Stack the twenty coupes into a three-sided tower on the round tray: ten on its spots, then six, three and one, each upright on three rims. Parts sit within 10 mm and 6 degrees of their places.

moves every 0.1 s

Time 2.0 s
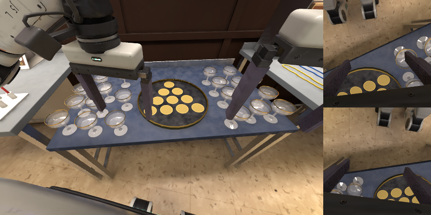C547 R553550286500600499402500520128e615517260 L472563302501600500402501521128e407529307 E513547

hold
B500500496
B500500487
B500500475
L501500500 B500500462
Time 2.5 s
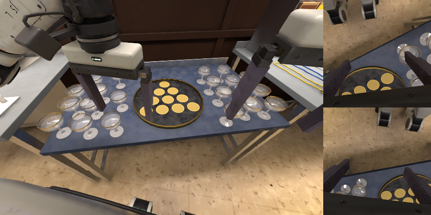C547 R553550286500600499402500520128e614517262 L473563302501600500402501521128e405529305 E513547

R501500499 B500500451
B500500442
B500500435
B500500429
L501500500 B500500426
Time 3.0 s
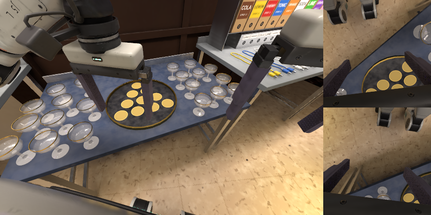C547 R553550286500600499402500520128e613517263 L473563302501600499402501521128e404529304 E513547

B500500425
B500500427
B500500431
R500500500 B500500438
B500500445
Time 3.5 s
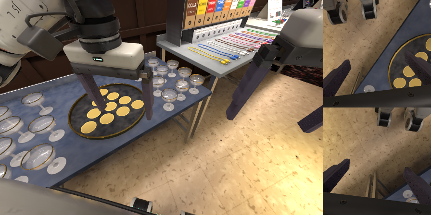C547 R553550286499600499402500520128e614517263 L473563302501600499402501521128e405529305 E513547

L499500500 B500500455
B500500466
B500500478
R499500501 L499500500
B507500499
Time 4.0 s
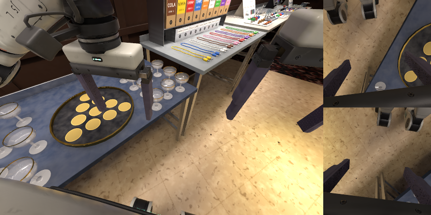C547 R553550286499600499402500520128e615517260 L473563302501600500402501521128e407529307 E513547

L499500500 B521500501
B536500500
B548500500
B554500500
B554500500
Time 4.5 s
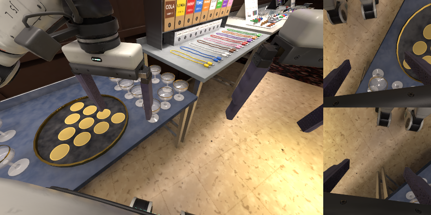C547 R553550286500600499402500520128e614517257 L472563302501600500402501521128e406529304 E513547

B550500500
B540500500
B526500500
B511500501
B501500505
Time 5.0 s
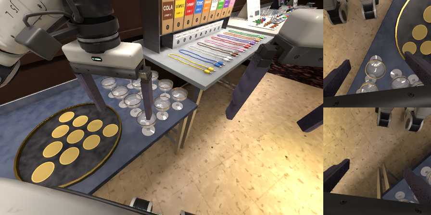C547 R553550286499600499402500520128e615517260 L472563302501600499402501521128e407529307 E513547

B498500513
B499500523
B500500532
R499500501 L499500500 B501500541
B501500550
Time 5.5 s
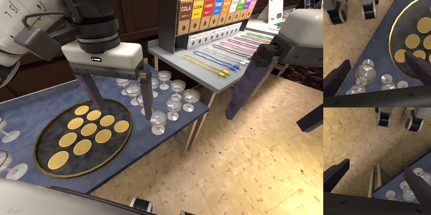C547 R553550286499600499402500520128e615517258 L472563302501600500402501521128e408529309 E513547

B501500558
B500500564
B500500569
L499500500 B500500573
B500500576
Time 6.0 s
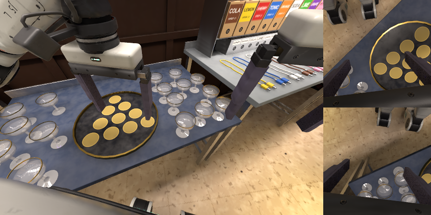C547 R553550286500600499402500520128e616517257 L472563302501600500402501521128e409529309 E513547

B500500578
B500500579
B500500578
B500500576
B500500573
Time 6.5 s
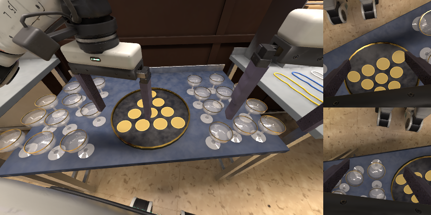C547 R553550286500600499402500520128e614517260 L472563302501600500402501521128e406529307 E513547

B500500568
B500500563
B500500556
B500500548
L501500500 B500500540
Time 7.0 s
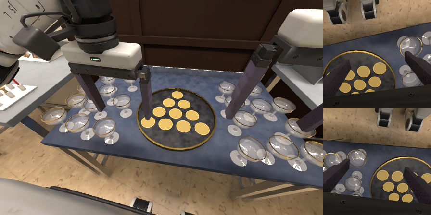C547 R553550286500600499402500520128e615517259 L472563302501600500402501521128e408529308 E513547

B500500531
B500500522
B500500512
R501500499 L501500500
hold
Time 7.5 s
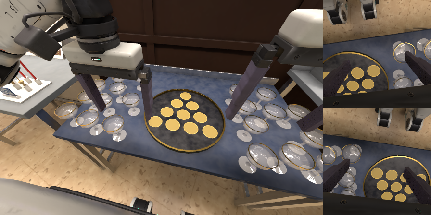C547 R553550286500600499402500520128e615517260 L472563302501600500402501521128e406529307 E513547

hold
hold
E499500
E486494
E464486
E447480
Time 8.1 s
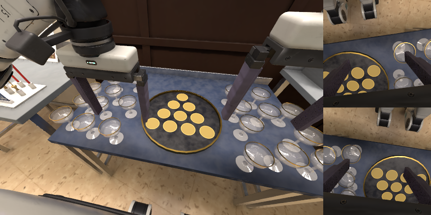C546 R550551289500600499401500514128e613517266 L468564301501600500401501515128e403530301 E509546

E449480
hold
hold
hold
hold
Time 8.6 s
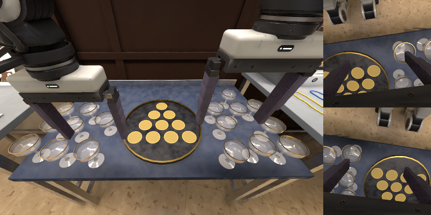C542 R538552296500600499400500496128e604519285 L456565293501600500400501498128e391531282 E499542

hold
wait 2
R504502501500500500478 L495502501500499500478
R510505501e511499491 L487503502500498500500e487497489
R519509502500502500500e520496482 L476506503499492500500e477493478
R527511503500504500500e527496474 L467508504498485500500e470491469
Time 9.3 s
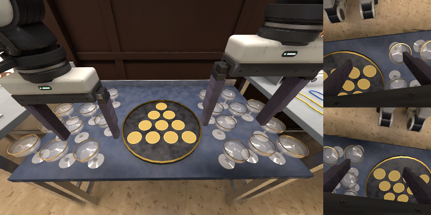C542 R543555296500600499400500498113e609519281 L450567294501600499400501492109e385530277 E499542

R535515505500508500500e531497467 L462510505498476500500e469490462
R541518506500511500500e531500463 L459510506497469499500e471492460
R543518506500512500500e528509466 L458511506497466498500e475500462
R543518506500512500500e524516470 L458512507497465498500
R543519506500512499500e522518471 L458512507497465499500
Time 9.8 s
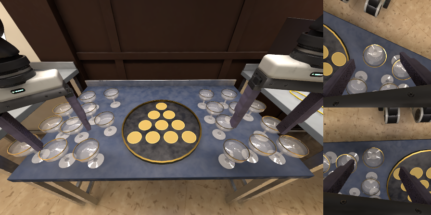C542 R565564300499600499401499517106e625522263 L428572296506600495421502439106e371529256 E499542

R543519505500513499500 L458512506498465499500
R543519505500513499500 L459512506498465498500
R544519506501513499500 L458512507498465497500
R544520506501513499500 L458511507499465497500
R543519506500512499500 L458511507500465498500
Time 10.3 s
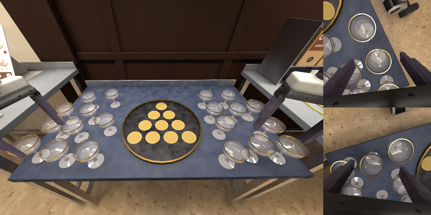C542 R589575303499600499409499541106e634531247 L406579300514599498478501403106e364535239 E499542

R543519506500512499500 L458511508500465498500
R542521506500513500500 L458511508500466497500
R540520505500512500500 L458511508501467497500
R538518505500509499500 L459511508501469498500
R532515505501506499500 L463511507501478499500
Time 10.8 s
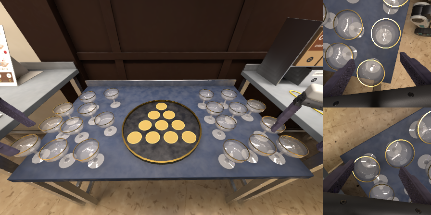C542 R612586306499600499420500559106e637536238 L384585304518598508541500409106e362537228 E499542

R525512503501503499500 L469511506501487500500
R517508502 L478508504501494500500
R510505502 L488505502
R504502501 L495502501
hold
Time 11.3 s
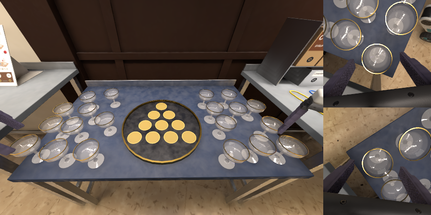C542 R620590307499600499421500562106e637537235 L373589306518598511552500415106e362538226 E499542

hold
hold
hold
R500505500
R499512500
R499517500
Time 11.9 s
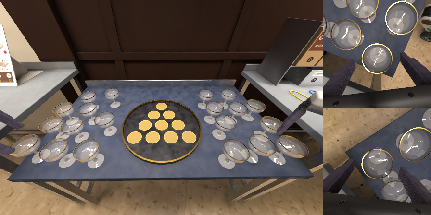C542 R620592307499600499421500562106e637537235 L373589306517598512552501414106e362538226 E499542

R500519501
R500518500
R500516499
R500511500
R500507500
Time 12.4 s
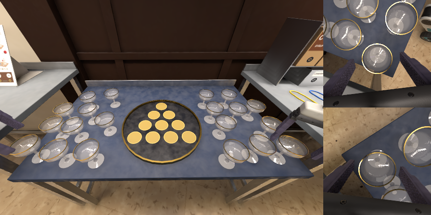C542 R620601307499600499421500562106e637538234 L373589306518598512552501414106e362538226 E499542

R500503500
hold
hold
R500500500500501500467
hold
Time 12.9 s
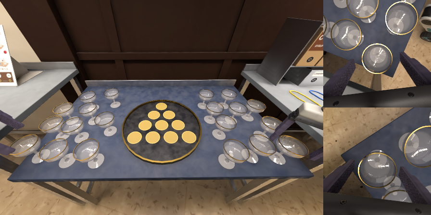C542 R620602307499600499422500562106e637538234 L373589306518598512552501414106e362538226 E499542

hold
hold
hold
hold
R500497500
R500491500
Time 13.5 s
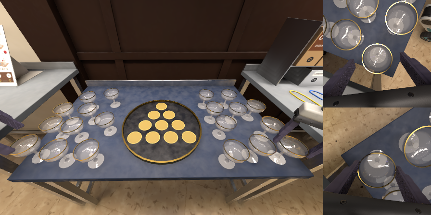C542 R620602307499600499422500562083e637538234 L373589306517598512552501414106e362538226 E499542

R500481501
R499470501
R497460501
R495454502
R491455504
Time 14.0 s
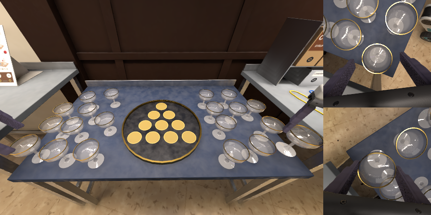C542 R619584308499600500422500562083e637536237 L373589306517598512552501414106e362538226 E499542

R484461507
R475470511e493486524
R466481515
R459489518
R454496520
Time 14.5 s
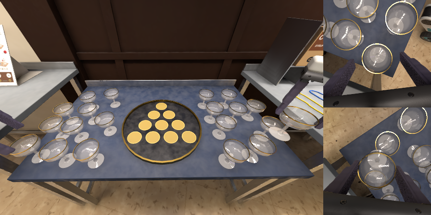C542 R603569314500600499422500562083e632530251 L373589306517598512552501414106e362538226 E499542

R453499521
R453501521
R452501521
R452501520e477490532
R452501520e474490531
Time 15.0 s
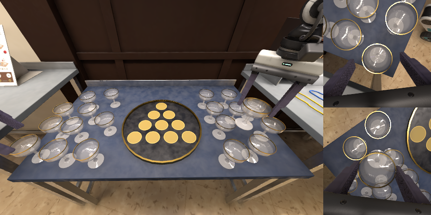C542 R577569326500600499422501562083e621525270 L373589306517598512552501414106e362538226 E499542

R453501521e472492531 L500501500
R453502521e469494530
R453503521
R452503521
R453502521
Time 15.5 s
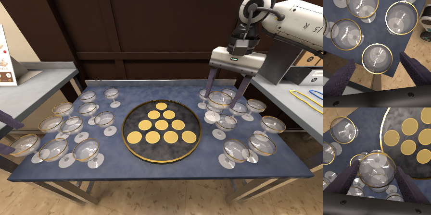C542 R553570336500600499422501562083e602521287 L373589306517598512552501414106e362538226 E499542

R454505520
R454509520
R457515519
R463521517
R473526513
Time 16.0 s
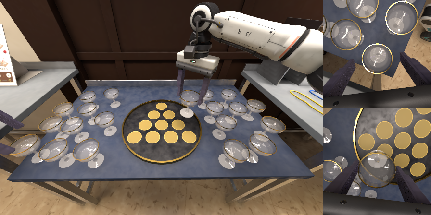C542 R526577347500600499422501562083e580523298 L373589306517598512552501414106e362538226 E499542

R484528508
R493524504
R498517501
R500509500
hold
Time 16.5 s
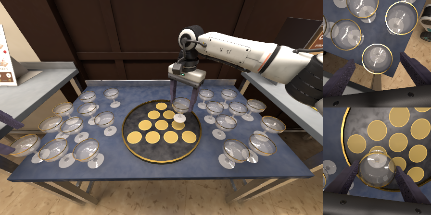C542 R521588349499600499422500562083e577528300 L373589306517598512552501414106e362538226 E499542

R501500500
hold
hold
R500504500 L500500500500503500500
R499508500 L500500500500506500500
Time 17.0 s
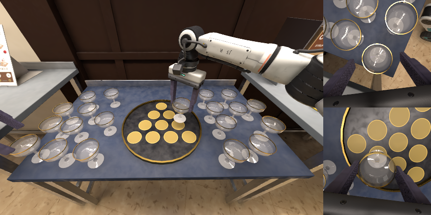C542 R522589350499600499422500562083e577529300 L373589306518598511550501414106e362538226 E499542

R499510500 L501501501500508500500
R499511500 L501503501500509500500
R500513500 L501506500500508500500
R500513500 L501510500500506500500
R500512499 L500516500500504500500
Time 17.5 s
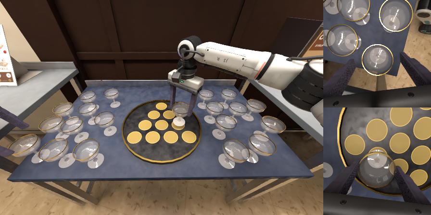C542 R521595350499600499422500562083e577532300 L374592306519598509537501407106e362538228 E499542

R500511499 L500520500
R500509500 L500520500
R500507500 L500517500
R500505500 L499511500
R500504500 L500506500
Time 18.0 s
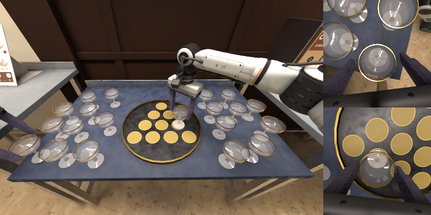C542 R521600349499600499422500562083e578534300 L373601306519598508536501407106e362539227 E499542

L500503500
hold
hold
R500500500500500500517 L500500500500500500467
hold
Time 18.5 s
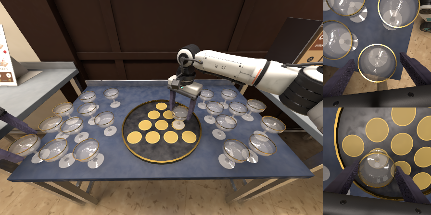C542 R521601349500600499422500562083e578534300 L373602306519598508536501407105e362539227 E499542

hold
hold
hold
hold
L500499500
R500498501 L500494500
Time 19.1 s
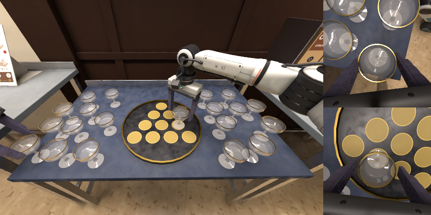C542 R521601349500600499422500562100e578534300 L373602306519598508536501407083e362539227 E499542

R500496501 L500487500
R500492500 L501475500
R500489499 L503464501
R500486499 L506457501
R500484499 L510453502500499500500
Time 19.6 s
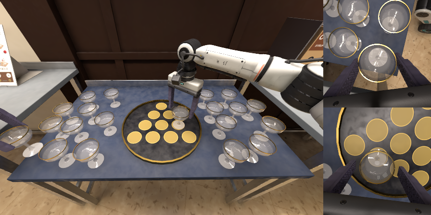C542 R521596349499600499422500562100e577532300 L375586306519598509536501407083e362538229 E499542

R502485498 L517453503
R505488495 L525457504499499500500e504489518
R509490492500501501500 L535467506499498500500
R511492488499503501500 L543477507500498500500
R514495484498506501500 L548487507500498500500
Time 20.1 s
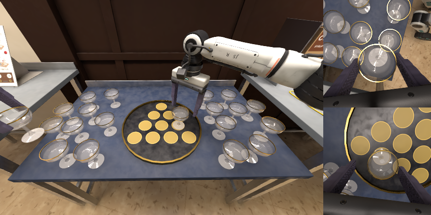C542 R525590346499600499423500564100e583530298 L391567309518598509539501408083e364534239 E499542

R517496482498508502500 L551495508
R519497481498509502500 L552500508500499499500
R518499480497510502506 L551504508500498499500e508494521
R518499480497510502500e524499487 L550506508500498499500e509493522
R518499480498510502500 L551506508500498499500
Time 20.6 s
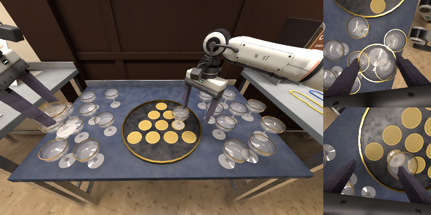C542 R535588335494600496435499576100e597529292 L419566314518598509542501409083e368530251 E499542

R518499480498510502500 L551507508
R518500480497509502500 L551508508501498500500
R518500480497509503500 L551509508
R518500480498510503500 L551509508500498499500
R518500480498510502500 L551509509500498499500e525494530
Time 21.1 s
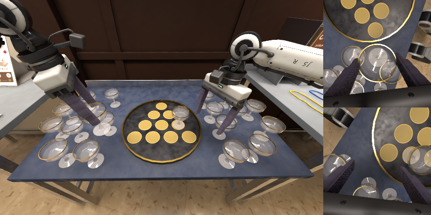C542 R545588324489599495451499587106e611530283 L447571318518598510546501411083e379528269 E499542

R518499481498509502500 L551510509501498499500
R518499481499509503500 L551510509501498499500
R518499481499510503500 L551510508
R518500481498510503500 L550509508500498500500
R517500481498509503500 L549510509
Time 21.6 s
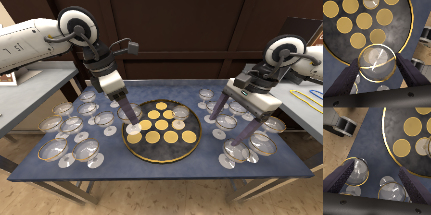C542 R555587313482598495468499595106e623532269 L476576323517598510549501413083e397525285 E499542

R517501482499508502500e517500474 L549511508501498499500
R516501483499507502500 L549512508501498499500
R513502485499505501500 L549512508
R511503488499503501500 L546514507
R509503491 L538512507501499499500
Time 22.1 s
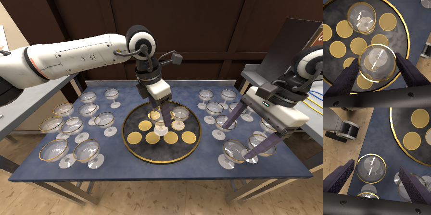C542 R563589305479598496480499598106e631535257 L502584328517598511551501414083e420527296 E499542

R507503492 L530511505
R504502495 L518510503
R502502498 L509508502
R501501499 L503504501500500500500
hold
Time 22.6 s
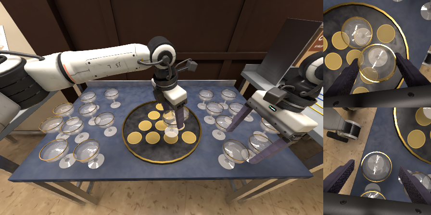C542 R565590302478598496480499598106e632535253 L512589329518598512552501414083e428529298 E499542

hold
hold
R500506500 L500505501
R500512500 L501511501
R500517500 L501517501
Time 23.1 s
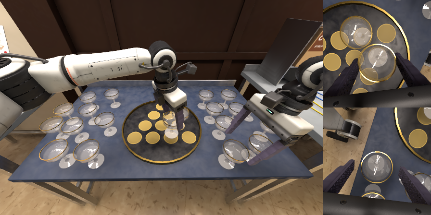C542 R565594302478598496480500598106e632536253 L512592330517598512552501414083e429531298 E499542

R500520500 L500520501
R500519500 L500520500
R500516500 L500517500
R500511500 L500511500
R500506500 L500506500
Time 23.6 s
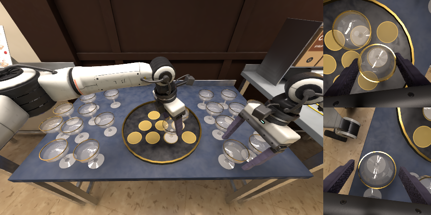C542 R565602302478598496480500598106e632538253 L512601330517598511552501414083e428535299 E499542

R500503500 L500503500
hold
hold
R500500500500500500468 L500500500500500500517
hold
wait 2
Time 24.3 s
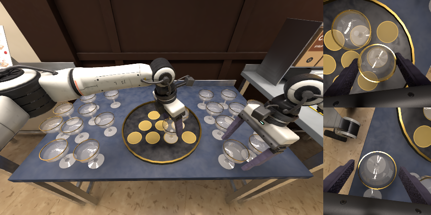C542 R565603302478598496480500598106e632539253 L512602330517598512552501414095e428536299 E499542

hold
hold
R500499500 L500499500
R499494500 L500496500
R499488500 L500492500
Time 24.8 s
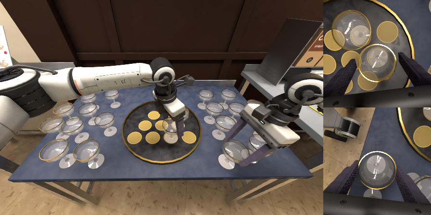C542 R565602302478598496480500598082e632538253 L512601330517598511552501414100e428535299 E499542

R499477501 L500486500
R498466502500501500500 L499480500
R492462505500503500500 L494480499
R485462510500504500500e490486520 L487484496
R476467517500507500500e484484529 L477488492
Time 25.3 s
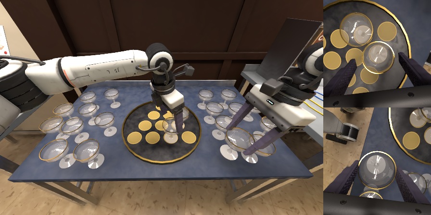C542 R561584305478598497483499599082e630533258 L509592329517598512552501414100e426531298 E499542

R468474523500510500500e479484534 L468492489500500500506
R462481526500511500500e475485536 L462495487
R460486527500511500500 L459498486
R460488528501511500500 L459499485
R460489529501511501500 L459499485e462499481
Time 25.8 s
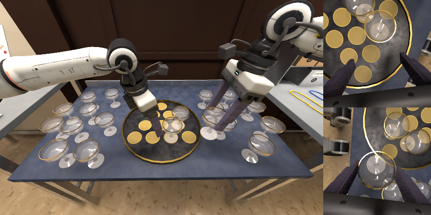C542 R541573319479598501504500600082e615525278 L489589322518598512552502415106e405530291 E499542

R460491530501511501500 L459499486e463498478
R460492530501512500500 L459499486
R459493530501512500500 L459499485
R459493531501511501500 L459499485
R459495530501511501500e458489518 L459500486
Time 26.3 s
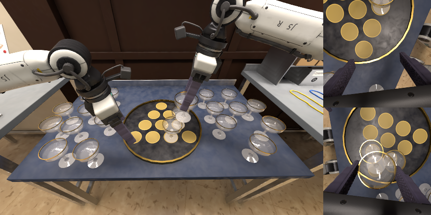C542 R518568335479598505525501597082e593519292 L466587314518598512552501414106e385531277 E499542

R460498529501511500500 L459499486
R465505526501510500500 L460499485
R471514521501509500500 L461500486
R480525516502508500500 L463501488
R487533511501507501500 L466502488
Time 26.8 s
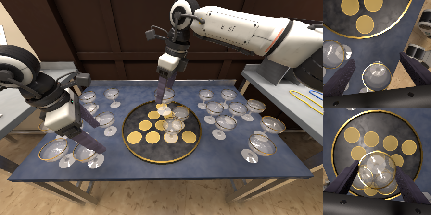C542 R500574347481598509543500590082e573520299 L444588306518598512552501414106e370534257 E499542

R493533507501505501500 L472503490
R497528504 L478504493
R499521501 L486504495
R501515500 L492503497
R501507500
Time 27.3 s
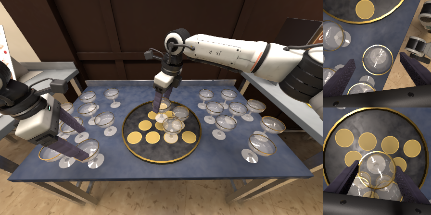C542 R498587349481598511547499588082e572526300 L434589302518598512552501414106e366536246 E499542

hold
L500500500
hold
R500501500 L500501500
R500506500 L500506500
R500511500 L500512500
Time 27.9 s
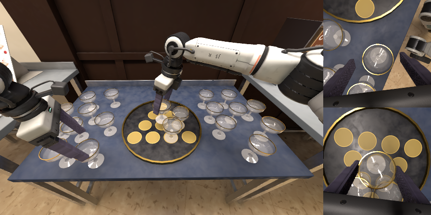C542 R498590349481598511547499588082e572527300 L434591302517598512552501414106e366536246 E499542

R500516500 L500517500
R500519501500501500500 L500520500
R500519501 L500519500
R500517500 L500516500
R501511499 L500511500
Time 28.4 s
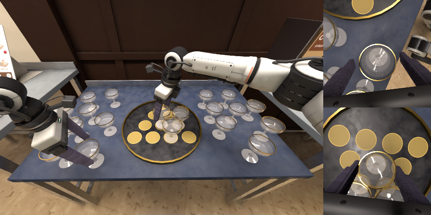C542 R498600349481598511548499588082e573532301 L434601302517598512552501414106e365539245 E499542

R501506500 L500506500
L500503500
R500501500
hold
R500500500500500500517 L500500500500500500468
hold
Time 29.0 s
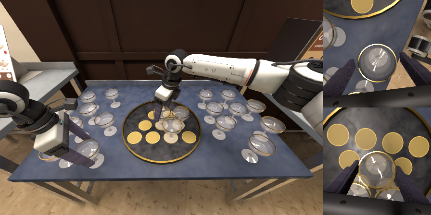C542 R498601350481598511548499588082e573533301 L434602302517598512552501414106e365539245 E499542

hold
hold
hold
hold
R500499500 L500499500
R500494500 L500495500
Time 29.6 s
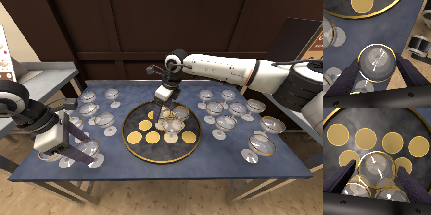C542 R499601350481598511548499588099e573533301 L434602302517598512552501414082e365539245 E499542

R500488500 L500490500500500500490
R501481500 L502483501
R504477499 L505477503
R514479497 L512477506e506490515
R525485495499502500500 L521480510
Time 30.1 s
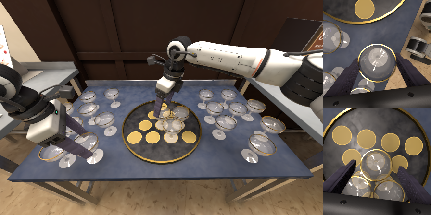C542 R500592349481598511548499588099e576528300 L435594303517598512552501415082e367536249 E499542

R537491493500505500500 L531485515
R545495491500507500507 L537490519
R550497491499508500500e542496483 L540492520
R550498491499508500500e540496480 L541492520
R550499491500508500500 L541493519
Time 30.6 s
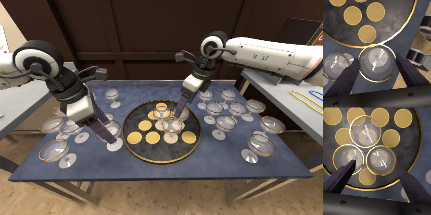C542 R523588345482597513557499582100e597526291 L454587312517598511552501414081e379532270 E499542

R551500490499508499500 L541494519
R551499489499509499500 L541495520
R549499488499509500500 L541497520
R548500489500508500500 L539501519
R546501490500507500500 L536504517e532497519
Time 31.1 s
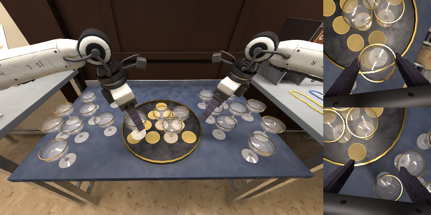C542 R550587339484597516570500571106e617528276 L477584323517598511552501414081e399529287 E499542

R540503492499505499500e520503476 L530506514e526498514
R532504494e514501482 L523505511
R521504496499501500500 L514506507
R512504498 L508505504
R505503499 L503503502
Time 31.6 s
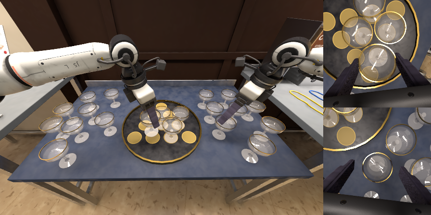C542 R568589336485598516575500567106e624530267 L490588330517598511552501414081e409529293 E499542

R501501500500500499500
R500500500
hold
R500501500 L500500500
R500506500 L500505500
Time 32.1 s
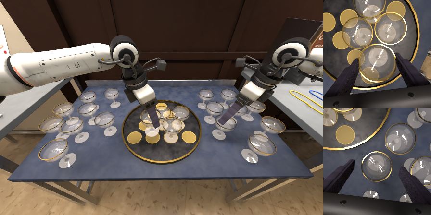C542 R569590336486598516575500567106e624530267 L490588330517598512552501414081e409529293 E499542

R500512500 L500512500
R501517500 L500517500
R501519500 L500520500
R500519500 L500520500
R499516501 L500516500
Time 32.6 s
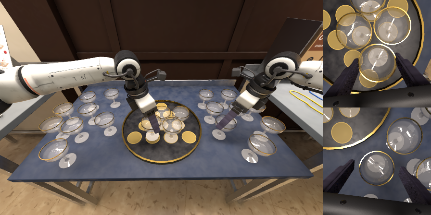C542 R569599336486598516575500567106e625533267 L490598330517598512552501414081e409534293 E499542

R499512500 L500511499
R500507500 L500507499
hold
hold
R500500500500500500468 L500500500500500500517
hold
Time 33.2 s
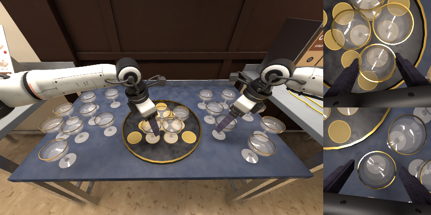C542 R569602336486598516575500567106e625534267 L490601330517598512552501414081e408536293 E499542

hold
hold
hold
hold
R500499500 L500499500
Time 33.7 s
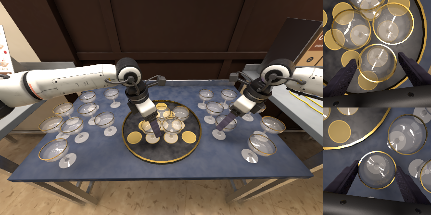C542 R569602336486598516575500567083e625534267 L490601330517598512552501414098e408536293 E499542

R500496500 L500494500
R500492500 L499488500
R500485500 L498481500
R499479500 L496477501
R496476499500499500500 L488479503501498498500
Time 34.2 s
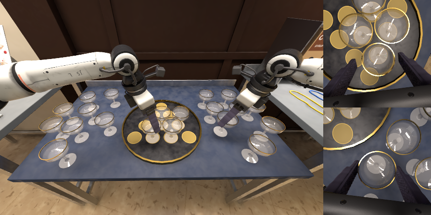C542 R569595336486598516574500567083e625533267 L489592330518598512552501415098e408532292 E499542

R491478499500498500500 L477485506502495497500
R483482498500495500500 L466491508504491494500
R477487497500493500500e492491510 L459495509505487492508
R469489496500491500500e489491513 L456497509506486492500
R463490495500489500500e485492517 L457498510507486493500
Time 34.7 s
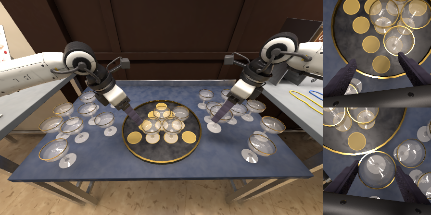C542 R556586334484598515565499576083e621528272 L468588335526593526569501428098e388533280 E499542

R460494494500488500500e483494519 L457499510507486493500
R460495494500488501500 L456498510507486493500
R464500495500489501500 L456498510508486493500
R468503497500491500500 L458499509508486494500
R474505498500494500500 L463501508506490496500
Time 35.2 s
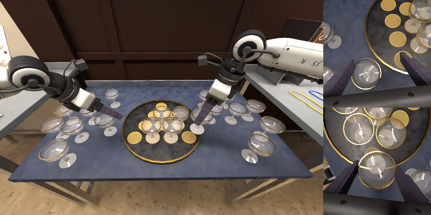C542 R536586332482598511549499587083e611526282 L445587340528584546586500448106e372538259 E499542

R481507498500497500500 L470503507504494498500
R489507498500499501500 L480504505502497500500
R495505499 L489504502
R498503500 L495503500500499500500
L498501500
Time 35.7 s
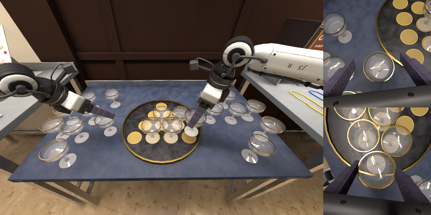C542 R532589331481598511548500588083e608527285 L437589342526583549588501452106e368539252 E499542

hold
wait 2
R500505500 L500506500
R500511500 L500512500
R500517500 L500517500
R500519500 L500519500
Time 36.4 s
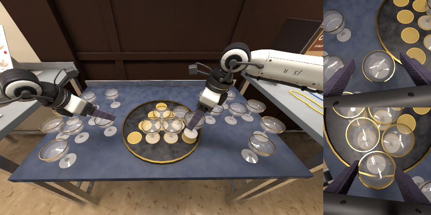C542 R532593331481598511548500588083e608529285 L437594342526583549588501452106e368541252 E499542

R500519499 L500519500
R501516500 L500517500
R500511500 L500512499
R500507500 L501507500
hold
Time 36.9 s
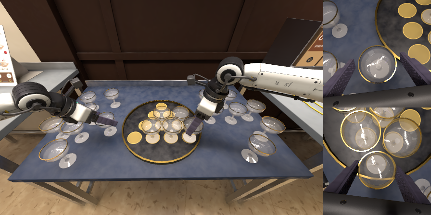C542 R532601331481598511548500588083e608533285 L437602342526583550588501452106e368543252 E499542

hold
R500500500500500500517 L499500500500500500467
hold
hold
hold
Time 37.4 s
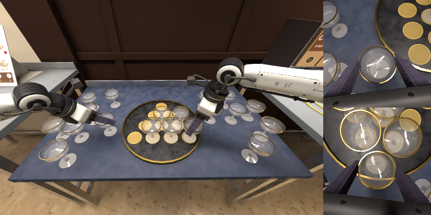C542 R532601331481598511548500588093e608533285 L437602342526583549588501452080e368543252 E499542

hold
hold
L500499500500500500493
R500498500e499495500 L500494500500500500504
R500495500 L501486500e500493501
R500490500 L504475501e501489504
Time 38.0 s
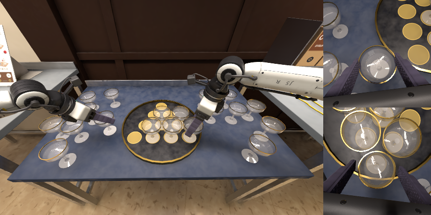C542 R532600331481598511548500588100e608531285 L437600342526583549588501452079e368541252 E499542

R500486500 L508466503
R501483500 L519463507500498500500
R502482501 L530465512500495500500
R505485504 L538471516500492500500
R508488508501501501500 L543476517500491500500
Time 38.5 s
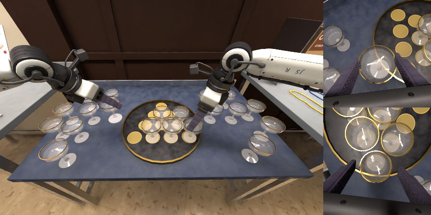C542 R533591332481598511548500588100e608528284 L449580347523583551591501459079e375535265 E499542

R513491512502502503500 L546480517500491500500e536484542
R517494516503503506500 L548483517501491500500
R520497520504503507500 L548485518501491500500
R522498522505504507506 L548488518500491500500
R523498522506504508500 L548489519501491500500
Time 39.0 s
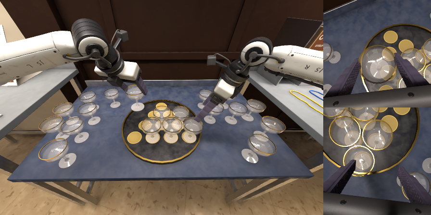C542 R541588340473595517552500586100e615530278 L473572356514583554596501474079e399528287 E499542

R524498522506504508500 L549490519501491500500
R524498522505504508500 L549492519501491500500
R523498522505505507500 L548494519501491499500
R523499522506505507500 L544500517501492499500
R521499520506504506500 L538509514501493500500
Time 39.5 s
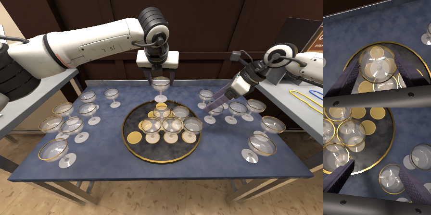C542 R555587353460587530559499580106e622535271 L502568368504583555600501493079e431523297 E499542

R518501517504503505500 L528522511501494500500
R515502514503502504500 L518532508501494500500
R511503511502501502500 L509534505501496499500
R509504508 L504531502
R505503505 L501524500500500500500
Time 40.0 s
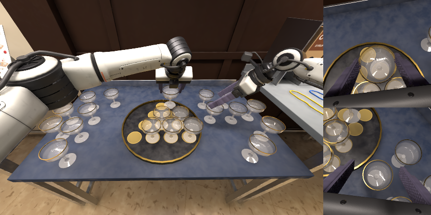C542 R563588361456583535562499579106e624538269 L511583371499583556600500502079e443531299 E499542

R503502503 L500516500
L501508500
R500501501 L500502500
hold
hold
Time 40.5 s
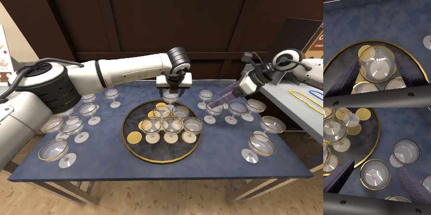C542 R564589362456583536562499578106e623538270 L511588371498583556600501502079e443533299 E499542

R500506499 L500505501
R500512498 L499511501
R501517499 L499517500
R501520500e501503499 L500519500
R501519500 L500518500e500506500
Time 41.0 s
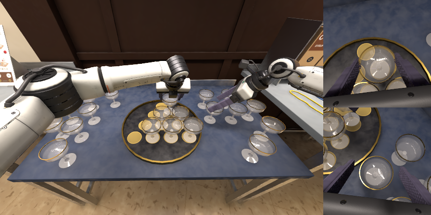C542 R564596361456583535562499579106e624540269 L511594372498583556600501502079e443536299 E499542

R500516500 L500516500e500504500
R500512500 L500511500
R500507500 L500506500
L500503500
hold
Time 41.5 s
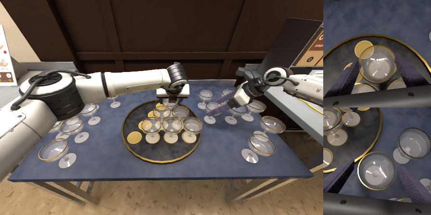C542 R564602361456583536562499578106e623541269 L511600372498583556600501502079e444538299 E499542

R500499500500500500468 L500500500500499500517
hold
R500500500
hold
hold
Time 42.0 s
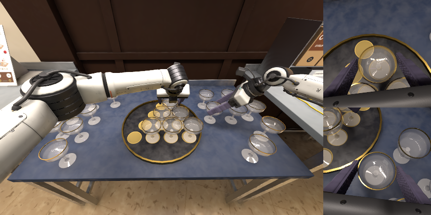C542 R564602361456583536562499578081e623541269 L511600372498583556600501503096e444538299 E499542

hold
R500499500 L500499500
R500495500500500500492 L500494500
R500488500 L500489500
R500476501 L498482500
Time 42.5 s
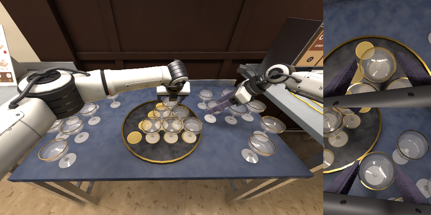C542 R564598361456583536562499578080e624540269 L511596372498583556600501503096e444537299 E499542

R498466501 L495477500
R492458501 L485477498499501500500
R485454502500499500500 L473481497498503500510
R476458502500498500500 L461486495495506500500
R467466503500497500500 L454489494492509500500
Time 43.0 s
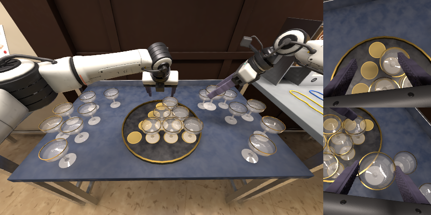C542 R556576362455583535560499580080e621533273 L497586370501585552600501496097e431531299 E499542

R459476504500497500500 L451492493491510501500
R454483505500497500500e479487520 L450494493490511501500
R451489506501497500500 L450496493490511502500
R449491506501497501500 L450497493490511502500
R450493506500498501500 L450498492490511502500
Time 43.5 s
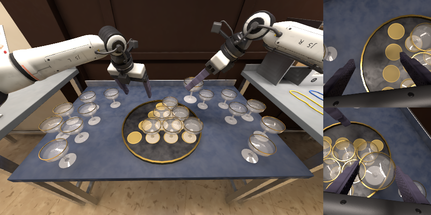C542 R530568365453582532556499583080e608528285 L469583366509593535597501475106e409531293 E499542

R450494505500498500500 L450499492490511503500
R450496505501497500500 L450500492491511504500
R450499507501497500500 L450500493491511504500
R450500506500497501500 L449501492491511505500
R451502505500497501500 L449503492491511505500
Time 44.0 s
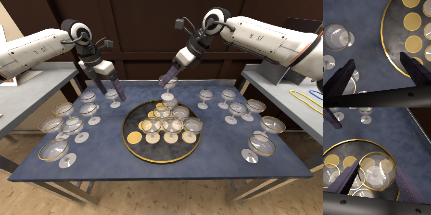C542 R504567368452583529551500586080e588525296 L444583361508598518590501456106e398531287 E499542

R458507504501498500500 L450505492491511505500
R465514504501498500500 L450506493492511506500
R475525503 L451507493493510506500
R483534502500498500500e490513503 L453508493494508505500
R491534501 L461509494496506503500
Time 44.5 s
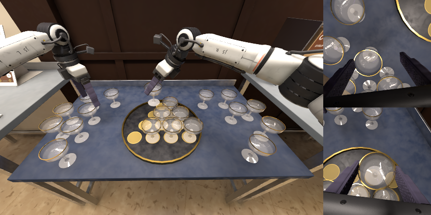C542 R486580369451583527548499588080e574529300 L415587356501600502579501439106e394531284 E499542

R496528501 L470508496498503502500
R499520501 L479506498
R500514500 L488504499
R501507500 L495502500
hold
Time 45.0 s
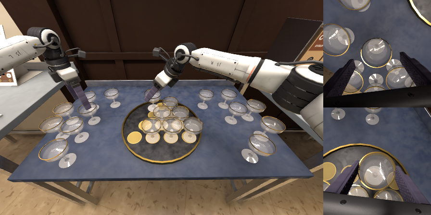C542 R486588370451583528548499588080e574534301 L407590355500600501578501437106e392532283 E499542

R500500500 L500500500
hold
R500501499 L500501500
R500506499 L500506500
R500511500 L500512500
R499516500 L499517500
R500519500 L499519501
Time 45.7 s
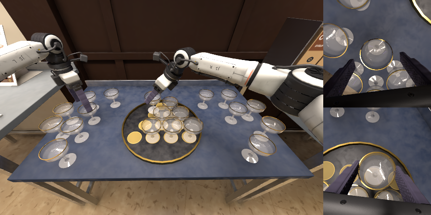C542 R486593369451583527548499588080e574536301 L406594355499600501578501437106e391534282 E499542

R500519499 L500519501
R500516500 L501517500
R500511500 L500512500
R500507500 L499507500
L500503500
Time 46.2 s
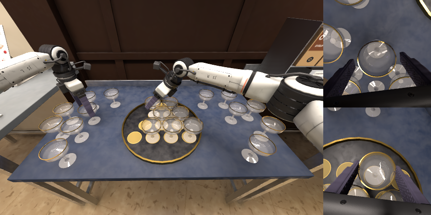C542 R486600369451583527548499588080e574540301 L406602356499600501578501437106e391538282 E499542

hold
hold
R500500500500500500517 L500500500500500500467
hold
hold
hold
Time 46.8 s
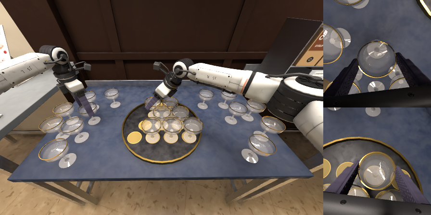C542 R486600369451583528548499588080e574540301 L406602355499600501578501437083e391538282 E499542

hold
hold
R500499500 L500499500
R500495500 L500495500
R500489500 L501489500
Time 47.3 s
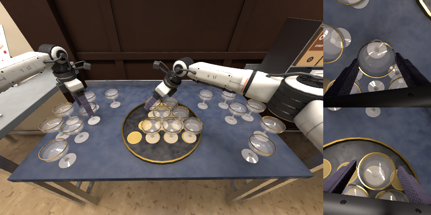C542 R486599369451583528548499588097e574540301 L406601355499600501578501437083e391538282 E499542

R501481500 L503480500
R504476500 L508474499500501500500
R515476503500502500500 L519476498500504500500
R526479508500506500509 L529481497500507500500
R536484511500511500500 L535487497499512500500
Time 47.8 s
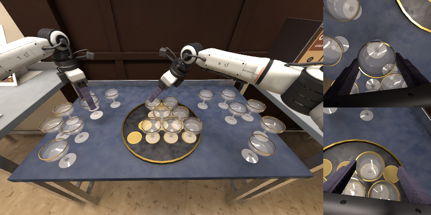C542 R492588371452583530551499586097e578534300 L414590355499600501574501433083e392533283 E499542

R542487513500515500500 L539491496499515500500e511492506
R546491513500517500500 L540494496500517500500
R547493513500517500500 L539494496500517500500
R547495514500517500500 L539494496500517499500
R547497515500518500500 L540494496500517499500
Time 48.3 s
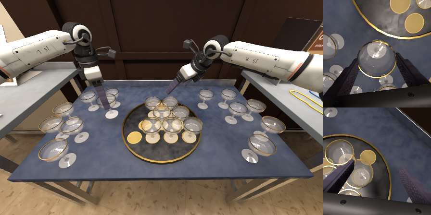C542 R517583379463582544575499566106e592530295 L436586352499600501550501413083e399530288 E499542

R547499514500518500500e517493490 L539495496500517500500
R548501513500517500500 L539496496500517500500
R548503513500517500500 L540498496500516499500
R548506513500518499500 L540499495500516499500
R547507514500517499500 L540503495500516500500
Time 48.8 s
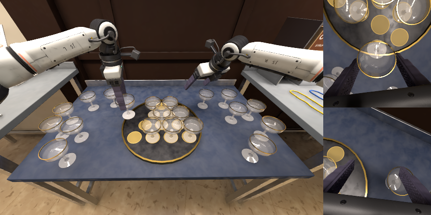C542 R546584387482582554594499534106e601528290 L459584350500600501516501401083e410529293 E499542

R544508513500515500500 L539505496500515500500
R538510510500510500500 L534506497500511500500
R529509508500506500500 L527507497500506500500
R519507505 L518507498500503499500
R511504503 L510505499
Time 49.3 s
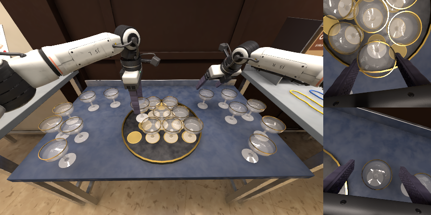C542 R562589392489582556598500520106e604531288 L474588348500600501501501400083e421530297 E499542

R505502502
hold
R499500500 L500500500
hold
hold
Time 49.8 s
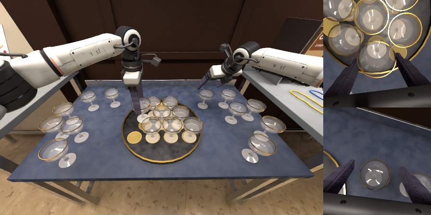C542 R563589392489582556598499520106e604531288 L475588348501600501502501400083e421530297 E499542

L500500500500500501500
R500503499 L500503500
R499509499 L500509500
R499515499 L500515500
R499519499 L499518501
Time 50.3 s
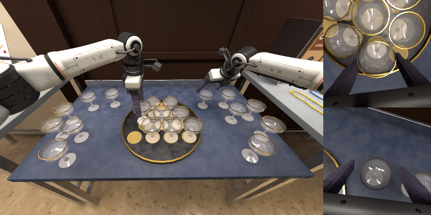C542 R562592392489582556598499520106e604533288 L475592348500600501502501400083e421532297 E499542

R500519499 L500519501
R501518499 L500518500
R500514500e499502501 L500514500
R500509500 L500508500
R500504500 L500504500
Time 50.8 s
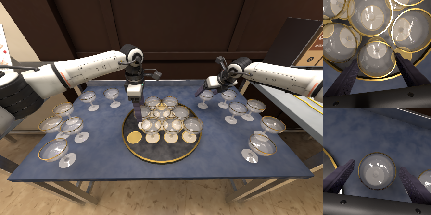C542 R562601391489582556598499520106e604535288 L475601348500600501502501400083e421536297 E499542

hold
L500500500
R500500500500500500467 L500500500500500500514
L500500500500500500510
hold
hold
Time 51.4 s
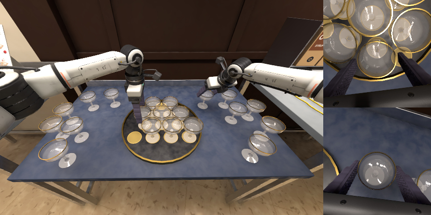C542 R563601391489582556598499520083e604536288 L475601348500600501501501400097e421537297 E499542

hold
hold
R500499500 L500499500
R500494500 L500494500
R499487500 L500488499
R495475500 L499482499
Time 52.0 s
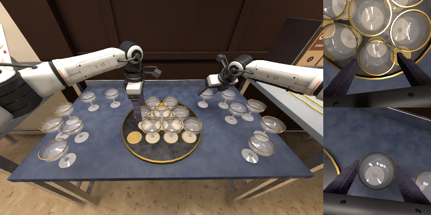C542 R562598391489582556598499520083e604535288 L475597348500600501501501400093e420535297 E499542

R489466500 L496478497
R476464500500501500500 L487479492500498499500
R465466500500503500500 L477485485500496499513
R458470499500503499500 L466491479500492498500
R455474499500503499500 L460495475500488496500
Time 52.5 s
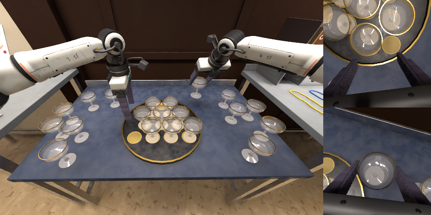C542 R545580391491582556599499517083e596526292 L463589340502600502511502401093e408532293 E499542

R453478499500504500500 L457497473500487495500
R452481500500504500500 L457498472500486496500
R451483500500503500500 L457499471500485496500
R451483500501503500500 L457499471500485496500e457502459
R451486499501503500500 L456499472500486496500e461501456
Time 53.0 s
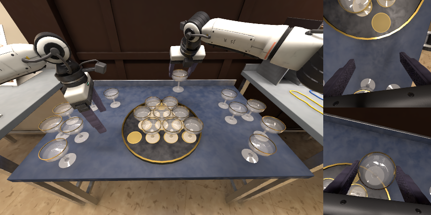C542 R518570391496582557600499510083e575520298 L439588325510599506537502407106e381534273 E499542

R453490499501504501500 L456499473500486496500
R459498499500503501500 L456500473501486496500
R467509499500502500500 L457500473501486496500
R476523500501502500500 L458500473501486497500
R484533501501502500500 L460501474501488498500
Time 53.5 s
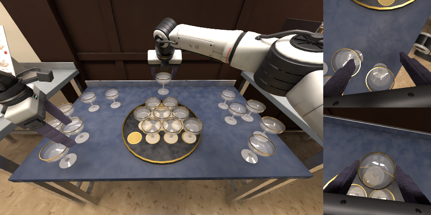C542 R501574390498582557600499505083e556522300 L418588312515598512559501419106e365537244 E499542

R491534500500502500500 L466502478501492498500
R496530499 L473504482500496499500
R499522500 L482505488500498500500
R500515500 L489504493
R500507500
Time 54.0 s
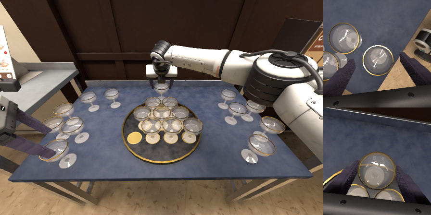C542 R498588390499582557600499503083e554528301 L405590303515598515566501425106e362538227 E499542

R500502500
L500500500
hold
R500500500 L500501500
R500505500 L500506500
R500511499 L500512499
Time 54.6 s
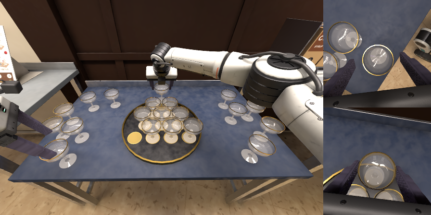C542 R498590390499582557600499503083e554529301 L405592303515598515566501425106e362538227 E499542

R500517499 L499517499
R500519500 L499519500
R500519500 L500519500
R500516500 L500516500
R500511500 L499511500
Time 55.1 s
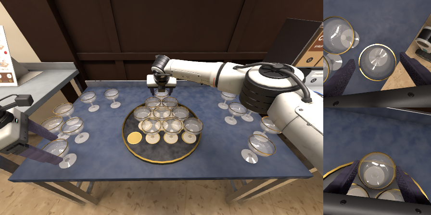C542 R498600390499582557600499503083e554534302 L404602303515598515566501425106e362539226 E499542

R500506500 L500506500
L500503500
R500501500
hold
R499500500500500500517 L500500500500500500468
hold
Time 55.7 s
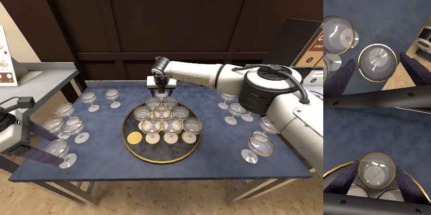C542 R498601390499582557600499503083e554535302 L404603303515598515566501425106e362539226 E499542

hold
hold
hold
hold
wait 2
R501499500 L500499500500500500492
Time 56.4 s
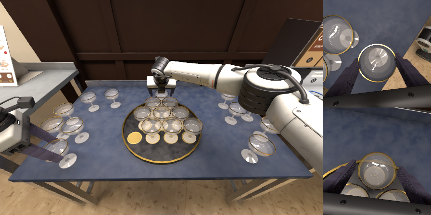C542 R498601390499582557600499503100e553535302 L404603303515598515566501425080e362539226 E499542

R500494500 L500496500
R500488500 L500492500
R501481500 L500485500
R506476500 L502478501
R518476500 L506473503
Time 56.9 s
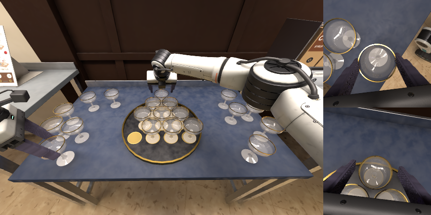C542 R499593390499582557600499503100e555531302 L405596303515598515566501425080e362538226 E499542

R531480501500500500506 L512473505
R542485501e537486496 L520476508500502500500
R548488501 L528481511500503500500e505497529
R552492501 L533486514500503500500e507494534
R554495501 L537491516500503500500e510493536
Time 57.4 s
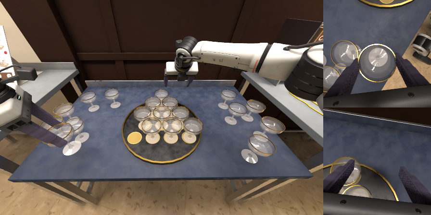C542 R522585391499582557600499503106e576524299 L417585308516598514563501422080e364537240 E499542

R554497501 L538495517500503500500
R552497501 L538496517500503500500
R552498501 L539499516500504499500
R552500501 L539501515500504499500
R552501501 L538502516501503500500
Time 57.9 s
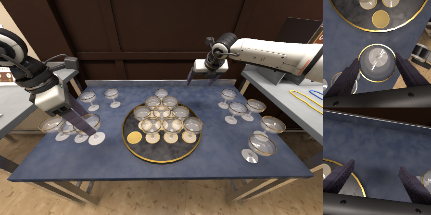C542 R551583391499582557600499503106e596525292 L438582317516598512558500418080e372534260 E499542

R552502501 L538503516501503500500
R552504502 L538504515500503499500
R551505502 L537505515500503499500
R550506502 L534505514501503500500e523496524
R549507501e515504489 L531505512501502500500
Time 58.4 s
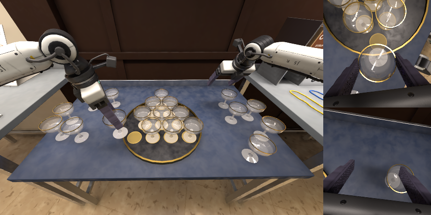C542 R577584392499582557600499503106e608529285 L457584325517598511553500415080e385533277 E499542

R541508501 L524505510
R532508501 L518507508500501499500
R521507500 L511506505
R513504500 L506504502
R506501500 L502501501501500500500
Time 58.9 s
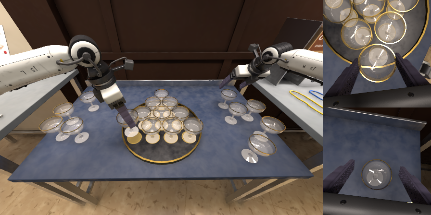C542 R596589393499582557600499503106e612532281 L467588329518598511552500414080e392533283 E499542

hold
hold
R500506500 L500506500
R500513499 L501513500
R500518499 L501519500
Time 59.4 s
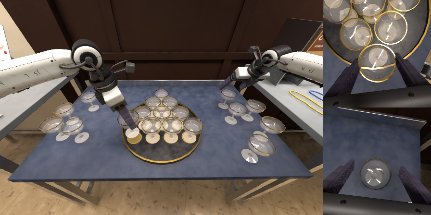C542 R596592393499582557600499503106e613533281 L468591329518598512552501414080e392535283 E499542

R500520500 L500521500
R500519500 L499519500
R500517500 L499516500
R500512500 L500511500
R500507500 L500507500
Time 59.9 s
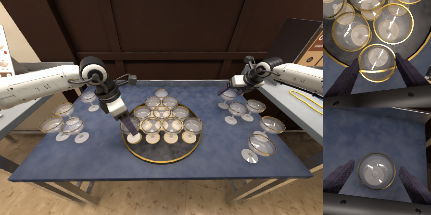C542 R596601393499582557600499503106e612537282 L468601329518598512552501414080e391539283 E499542

hold
hold
R500500500500500500468 L500500500500500500517
hold
hold
hold
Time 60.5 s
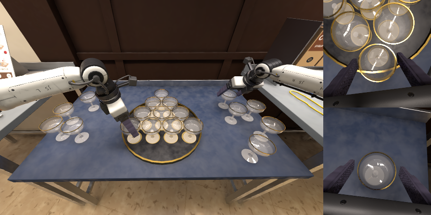C542 R596602392499582557600499503095e612537282 L468601329518598512552501414097e391539283 E499542

hold
hold
R500499500
R500494500 L500497500
R499488500500500500492 L500493500
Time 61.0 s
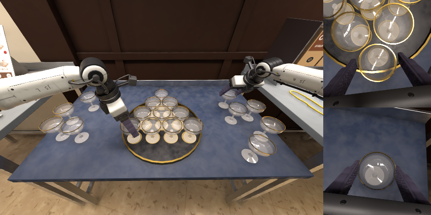C542 R596600392499582557600499503080e612536282 L468600329518598512552501414097e391539283 E499542

R495480498 L500486500
R490475496 L499481500
R478475492 L497481500
R466479487500499500500 L492483500
R459482484500498500500 L484487500500501499500
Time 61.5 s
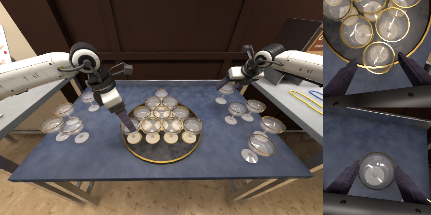C542 R584588388499582557600499504080e613531280 L465591329518598512551501414097e390535282 E499542

R456482483499497500500e497486500 L476490500
R455481483499497501500e495485502 L468494500501502498500
R456479483500497501500e494486502 L463496501502503496509
R457477483500496500500 L461498501502504496500
R458476483499496500500 L461499501502504496500
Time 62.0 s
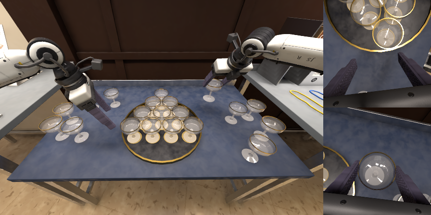C542 R560576378495582557600499510080e611523281 L446588330524596514546501411097e379536270 E499542

R459475484499497500500 L462499501502504496500
R458476484500497500500 L462499501502503497500
R456477483500497500500 L461499500502503497500
R456479483499497500500 L461499500502504496500
R455483483500497500500e480484508 L462498500501504496500
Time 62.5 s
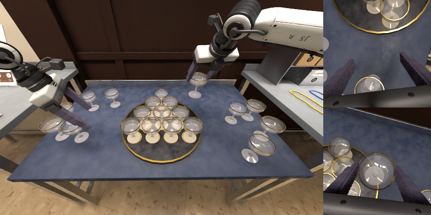C542 R536563369492582556599499515080e602515285 L424587330533593515540501408106e370539256 E499542

R454489483500497501500e479486508 L462499501501503497500
R454494483500497501500 L465500501501503497500
R456498484500497500500 L470502501501502498500
R463501486500498500500 L477503501501501499500
R471503488 L482504501
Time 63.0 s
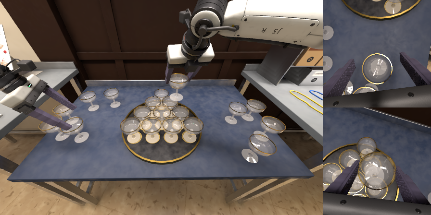C542 R515562361490582556598499519080e590510290 L409588330538591516536501407106e367540249 E499542

R481504492 L488504500500500500500
R489504496500499500500 L493503500
R496503498 L497502500
hold
hold
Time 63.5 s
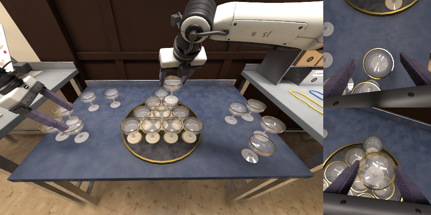C542 R509563358489582556598499520080e586510292 L405589330538591516536501407106e366540248 E499542

hold
R500505500 L500506500
R500512500 L500512500
R499517500 L500517500
R499519500 L500519500e499500498
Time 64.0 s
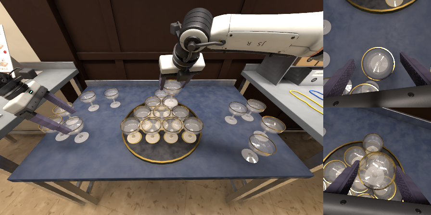C542 R509569358489582556598499520080e586512292 L405595330538591515536501407106e366541248 E499542

R500518500 L499519501
R501516500 L499517501
R500511500 L500513500
R499507500 L500506500
L500502500
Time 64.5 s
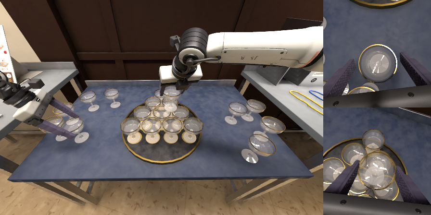C542 R509576358489582556598499520080e586515294 L405602330538591515536501407106e366542247 E499542

hold
hold
R500500499500500500517 L500500499500500500467
hold
L500500500
hold
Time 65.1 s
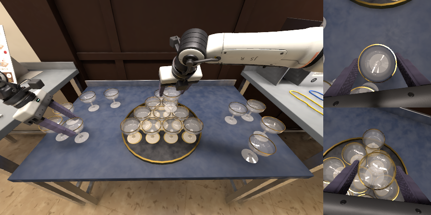C542 R509576358489582556598499520095e586515294 L405602330538591515536501407083e366542247 E499542

hold
hold
R500497500 L500497500
R500492500 L500491500
R500485500 L502482500
R501479500 L505472500
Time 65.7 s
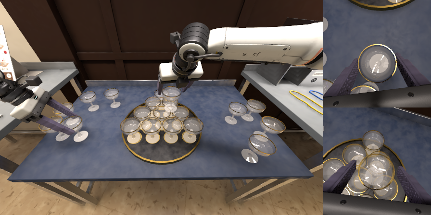C542 R509572358489582556598499520097e587514293 L405598330538591516536501407083e366541247 E499542

R508477501e505488493 L515466501
R520479502500498500500 L528466502500499500500
R531484501499494500509 L539469502500498500500
R542490501497490499500 L545473503500498500500
R547495501497486499500 L547476503500498500500
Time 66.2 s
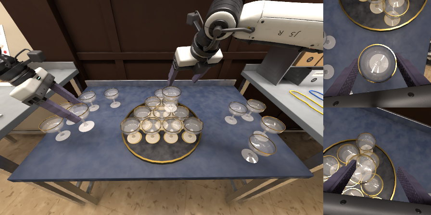C542 R522562359485583553596499529097e598512287 L422580331537591517539501408083e369538254 E499542

R548500501497485499500 L547477503500497499500e512489522
R548504501497484499500 L548478503500497499500
R548507501497484498500 L548480502500497499500
R548511501497484498500 L549481503500497500500
R547514501497484498500e519513484 L550482503500497500500
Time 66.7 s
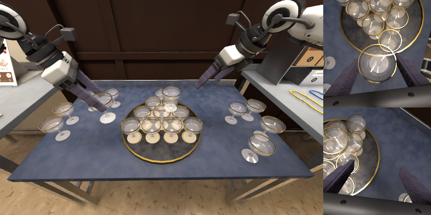C542 R549564359472586542583499556106e616521276 L448569333536591519544501410083e377532268 E499542

R547518501497484498500e514511487 L550484503500497500500
R545520501498484497500 L550487503500497499500
R543523501498484497500 L551489504500497499500
R543525501498484497500 L552491504501498499500e532486524
R541527500498485497500 L552494503501498500500
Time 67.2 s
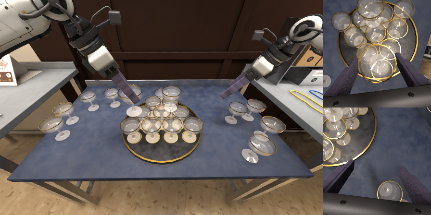C542 R574576360465589528562500579106e621528271 L477562335535592520549501413083e394525283 E499542

R538527500499487497500 L550497503500497500500
R534524501499490498500 L545500503
R529519501499494498500 L538502503501499499500
R521513501500497499500 L527504502
R513508501 L516505501
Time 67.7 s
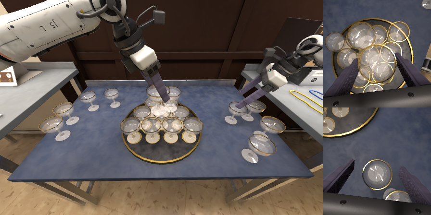C542 R591588360463591520548500588106e621533272 L499562337534592522552501414083e410522292 E499542

R507504500500500499500 L508504500
R503501500 L503502500
hold
R500500500
hold
R500503500 L499502500
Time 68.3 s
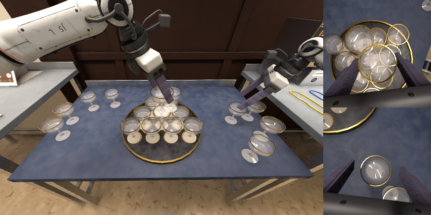C542 R593589360464591520548499588106e621533272 L502563337534591522552501414083e412522292 E499542

R500509499 L499508500
R500515499 L500515500
R500519500 L500519500
R500520500 L500519500
R500518500 L499518500
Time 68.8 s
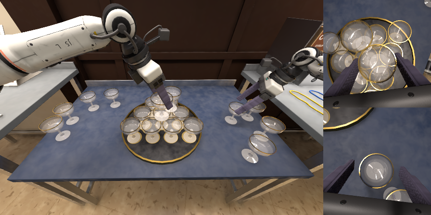C542 R593597360464591520548499588106e621537272 L502571337534591522552501414083e410526293 E499542

R500514500 L500514500
R500509500 L500509500
R500505500 L500504500
hold
hold
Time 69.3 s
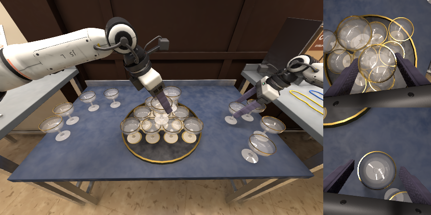C542 R593602360464591520548499588106e621538272 L501576337534591522552501414083e410528293 E499542

R500500500500500500467 L500500500500500500517
hold
hold
hold
hold
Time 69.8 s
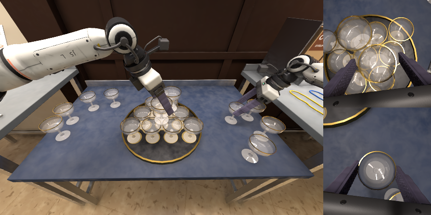C542 R593602360464591520548499588081e621538272 L501576337534591522552501414100e410528293 E499542

hold
R500499500 L500499500
R500494500 L500496500
R499486500 L500492500
R497474499 L500485500
R494463499 L499480500
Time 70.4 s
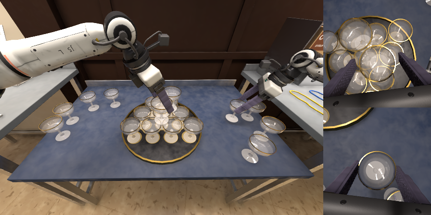C542 R593596360464591520548499588081e622536272 L501572337534591522552501414100e410526293 E499542

R488455500 L495480503500499500500
R481453500e494479505 L489483508
R474453499 L480485516500496499500
R469455498 L473488521501492499506
R465460498 L469492524501489499500
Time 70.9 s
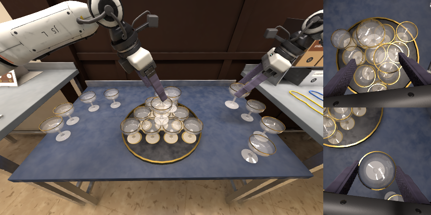C542 R581571359464591520548499588081e618526274 L493563343534591525557501418100e407523291 E499542

R461463498 L468496525501487498500
R457468498 L467500526502486498500
R454472499 L467502526502485499500
R452477499 L467504525502485499500
R450480499e479484512 L467506525502485498500
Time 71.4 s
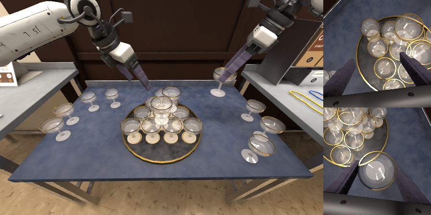C542 R560555359464591520548499588081e609518281 L477563356529589534575501434106e400525287 E499542

R449483499e477485512 L466508525502485498500
R449485499e475487513 L466510524502485499500e490502494
R448488499e473489513 L468511524503485499500
R447490499e471490513 L469511524503486499500
R446492499e469491512 L469514523502486500500
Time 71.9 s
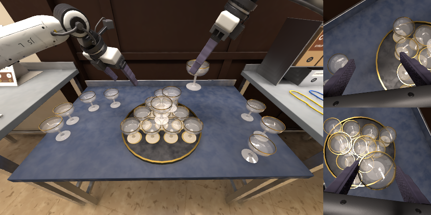C542 R528546357464591520548499588081e594511288 L457568371520587546592500460106e395527284 E499542

R446493499e466491511 L470515523503485500500
R447494498 L471518522503485500500
R448496498 L471520522503485499500
R450502499 L471521522503485499500
R454510500 L471521521503486500500
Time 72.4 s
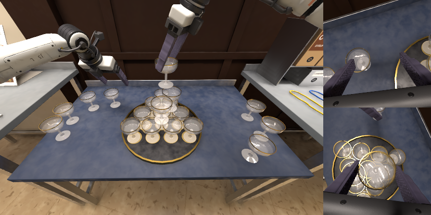C542 R499544356464591520548499588081e574507294 L440579384506584553599500488106e394531285 E499542

R464522500 L474520519502489500500
R475531500 L476519518502492500500
R486533500 L480514515501495501500
R494530500 L485511512501497501500
R498523499 L490506508
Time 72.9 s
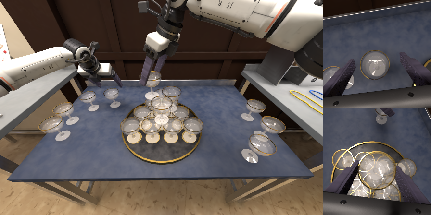C542 R487559356464591520548499588081e568513297 L428588393498583556600501502106e397536287 E499542

R500515499 L494504504
R500507499 L497502502
hold
hold
hold
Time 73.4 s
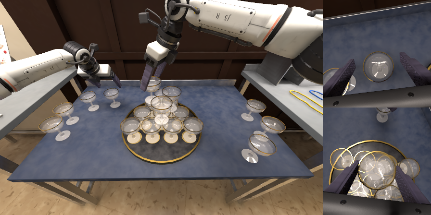C542 R486564356464591520548499588081e569515298 L427589394498583556600501502106e397536287 E499542

R500505501 L500505500
R500512501 L499512500
R500518500 L499517500
R500520500 L500519500
R500519500 L501519500
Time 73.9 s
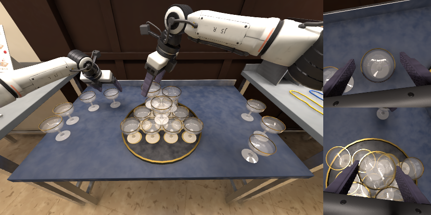C542 R486572356464591520548499588081e570518299 L426597394498583556600501502106e397539287 E499542

R500516500 L500517500
R500511500 L499512500
R499506500 L499506500
R500503500 L500502500
hold
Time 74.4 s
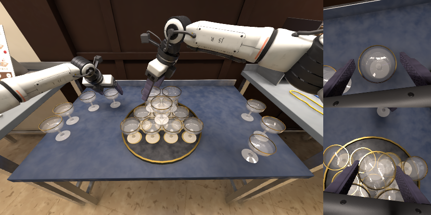C542 R486576356464591520548499588081e571520299 L426601394498583556600501502106e397542287 E499542

hold
R500499500500500500517 L500500500500500500468
hold
hold
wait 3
L500499500
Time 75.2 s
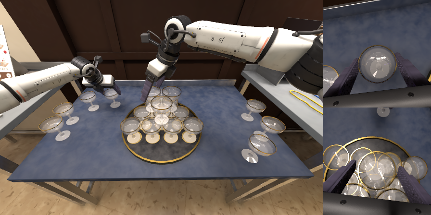C542 R486576356464591520548499588098e571520299 L426601394498583556600501502082e397542287 E499542

R500495500 L500495500
R500488500 L500489500
R501481499 L502479499
R504477498e501486496 L505471499
R515478494 L513466497
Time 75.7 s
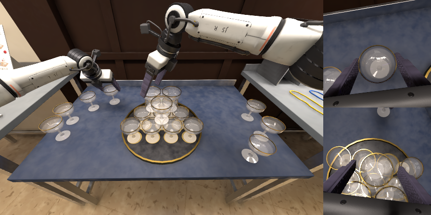C542 R487569356464591520548499588098e571516298 L427593394498583556600501502082e397538287 E499542

R527483489500500500508 L524464495
R538488483499500499500 L532466494
R545491480498500498500 L535470493
R547495478498500497500 L536472492e516481507
R547499478498500497500 L537472492
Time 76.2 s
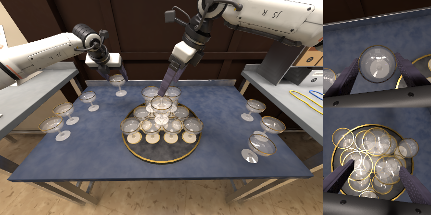C542 R508562347466592519548499588106e590513291 L444575391498583556600501502082e403529290 E499542

R547502478498500497500 L537471492
R548504479498499497500 L538471492
R548507479498499497500 L538471492
R548510479497500497500e533506474 L537472491
R547511479497500497500 L538473490
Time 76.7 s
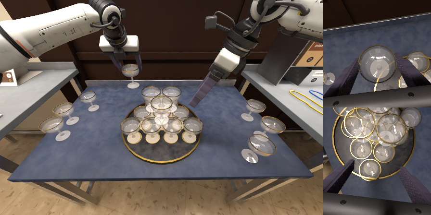C542 R534565335471594517548499588106e611516278 L465559386498583556600501502082e415520293 E499542

R547512478498500497500 L538474491
R546513479498500497500 L540475491
R545515479498500497500 L541477490
R544517479498500496500 L539481491
R544519479498500496500 L536488492
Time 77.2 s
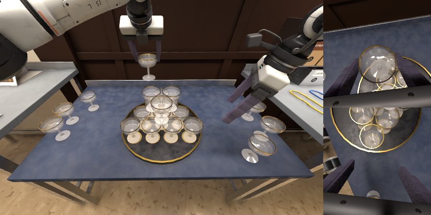C542 R557571325475596515548499588106e626524262 L485547381498583556600501502082e433512295 E499542

R543521480497500497500 L530499493
R543523481497500497500 L524510494
R542523482498500497500 L517522497
R539522483 L512530498
R533519485499500498500 L507530498
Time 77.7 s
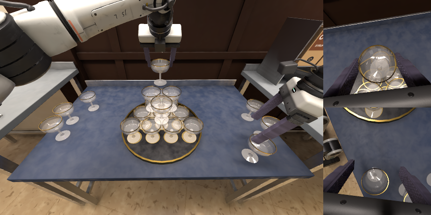C542 R583585313480597512547500588106e635533244 L499553378498583556600501502082e440515296 E499542

R526515487 L503525499
R518509491 L500519500
R511505495 L500513500
R505502498 L499506500
hold
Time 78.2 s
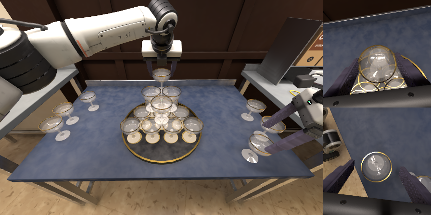C542 R592589309481598511547500588106e637536236 L500563378498583556600501502082e438519297 E499542

L500500500
hold
hold
hold
R500506500 L500505499
R500512500 L501512499
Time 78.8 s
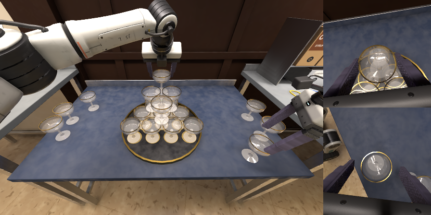C542 R592590309481598511547499588106e637536236 L500564378498583556600501502082e438519297 E499542

R501517500 L500517500
R500520499 L500519500
R500519499 L500519500
R500516500 L500516500
R500511500 L500510500
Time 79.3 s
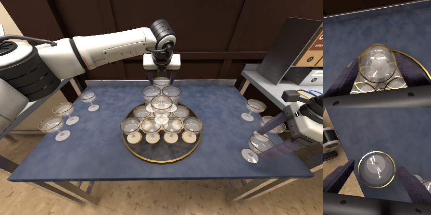C542 R592601309481598511547500588106e637538235 L500574378498583556600501502082e437524298 E499542

R501507500 L500506500
R500503500
R500501500 L500501500
hold
R500500500500500500467 L500500500500500500517
hold
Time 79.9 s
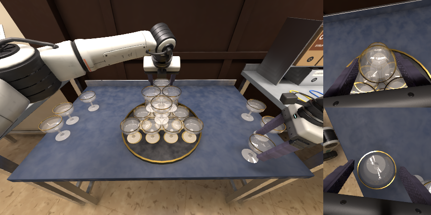C542 R592602309481598511547499588106e637538235 L500575378498583556600501502082e437525298 E499542

hold
hold
hold
hold
R500499500 L500499500
R500497500 L500494500
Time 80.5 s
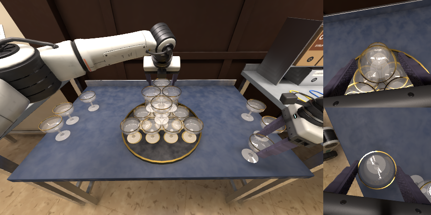C542 R592602309481598511547500588083e637538235 L500575378498583556600501502099e437525298 E499542

R500493500 L500489500
R500488500 L499482500
R499483500 L496478499
R495480502 L485479498
R489480504 L472483496499500500507
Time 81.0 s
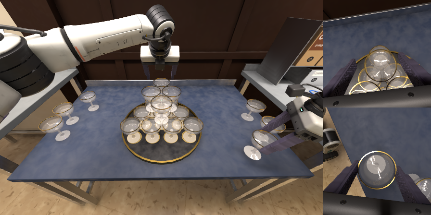C542 R592596309481598511548499588083e637537236 L498566378498583556600501502099e435520297 E499542

R481481508e496489517 L461488495498501499500
R476483510 L454491494498502500500
R472485512 L451495493498502500500
R470486513 L451499492497502500500
R469485513 L450501492497502500500
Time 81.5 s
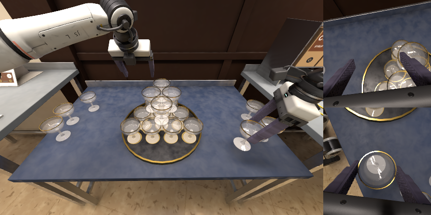C542 R578586315481598510547500588083e634532249 L472562374500584554600500499106e412520292 E499542

R470484512e489485525 L450503492497502500500
R471482511 L450505493497502501500
R471480512 L450506493497502501500
R471480512 L451508493497502500500
R471480511 L450509493498502500500
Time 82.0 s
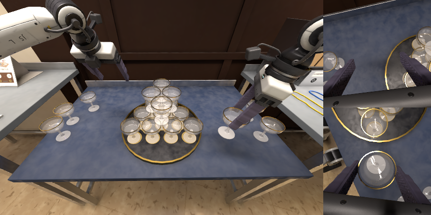C542 R561576321481598510547500588083e626524263 L445565369502587550600501495106e392524282 E499542

R471480511 L450511493498502500500e473507477
R471480512e480484520 L451513492497502501500e476506478
R471481512e479482519 L452514493497502501500
R470483512e478484519 L453516493497502500500
R469487513 L453518493497502500500
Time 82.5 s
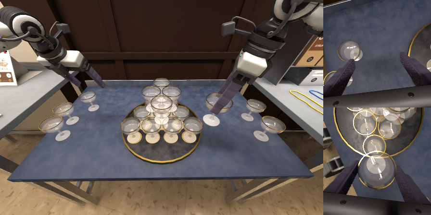C542 R545565328481598510547500588083e614515275 L418571365504589545600501490106e379529270 E499542

R469489513 L453518494498502500500
R468493513 L453520494498502501500
R469496512 L454521493498502501500
R472499511 L456521494498502500500
R476501510 L458519494498502500500
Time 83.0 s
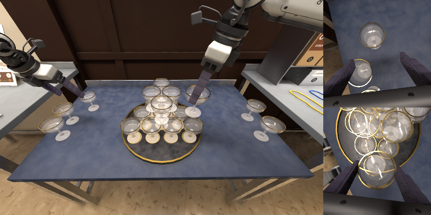C542 R528562334481598510547500588083e600511285 L392582361506591541599500486106e372534261 E499542

R481503508 L465516495
R486504506 L473513496
R492503504 L481508498
R496503502 L488505499
R498502501 L495502499500500501500
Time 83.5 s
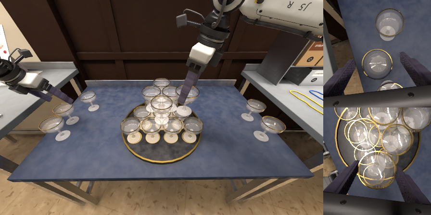C542 R521563337481598511547500588083e594511288 L378589359506591540599500485106e371537258 E499542

hold
hold
hold
R500505500 L500506500
R499512499 L500512500
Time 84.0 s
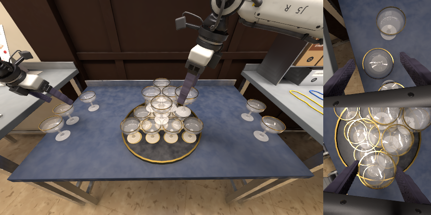C542 R521565337481598511547499588083e594511289 L378591359505591541599501485106e370537257 E499542

R499518500 L500518501
R500519500 L500520500
R501518500 L500519500
R501517500e503504500 L499517499
R500512500 L499512499
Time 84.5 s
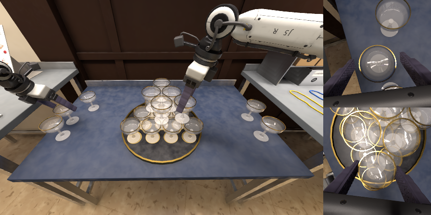C542 R521575337481598511547500588083e595515289 L378601359505591540599501485106e370540257 E499542

R500506500 L500507500
hold
hold
R500500500500500500517 L500500500500500500467
hold
hold
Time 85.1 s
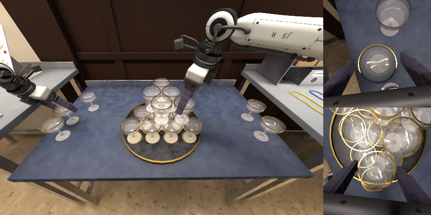C542 R521576337481598511547500588099e596516289 L378602359505591540599501485106e370540257 E499542

hold
hold
hold
R500499500 L500499500
R500494500 L500495500
R500488500 L500488500
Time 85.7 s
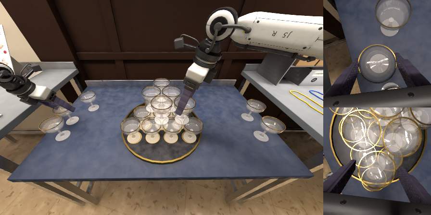C542 R521575337481598511547500588100e596515289 L378601359505591540599501485082e370540257 E499542

R501482500e500497499 L500477500e500490500
R504477501e500491497 L501467500
R516478504500502501500e507490492 L505458499500502500500
R528482508501505501506 L510455498500505500500
R538488511502509502500 L518457497499508500500
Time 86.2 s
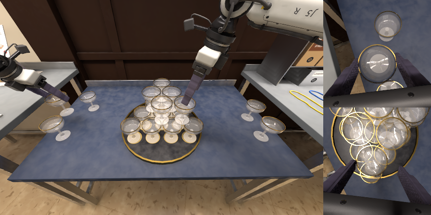C542 R528565339480597512551500586100e599512286 L380582359507591541598501481082e371534258 E499542

R543492512502513503500 L527462495499510500500
R545496513503516504500 L536471493500512500500
R545499514504517504500 L543479491500513500500
R544502514504517504500 L547484490500512500500
R543505514504517503500 L548487489500512500500
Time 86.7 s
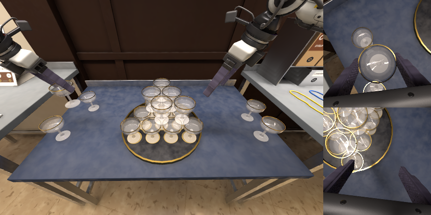C542 R552563347478595524573500568106e614516276 L401567354515591538592501460082e373530260 E499542

R543507513504518503500 L548489489500513499500
R543507513504518503500e518507481 L548490490499513499500e507492509
R543509513505517502500e516507482 L548491490499512500500
R543511514505517502500e514509483 L549492490500512500500
R541513513505517502500 L548493489500513499500
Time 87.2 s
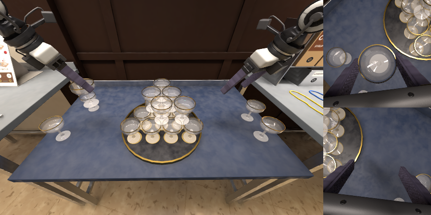C542 R575568354484591538592500540106e623521266 L427562349523591533580502440082e376527265 E499542

R541514513505517501500 L548494489500513499500
R541516512505517501500 L549496489500512499500
R542518512506517500500 L549499489500512500500
R541520512506517500500 L549500489500512500500
R539520511506517500500 L549501488500512499500e517494517
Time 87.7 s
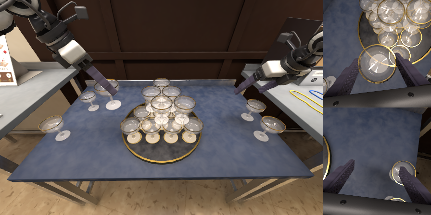C542 R598577361496586551600500508106e629527259 L454560342530591527563501423082e384525274 E499542

R538520511505516500500 L547502489500511499500
R537521510504514499500 L545503490500509500500
R534519509503509499500 L538505492500505500500
R528515508502505500500 L529505493500503499500
R519510505 L518504495
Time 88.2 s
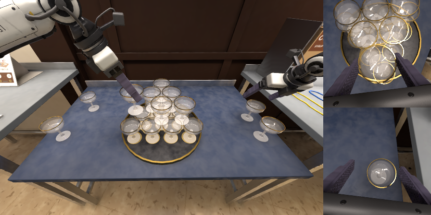C542 R617588367508583555599500486106e630532257 L476563337534591522552501415082e393524282 E499542

R511505503501501499500 L510504498
R506502501 L505503499
hold
hold
hold
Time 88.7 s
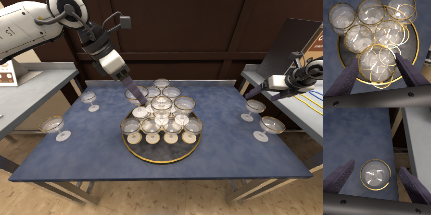C542 R620590368509582556599499485106e630532257 L479564336535591522552501414082e395524283 E499542

R500506500 L499505501
R500512499 L500512500
R500518499 L500517500
R500520499 L500519500
R500519499 L500519501
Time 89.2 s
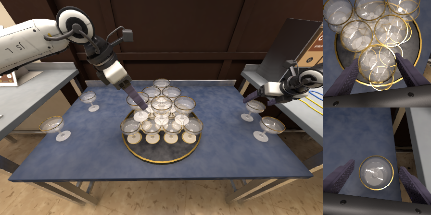C542 R620598367509582556599499485106e630534257 L479572337535591522552501414082e394527283 E499542

R500517499 L499517500
R500511500 L500511499
R499506501 L500506500
R499503500
hold
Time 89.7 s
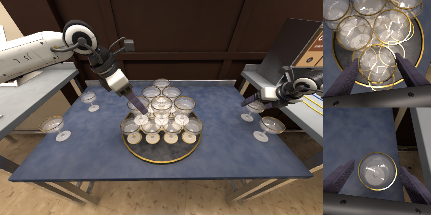C542 R620602367509582556599499485106e630536257 L479577337535591522552501414082e393530283 E499542

hold
R501500500500500500468 L500500500500500500517
hold
hold
hold
hold
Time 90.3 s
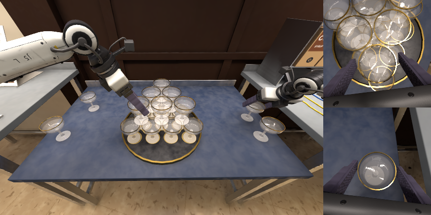C542 R620602367509582556599499485083e630536257 L479577337535591522552501414099e393530283 E499542

hold
R500499500 L500499500
R500494500 L500496500
R499488500 L500491499
R494480500e499491500 L500485499
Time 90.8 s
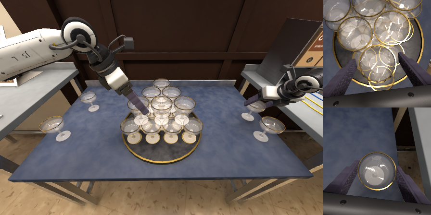C542 R620600367509582556599499485083e630535257 L479575336535591522552501414099e393529283 E499542

R488474500 L499480500e502488499
R475474500500499500500 L493480500
R462477500 L486483500
R455479500500497500500 L475489500
R452480499500496500500 L466492500500500500508
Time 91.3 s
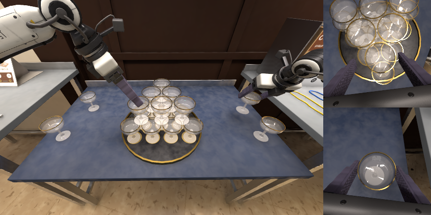C542 R605587367508582557599499487083e628530260 L473565336535591522552501415099e390525280 E499542

R452479498500496500500 L460496499
R454477498499496500500 L457499499
R455475499499495500500 L456501499
R456473499500495500500 L456502499
R457471499500495501500e485482515 L456504499
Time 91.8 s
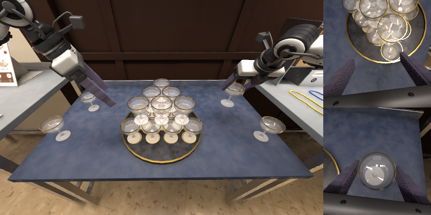C542 R579573366504582557600499496083e622524269 L449564336535591522552501414107e379529269 E499542

R458469500500495501500e483480515 L457506498
R459468500500496500500e481482515 L457507498
R459469499500496500500e479483515 L457508498
R458470499500495500500e478482515 L458510498
R457470500500495500500 L459512498
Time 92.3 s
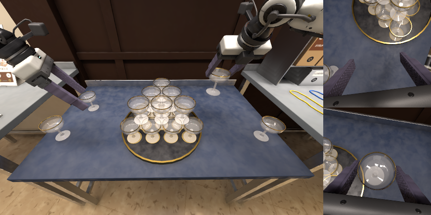C542 R558557365499582557600499503083e611513277 L428567335535591522552501414107e371532257 E499542

R456471500500495500500 L460513498
R456473500501495500500 L460515499
R455476500501495500500 L460516499
R453479500500496501500 L460518499
R451482499500496501500 L461520499
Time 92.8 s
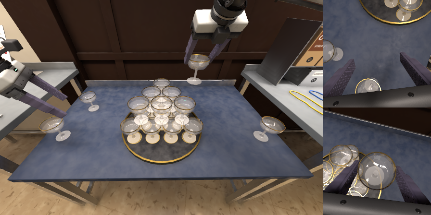C542 R533543365494582556599499513083e594505285 L406576334535591522552500414107e367536249 E499542

R451486499501495500500e464487509 L462521499
R451491499501496500500e463489508 L465520499e497502493
R452495499500497500500 L468518499
R459499499 L474514499
R468502500501499500500 L480512499
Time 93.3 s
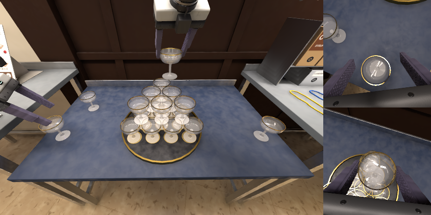C542 R505537364490583555598499519083e574499290 L385587333535591522552500414107e366537246 E499542

R479503500 L487507500
R488504500 L492503500
R495503500 L496501500
hold
hold
R500499500
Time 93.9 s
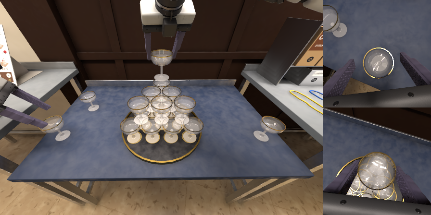C542 R498539364490582556598499520083e569500291 L381589333535591522552501414107e366538246 E499542

hold
R500503500 L501503500
R500509500 L501509501
R500514501 L500515500
R500518501 L500518500
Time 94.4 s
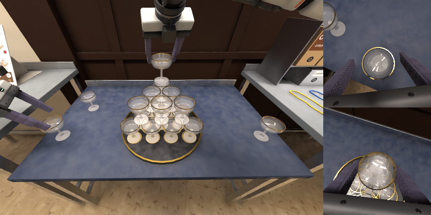C542 R498543364490582556598499520083e570501292 L381594333535591522552501414107e366539246 E499542

R500519500 L500519500
R499518500 L500518500
R499514499 L500515499
R500509499 L500509500
R500504500 L500504500
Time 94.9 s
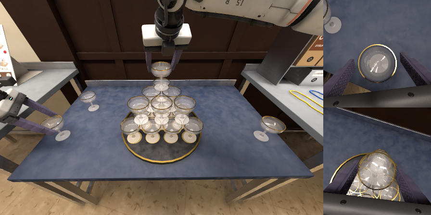C542 R498551364490582556598499520083e571504293 L381601333535591522552501414107e365541245 E499542

hold
R500500500 L500501500
L500500500
R500500500500500500517 L500500500500500500467
hold
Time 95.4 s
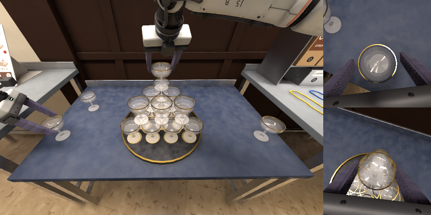C542 R498551364490582556598499520083e571504293 L381601333535591522552501414107e365541245 E499542

hold
hold
hold
hold
R500497500 L500497500
R500491500 L500492500500500500493
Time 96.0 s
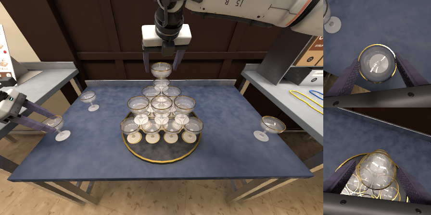C542 R498551364490582556598499520100e571504293 L381601333535591522552501414080e365541245 E499542

R501482499 L502486500500500500504
R503474499 L505479500
R511473497 L514476501
R523479494499500500500 L528476502
R536487492499501500506 L538477503
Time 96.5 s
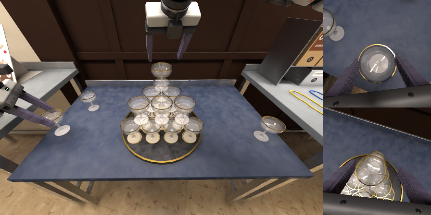C542 R503539363490582556598499520100e574500290 L388590333535591522552501415080e366539246 E499542

R545496489499501500500 L543478504
R550503488498502500500e543502486 L544479505e504492511
R552508488497502500500e542505484 L543477504
R551512487497502499500 L541474504
R551516487497503499500 L540473504
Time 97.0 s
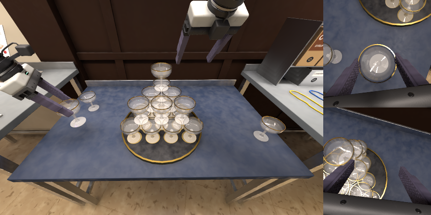C542 R527540357491584554598500517106e597503282 L409579335534591522552501415080e368535252 E499542

R550518488497503499500 L539471504
R550519488497502500500 L538470504
R549520488497502500500 L537469503
R548521488497503499500 L537469503
R547523488497503499500e527516475 L537470503e516482520
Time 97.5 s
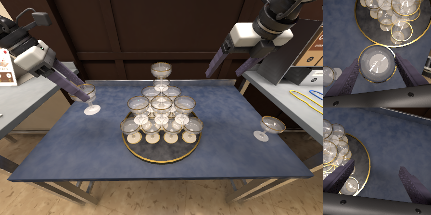C542 R558551350494586550599499512106e617513271 L432561338534591522552501415080e375529264 E499542

R547524489497502500500e525517473 L537470503
R547525489497502500500e523519473 L538470503
R546527488497503499500 L539472503
R545527489498503499500 L541474504
R545529489498502500500 L542477504
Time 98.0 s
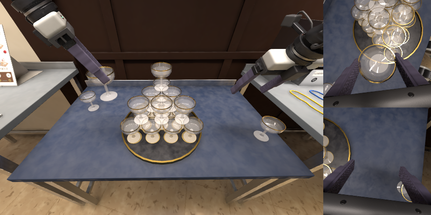C542 R583565344497589546600499508106e630524255 L454545340535591521552500414080e387519276 E499542

R545530489497502500500 L544480504
R543530489497503499500 L545484504
R542530490498503499500 L545489504
R541530490498502500500 L544493504
R538526490 L540497503
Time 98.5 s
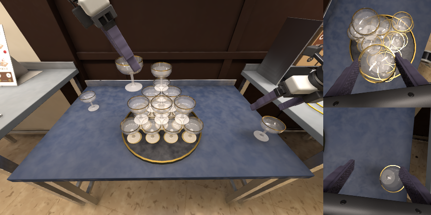C542 R607582338499591542600500504106e636533242 L478537342534591521552500414080e404511285 E499542

R533520492499501500500 L533501503
R525514494 L523503502
R516508496 L514503502
R509503498 L507502501
L502502500
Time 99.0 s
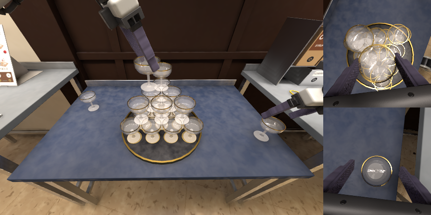C542 R619589335499591542600500503106e637537235 L490538343535591522552500414080e412510289 E499542

L500501500
R500500500
hold
R500503500 L500503500e498497499
R499509499 L500508500e496500499
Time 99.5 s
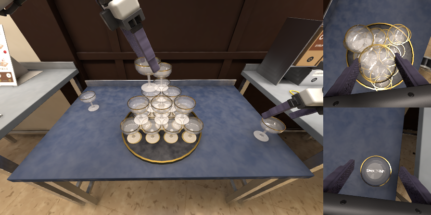C542 R620590335499591542600500503106e637537235 L490539343535591522552501414080e412510289 E499542

R499514499 L499513500
R500519499 L499519500
R501520500 L500519500
R501518500 L500518500
R500513500 L500514500
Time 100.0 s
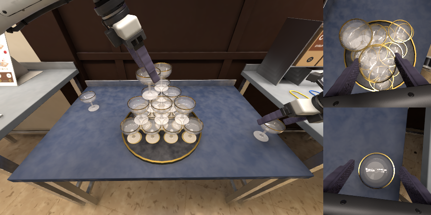C542 R620599335499591541600500503106e637538235 L490549343535591522552501414080e409514289 E499542

R500509500 L500509500
R500505500 L500504500
hold
L500500500
R500500500500500500468 L500500500500500500517
hold
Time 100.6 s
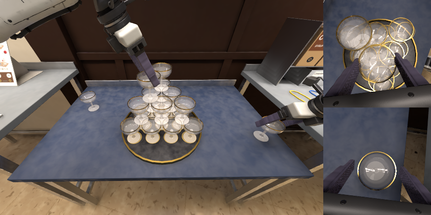C542 R620602335499591542600500503106e637538235 L490551343535591522552501414080e408516289 E499542

hold
hold
hold
hold
hold
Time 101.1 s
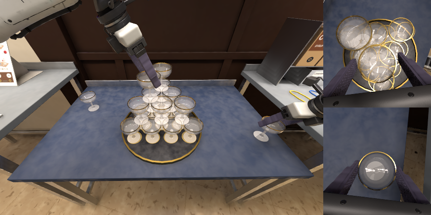C542 R620602335499591542600500503081e637538235 L490551343535591522552501414097e408516289 E499542

hold
R500499500 L500499500
R500494500 L500495500
R499488500500500500490 L500489500
R495480500 L499482500
R488474501 L495477501
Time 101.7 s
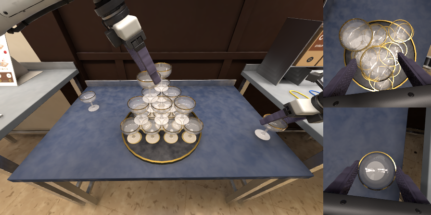C542 R619597335499591542600500503081e637538235 L490547343535591522552500414097e409514289 E499542

R474474502500498500500 L485478506500499500500
R462476504500495500500 L473483512501498499510
R455478505500491500500e496489518 L462488517502495498500
R452478505500487500500e495486519 L455493520502492497500
R453476504500485500500 L453499521502491497500
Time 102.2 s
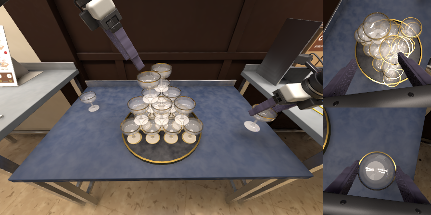C542 R598584337494591542599499516081e635533243 L474538350536590526558501418097e403513285 E499542

R454473504500485500500 L453504522503490496500
R455471505500485500500 L453508522503490496500
R457469504500485500500 L453512521503490497500
R459467503500486501500 L455515521504489497500
R460466503500486501500e485479522 L456518520504489497500
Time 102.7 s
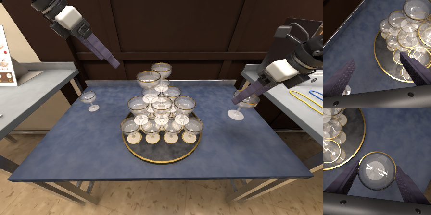C542 R574567339483591538590499543081e630525256 L448543362536585538573501431107e390520279 E499542

R459466504500485500500 L457521520504490497500
R459466504500485500500 L459524519504490497500
R459468504500485500500 L461527518505490497500
R458469504501485500500 L463530517505490497500e483515485
R456472503501486500500 L464533516504490497500
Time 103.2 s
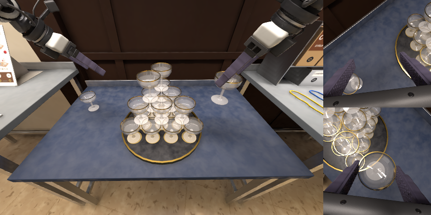C542 R551549341473591531574499567081e618513269 L426557373532580551584501446107e381529271 E499542

R455475503500486501500 L465535516504489498500
R454480504500485501500 L466537516505489498500
R452483504500485500500 L467537515505490498500
R451488504501487500500 L468537514504491498500
R452493504501490500500e466490517 L470536514504493499500
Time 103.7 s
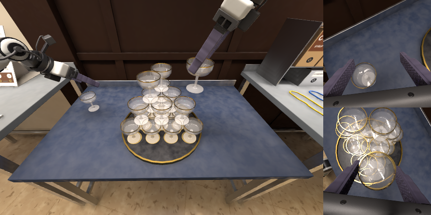C542 R525539342466591523553499585081e600506283 L407578381524574563593500463107e376539266 E499542

R459498504500494501500e471492513 L474530512503495499500
R467501503500497501500 L479522509
R478503502 L485512507501499500500
R488504501 L491507504
R495502500 L495503502
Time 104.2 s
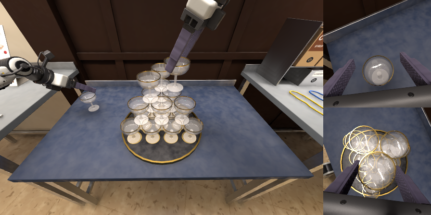C542 R509539344464591520548499588081e589504287 L397589386522572566595500468107e376543267 E499542

hold
hold
hold
R500506501 L500505500
R500512501 L500512500
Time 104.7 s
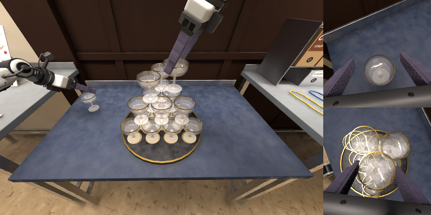C542 R509541344464591520548499588081e589504288 L396590386522572566595500468107e376544267 E499542

R500517501 L500518500
R499519501 L500519500
R499520500 L500518500
R500517500 L500516500
R501511500 L500511500
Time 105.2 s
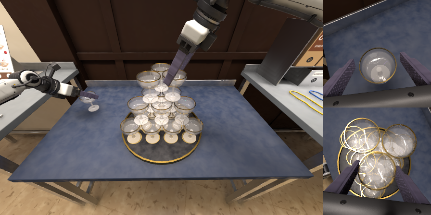C542 R509551344464591521548499588081e591509289 L396600386522572566595500468107e377547267 E499542

R501507500 L500506500
R500503500 L500503500
hold
hold
R500500500500499500517 L500500500500500500467
hold
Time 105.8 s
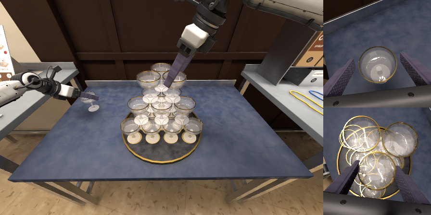C542 R509552344464591520547499588081e592510289 L396601386522572566595500468107e377548267 E499542

hold
hold
hold
hold
L501499500
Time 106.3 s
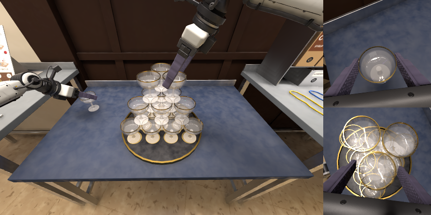C542 R509552344463591520547500588098e592510289 L396601386522572566595500468083e377548267 E499542

R500498500 L500494500
R500495500 L501487500
R500492499 L506479498
R500490499 L513473495
R500487500 L524471491
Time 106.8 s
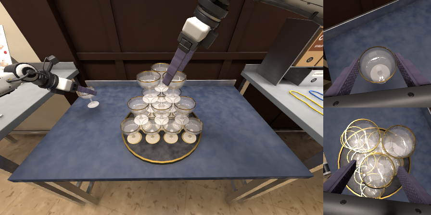C542 R509548344463591520547500588098e591508289 L400591385522572566595501468083e376545266 E499542

R500484500 L535471488
R502484499 L541472487e497484498
R506487497 L542473486
R510490495 L541470486
R513492493 L540467487
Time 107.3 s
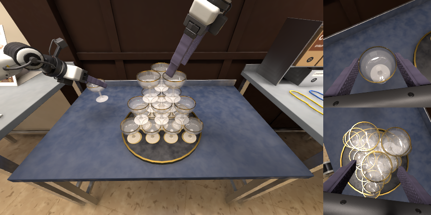C542 R512541342463591520547500588098e591506287 L423575377522572566595501468083e375537265 E499542

R517494490 L537464488
R521495488 L535462488
R523497486e521499486 L534461489
R524498485 L533460489
R524498485 L532459489
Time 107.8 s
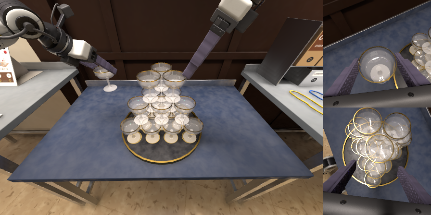C542 R524539335463591521547499588098e602506281 L442553371522572566595500468083e380529270 E499542

R525499485 L532459490
R525498486 L533460490e518475512
R525498486 L533460490
R525498485 L533460489
R525498486 L535462489
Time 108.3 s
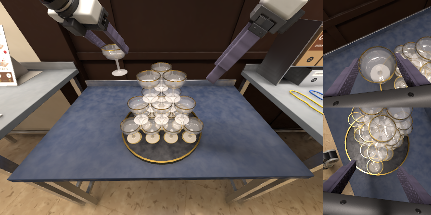C542 R538537327463591521547499588098e613509272 L460531365522572566595500468083e390516277 E499542

R524499486 L537464488
R523500486 L539467488
R521500487 L541471487
R519500489 L543476486
R517502490 L545482485
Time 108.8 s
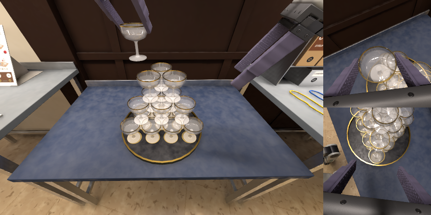C542 R549537321463591520547499588098e622513264 L480516359522572566595500468083e406503282 E499542

R514502492 L545488485
R510503494 L540494487
R507503496 L532499490
R505503497 L521502494
R503502498 L512503496
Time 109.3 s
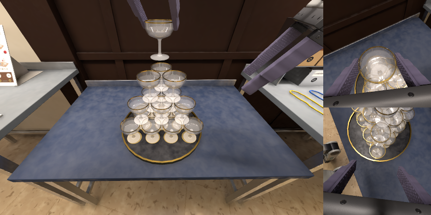C542 R554539318463591520547499588098e625516260 L500513352522572566595501468083e420498285 E499542

L505502498
hold
hold
L500506500
L500512500
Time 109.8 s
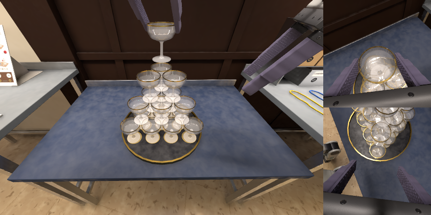C542 R554539318463591520547499588098e625516260 L501514352522572566595500468083e420498285 E499542

L500517500
L500520500
L500519500e495505501
Re500497497 L500516500
L500511499
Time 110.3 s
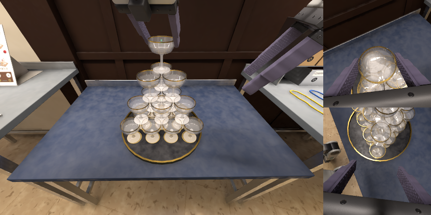C542 R554539318463591520547499588098e625515260 L501524352522572566595500468083e417501286 E499542

L500507499499500500517
R500501500 L500504500
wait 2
L500500500
hold
L500499500
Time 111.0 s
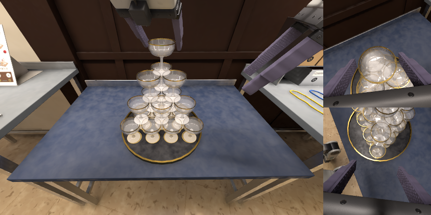C542 R554539318463591520547499588098e625515260 L501526352522572566595500468100e417502286 E499542

L500494500
L500488500
L499480499
L496475498
L485476493
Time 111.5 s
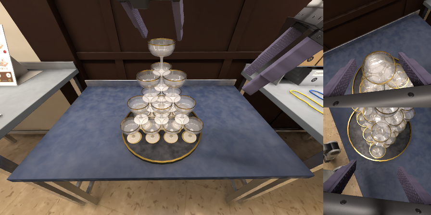C542 R554539318463591520547500588098e625515259 L500518352522572566595500468100e418499285 E499542

L474482487
L462489483
L456497481
L454506479
L454513478
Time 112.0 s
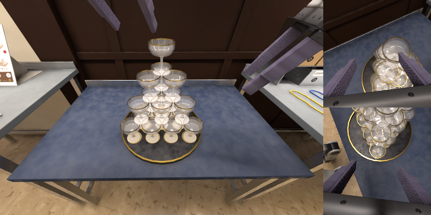C542 R554539318463591520547500588098e625515259 L480513342522572566595500468100e400501277 E499542

L455518479
L457522480e459519474
L459527481
L461530482
L464532484
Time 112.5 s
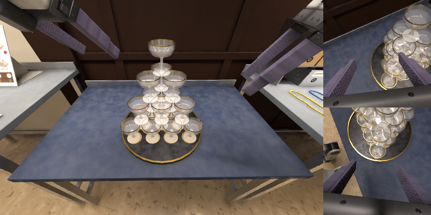C542 R554539318463591520547499588098e625515259 L457527331522571566595500468100e378514262 E499542

L467532485
L472528487
L478522490
L485515493
L491508496
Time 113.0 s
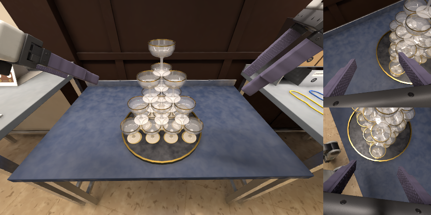C542 R554539318463591520547500588098e625515259 L443540325522572566595500468100e367526247 E499542

L496503498
hold
hold
hold
hold
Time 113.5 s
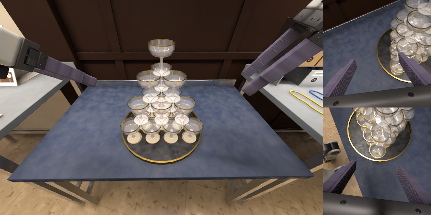C542 R554539318463591520547500588098e625515259 L442541324522572566595500468100e367526246 E499542

hold
hold
hold
hold
hold
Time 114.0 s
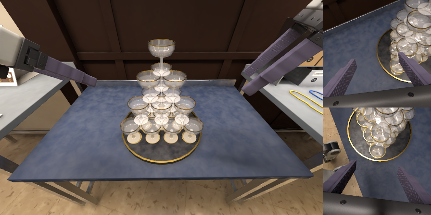C542 R554539318463591520547499588098e625515259 L442541324522572566595500468100e367526246 E499542

done
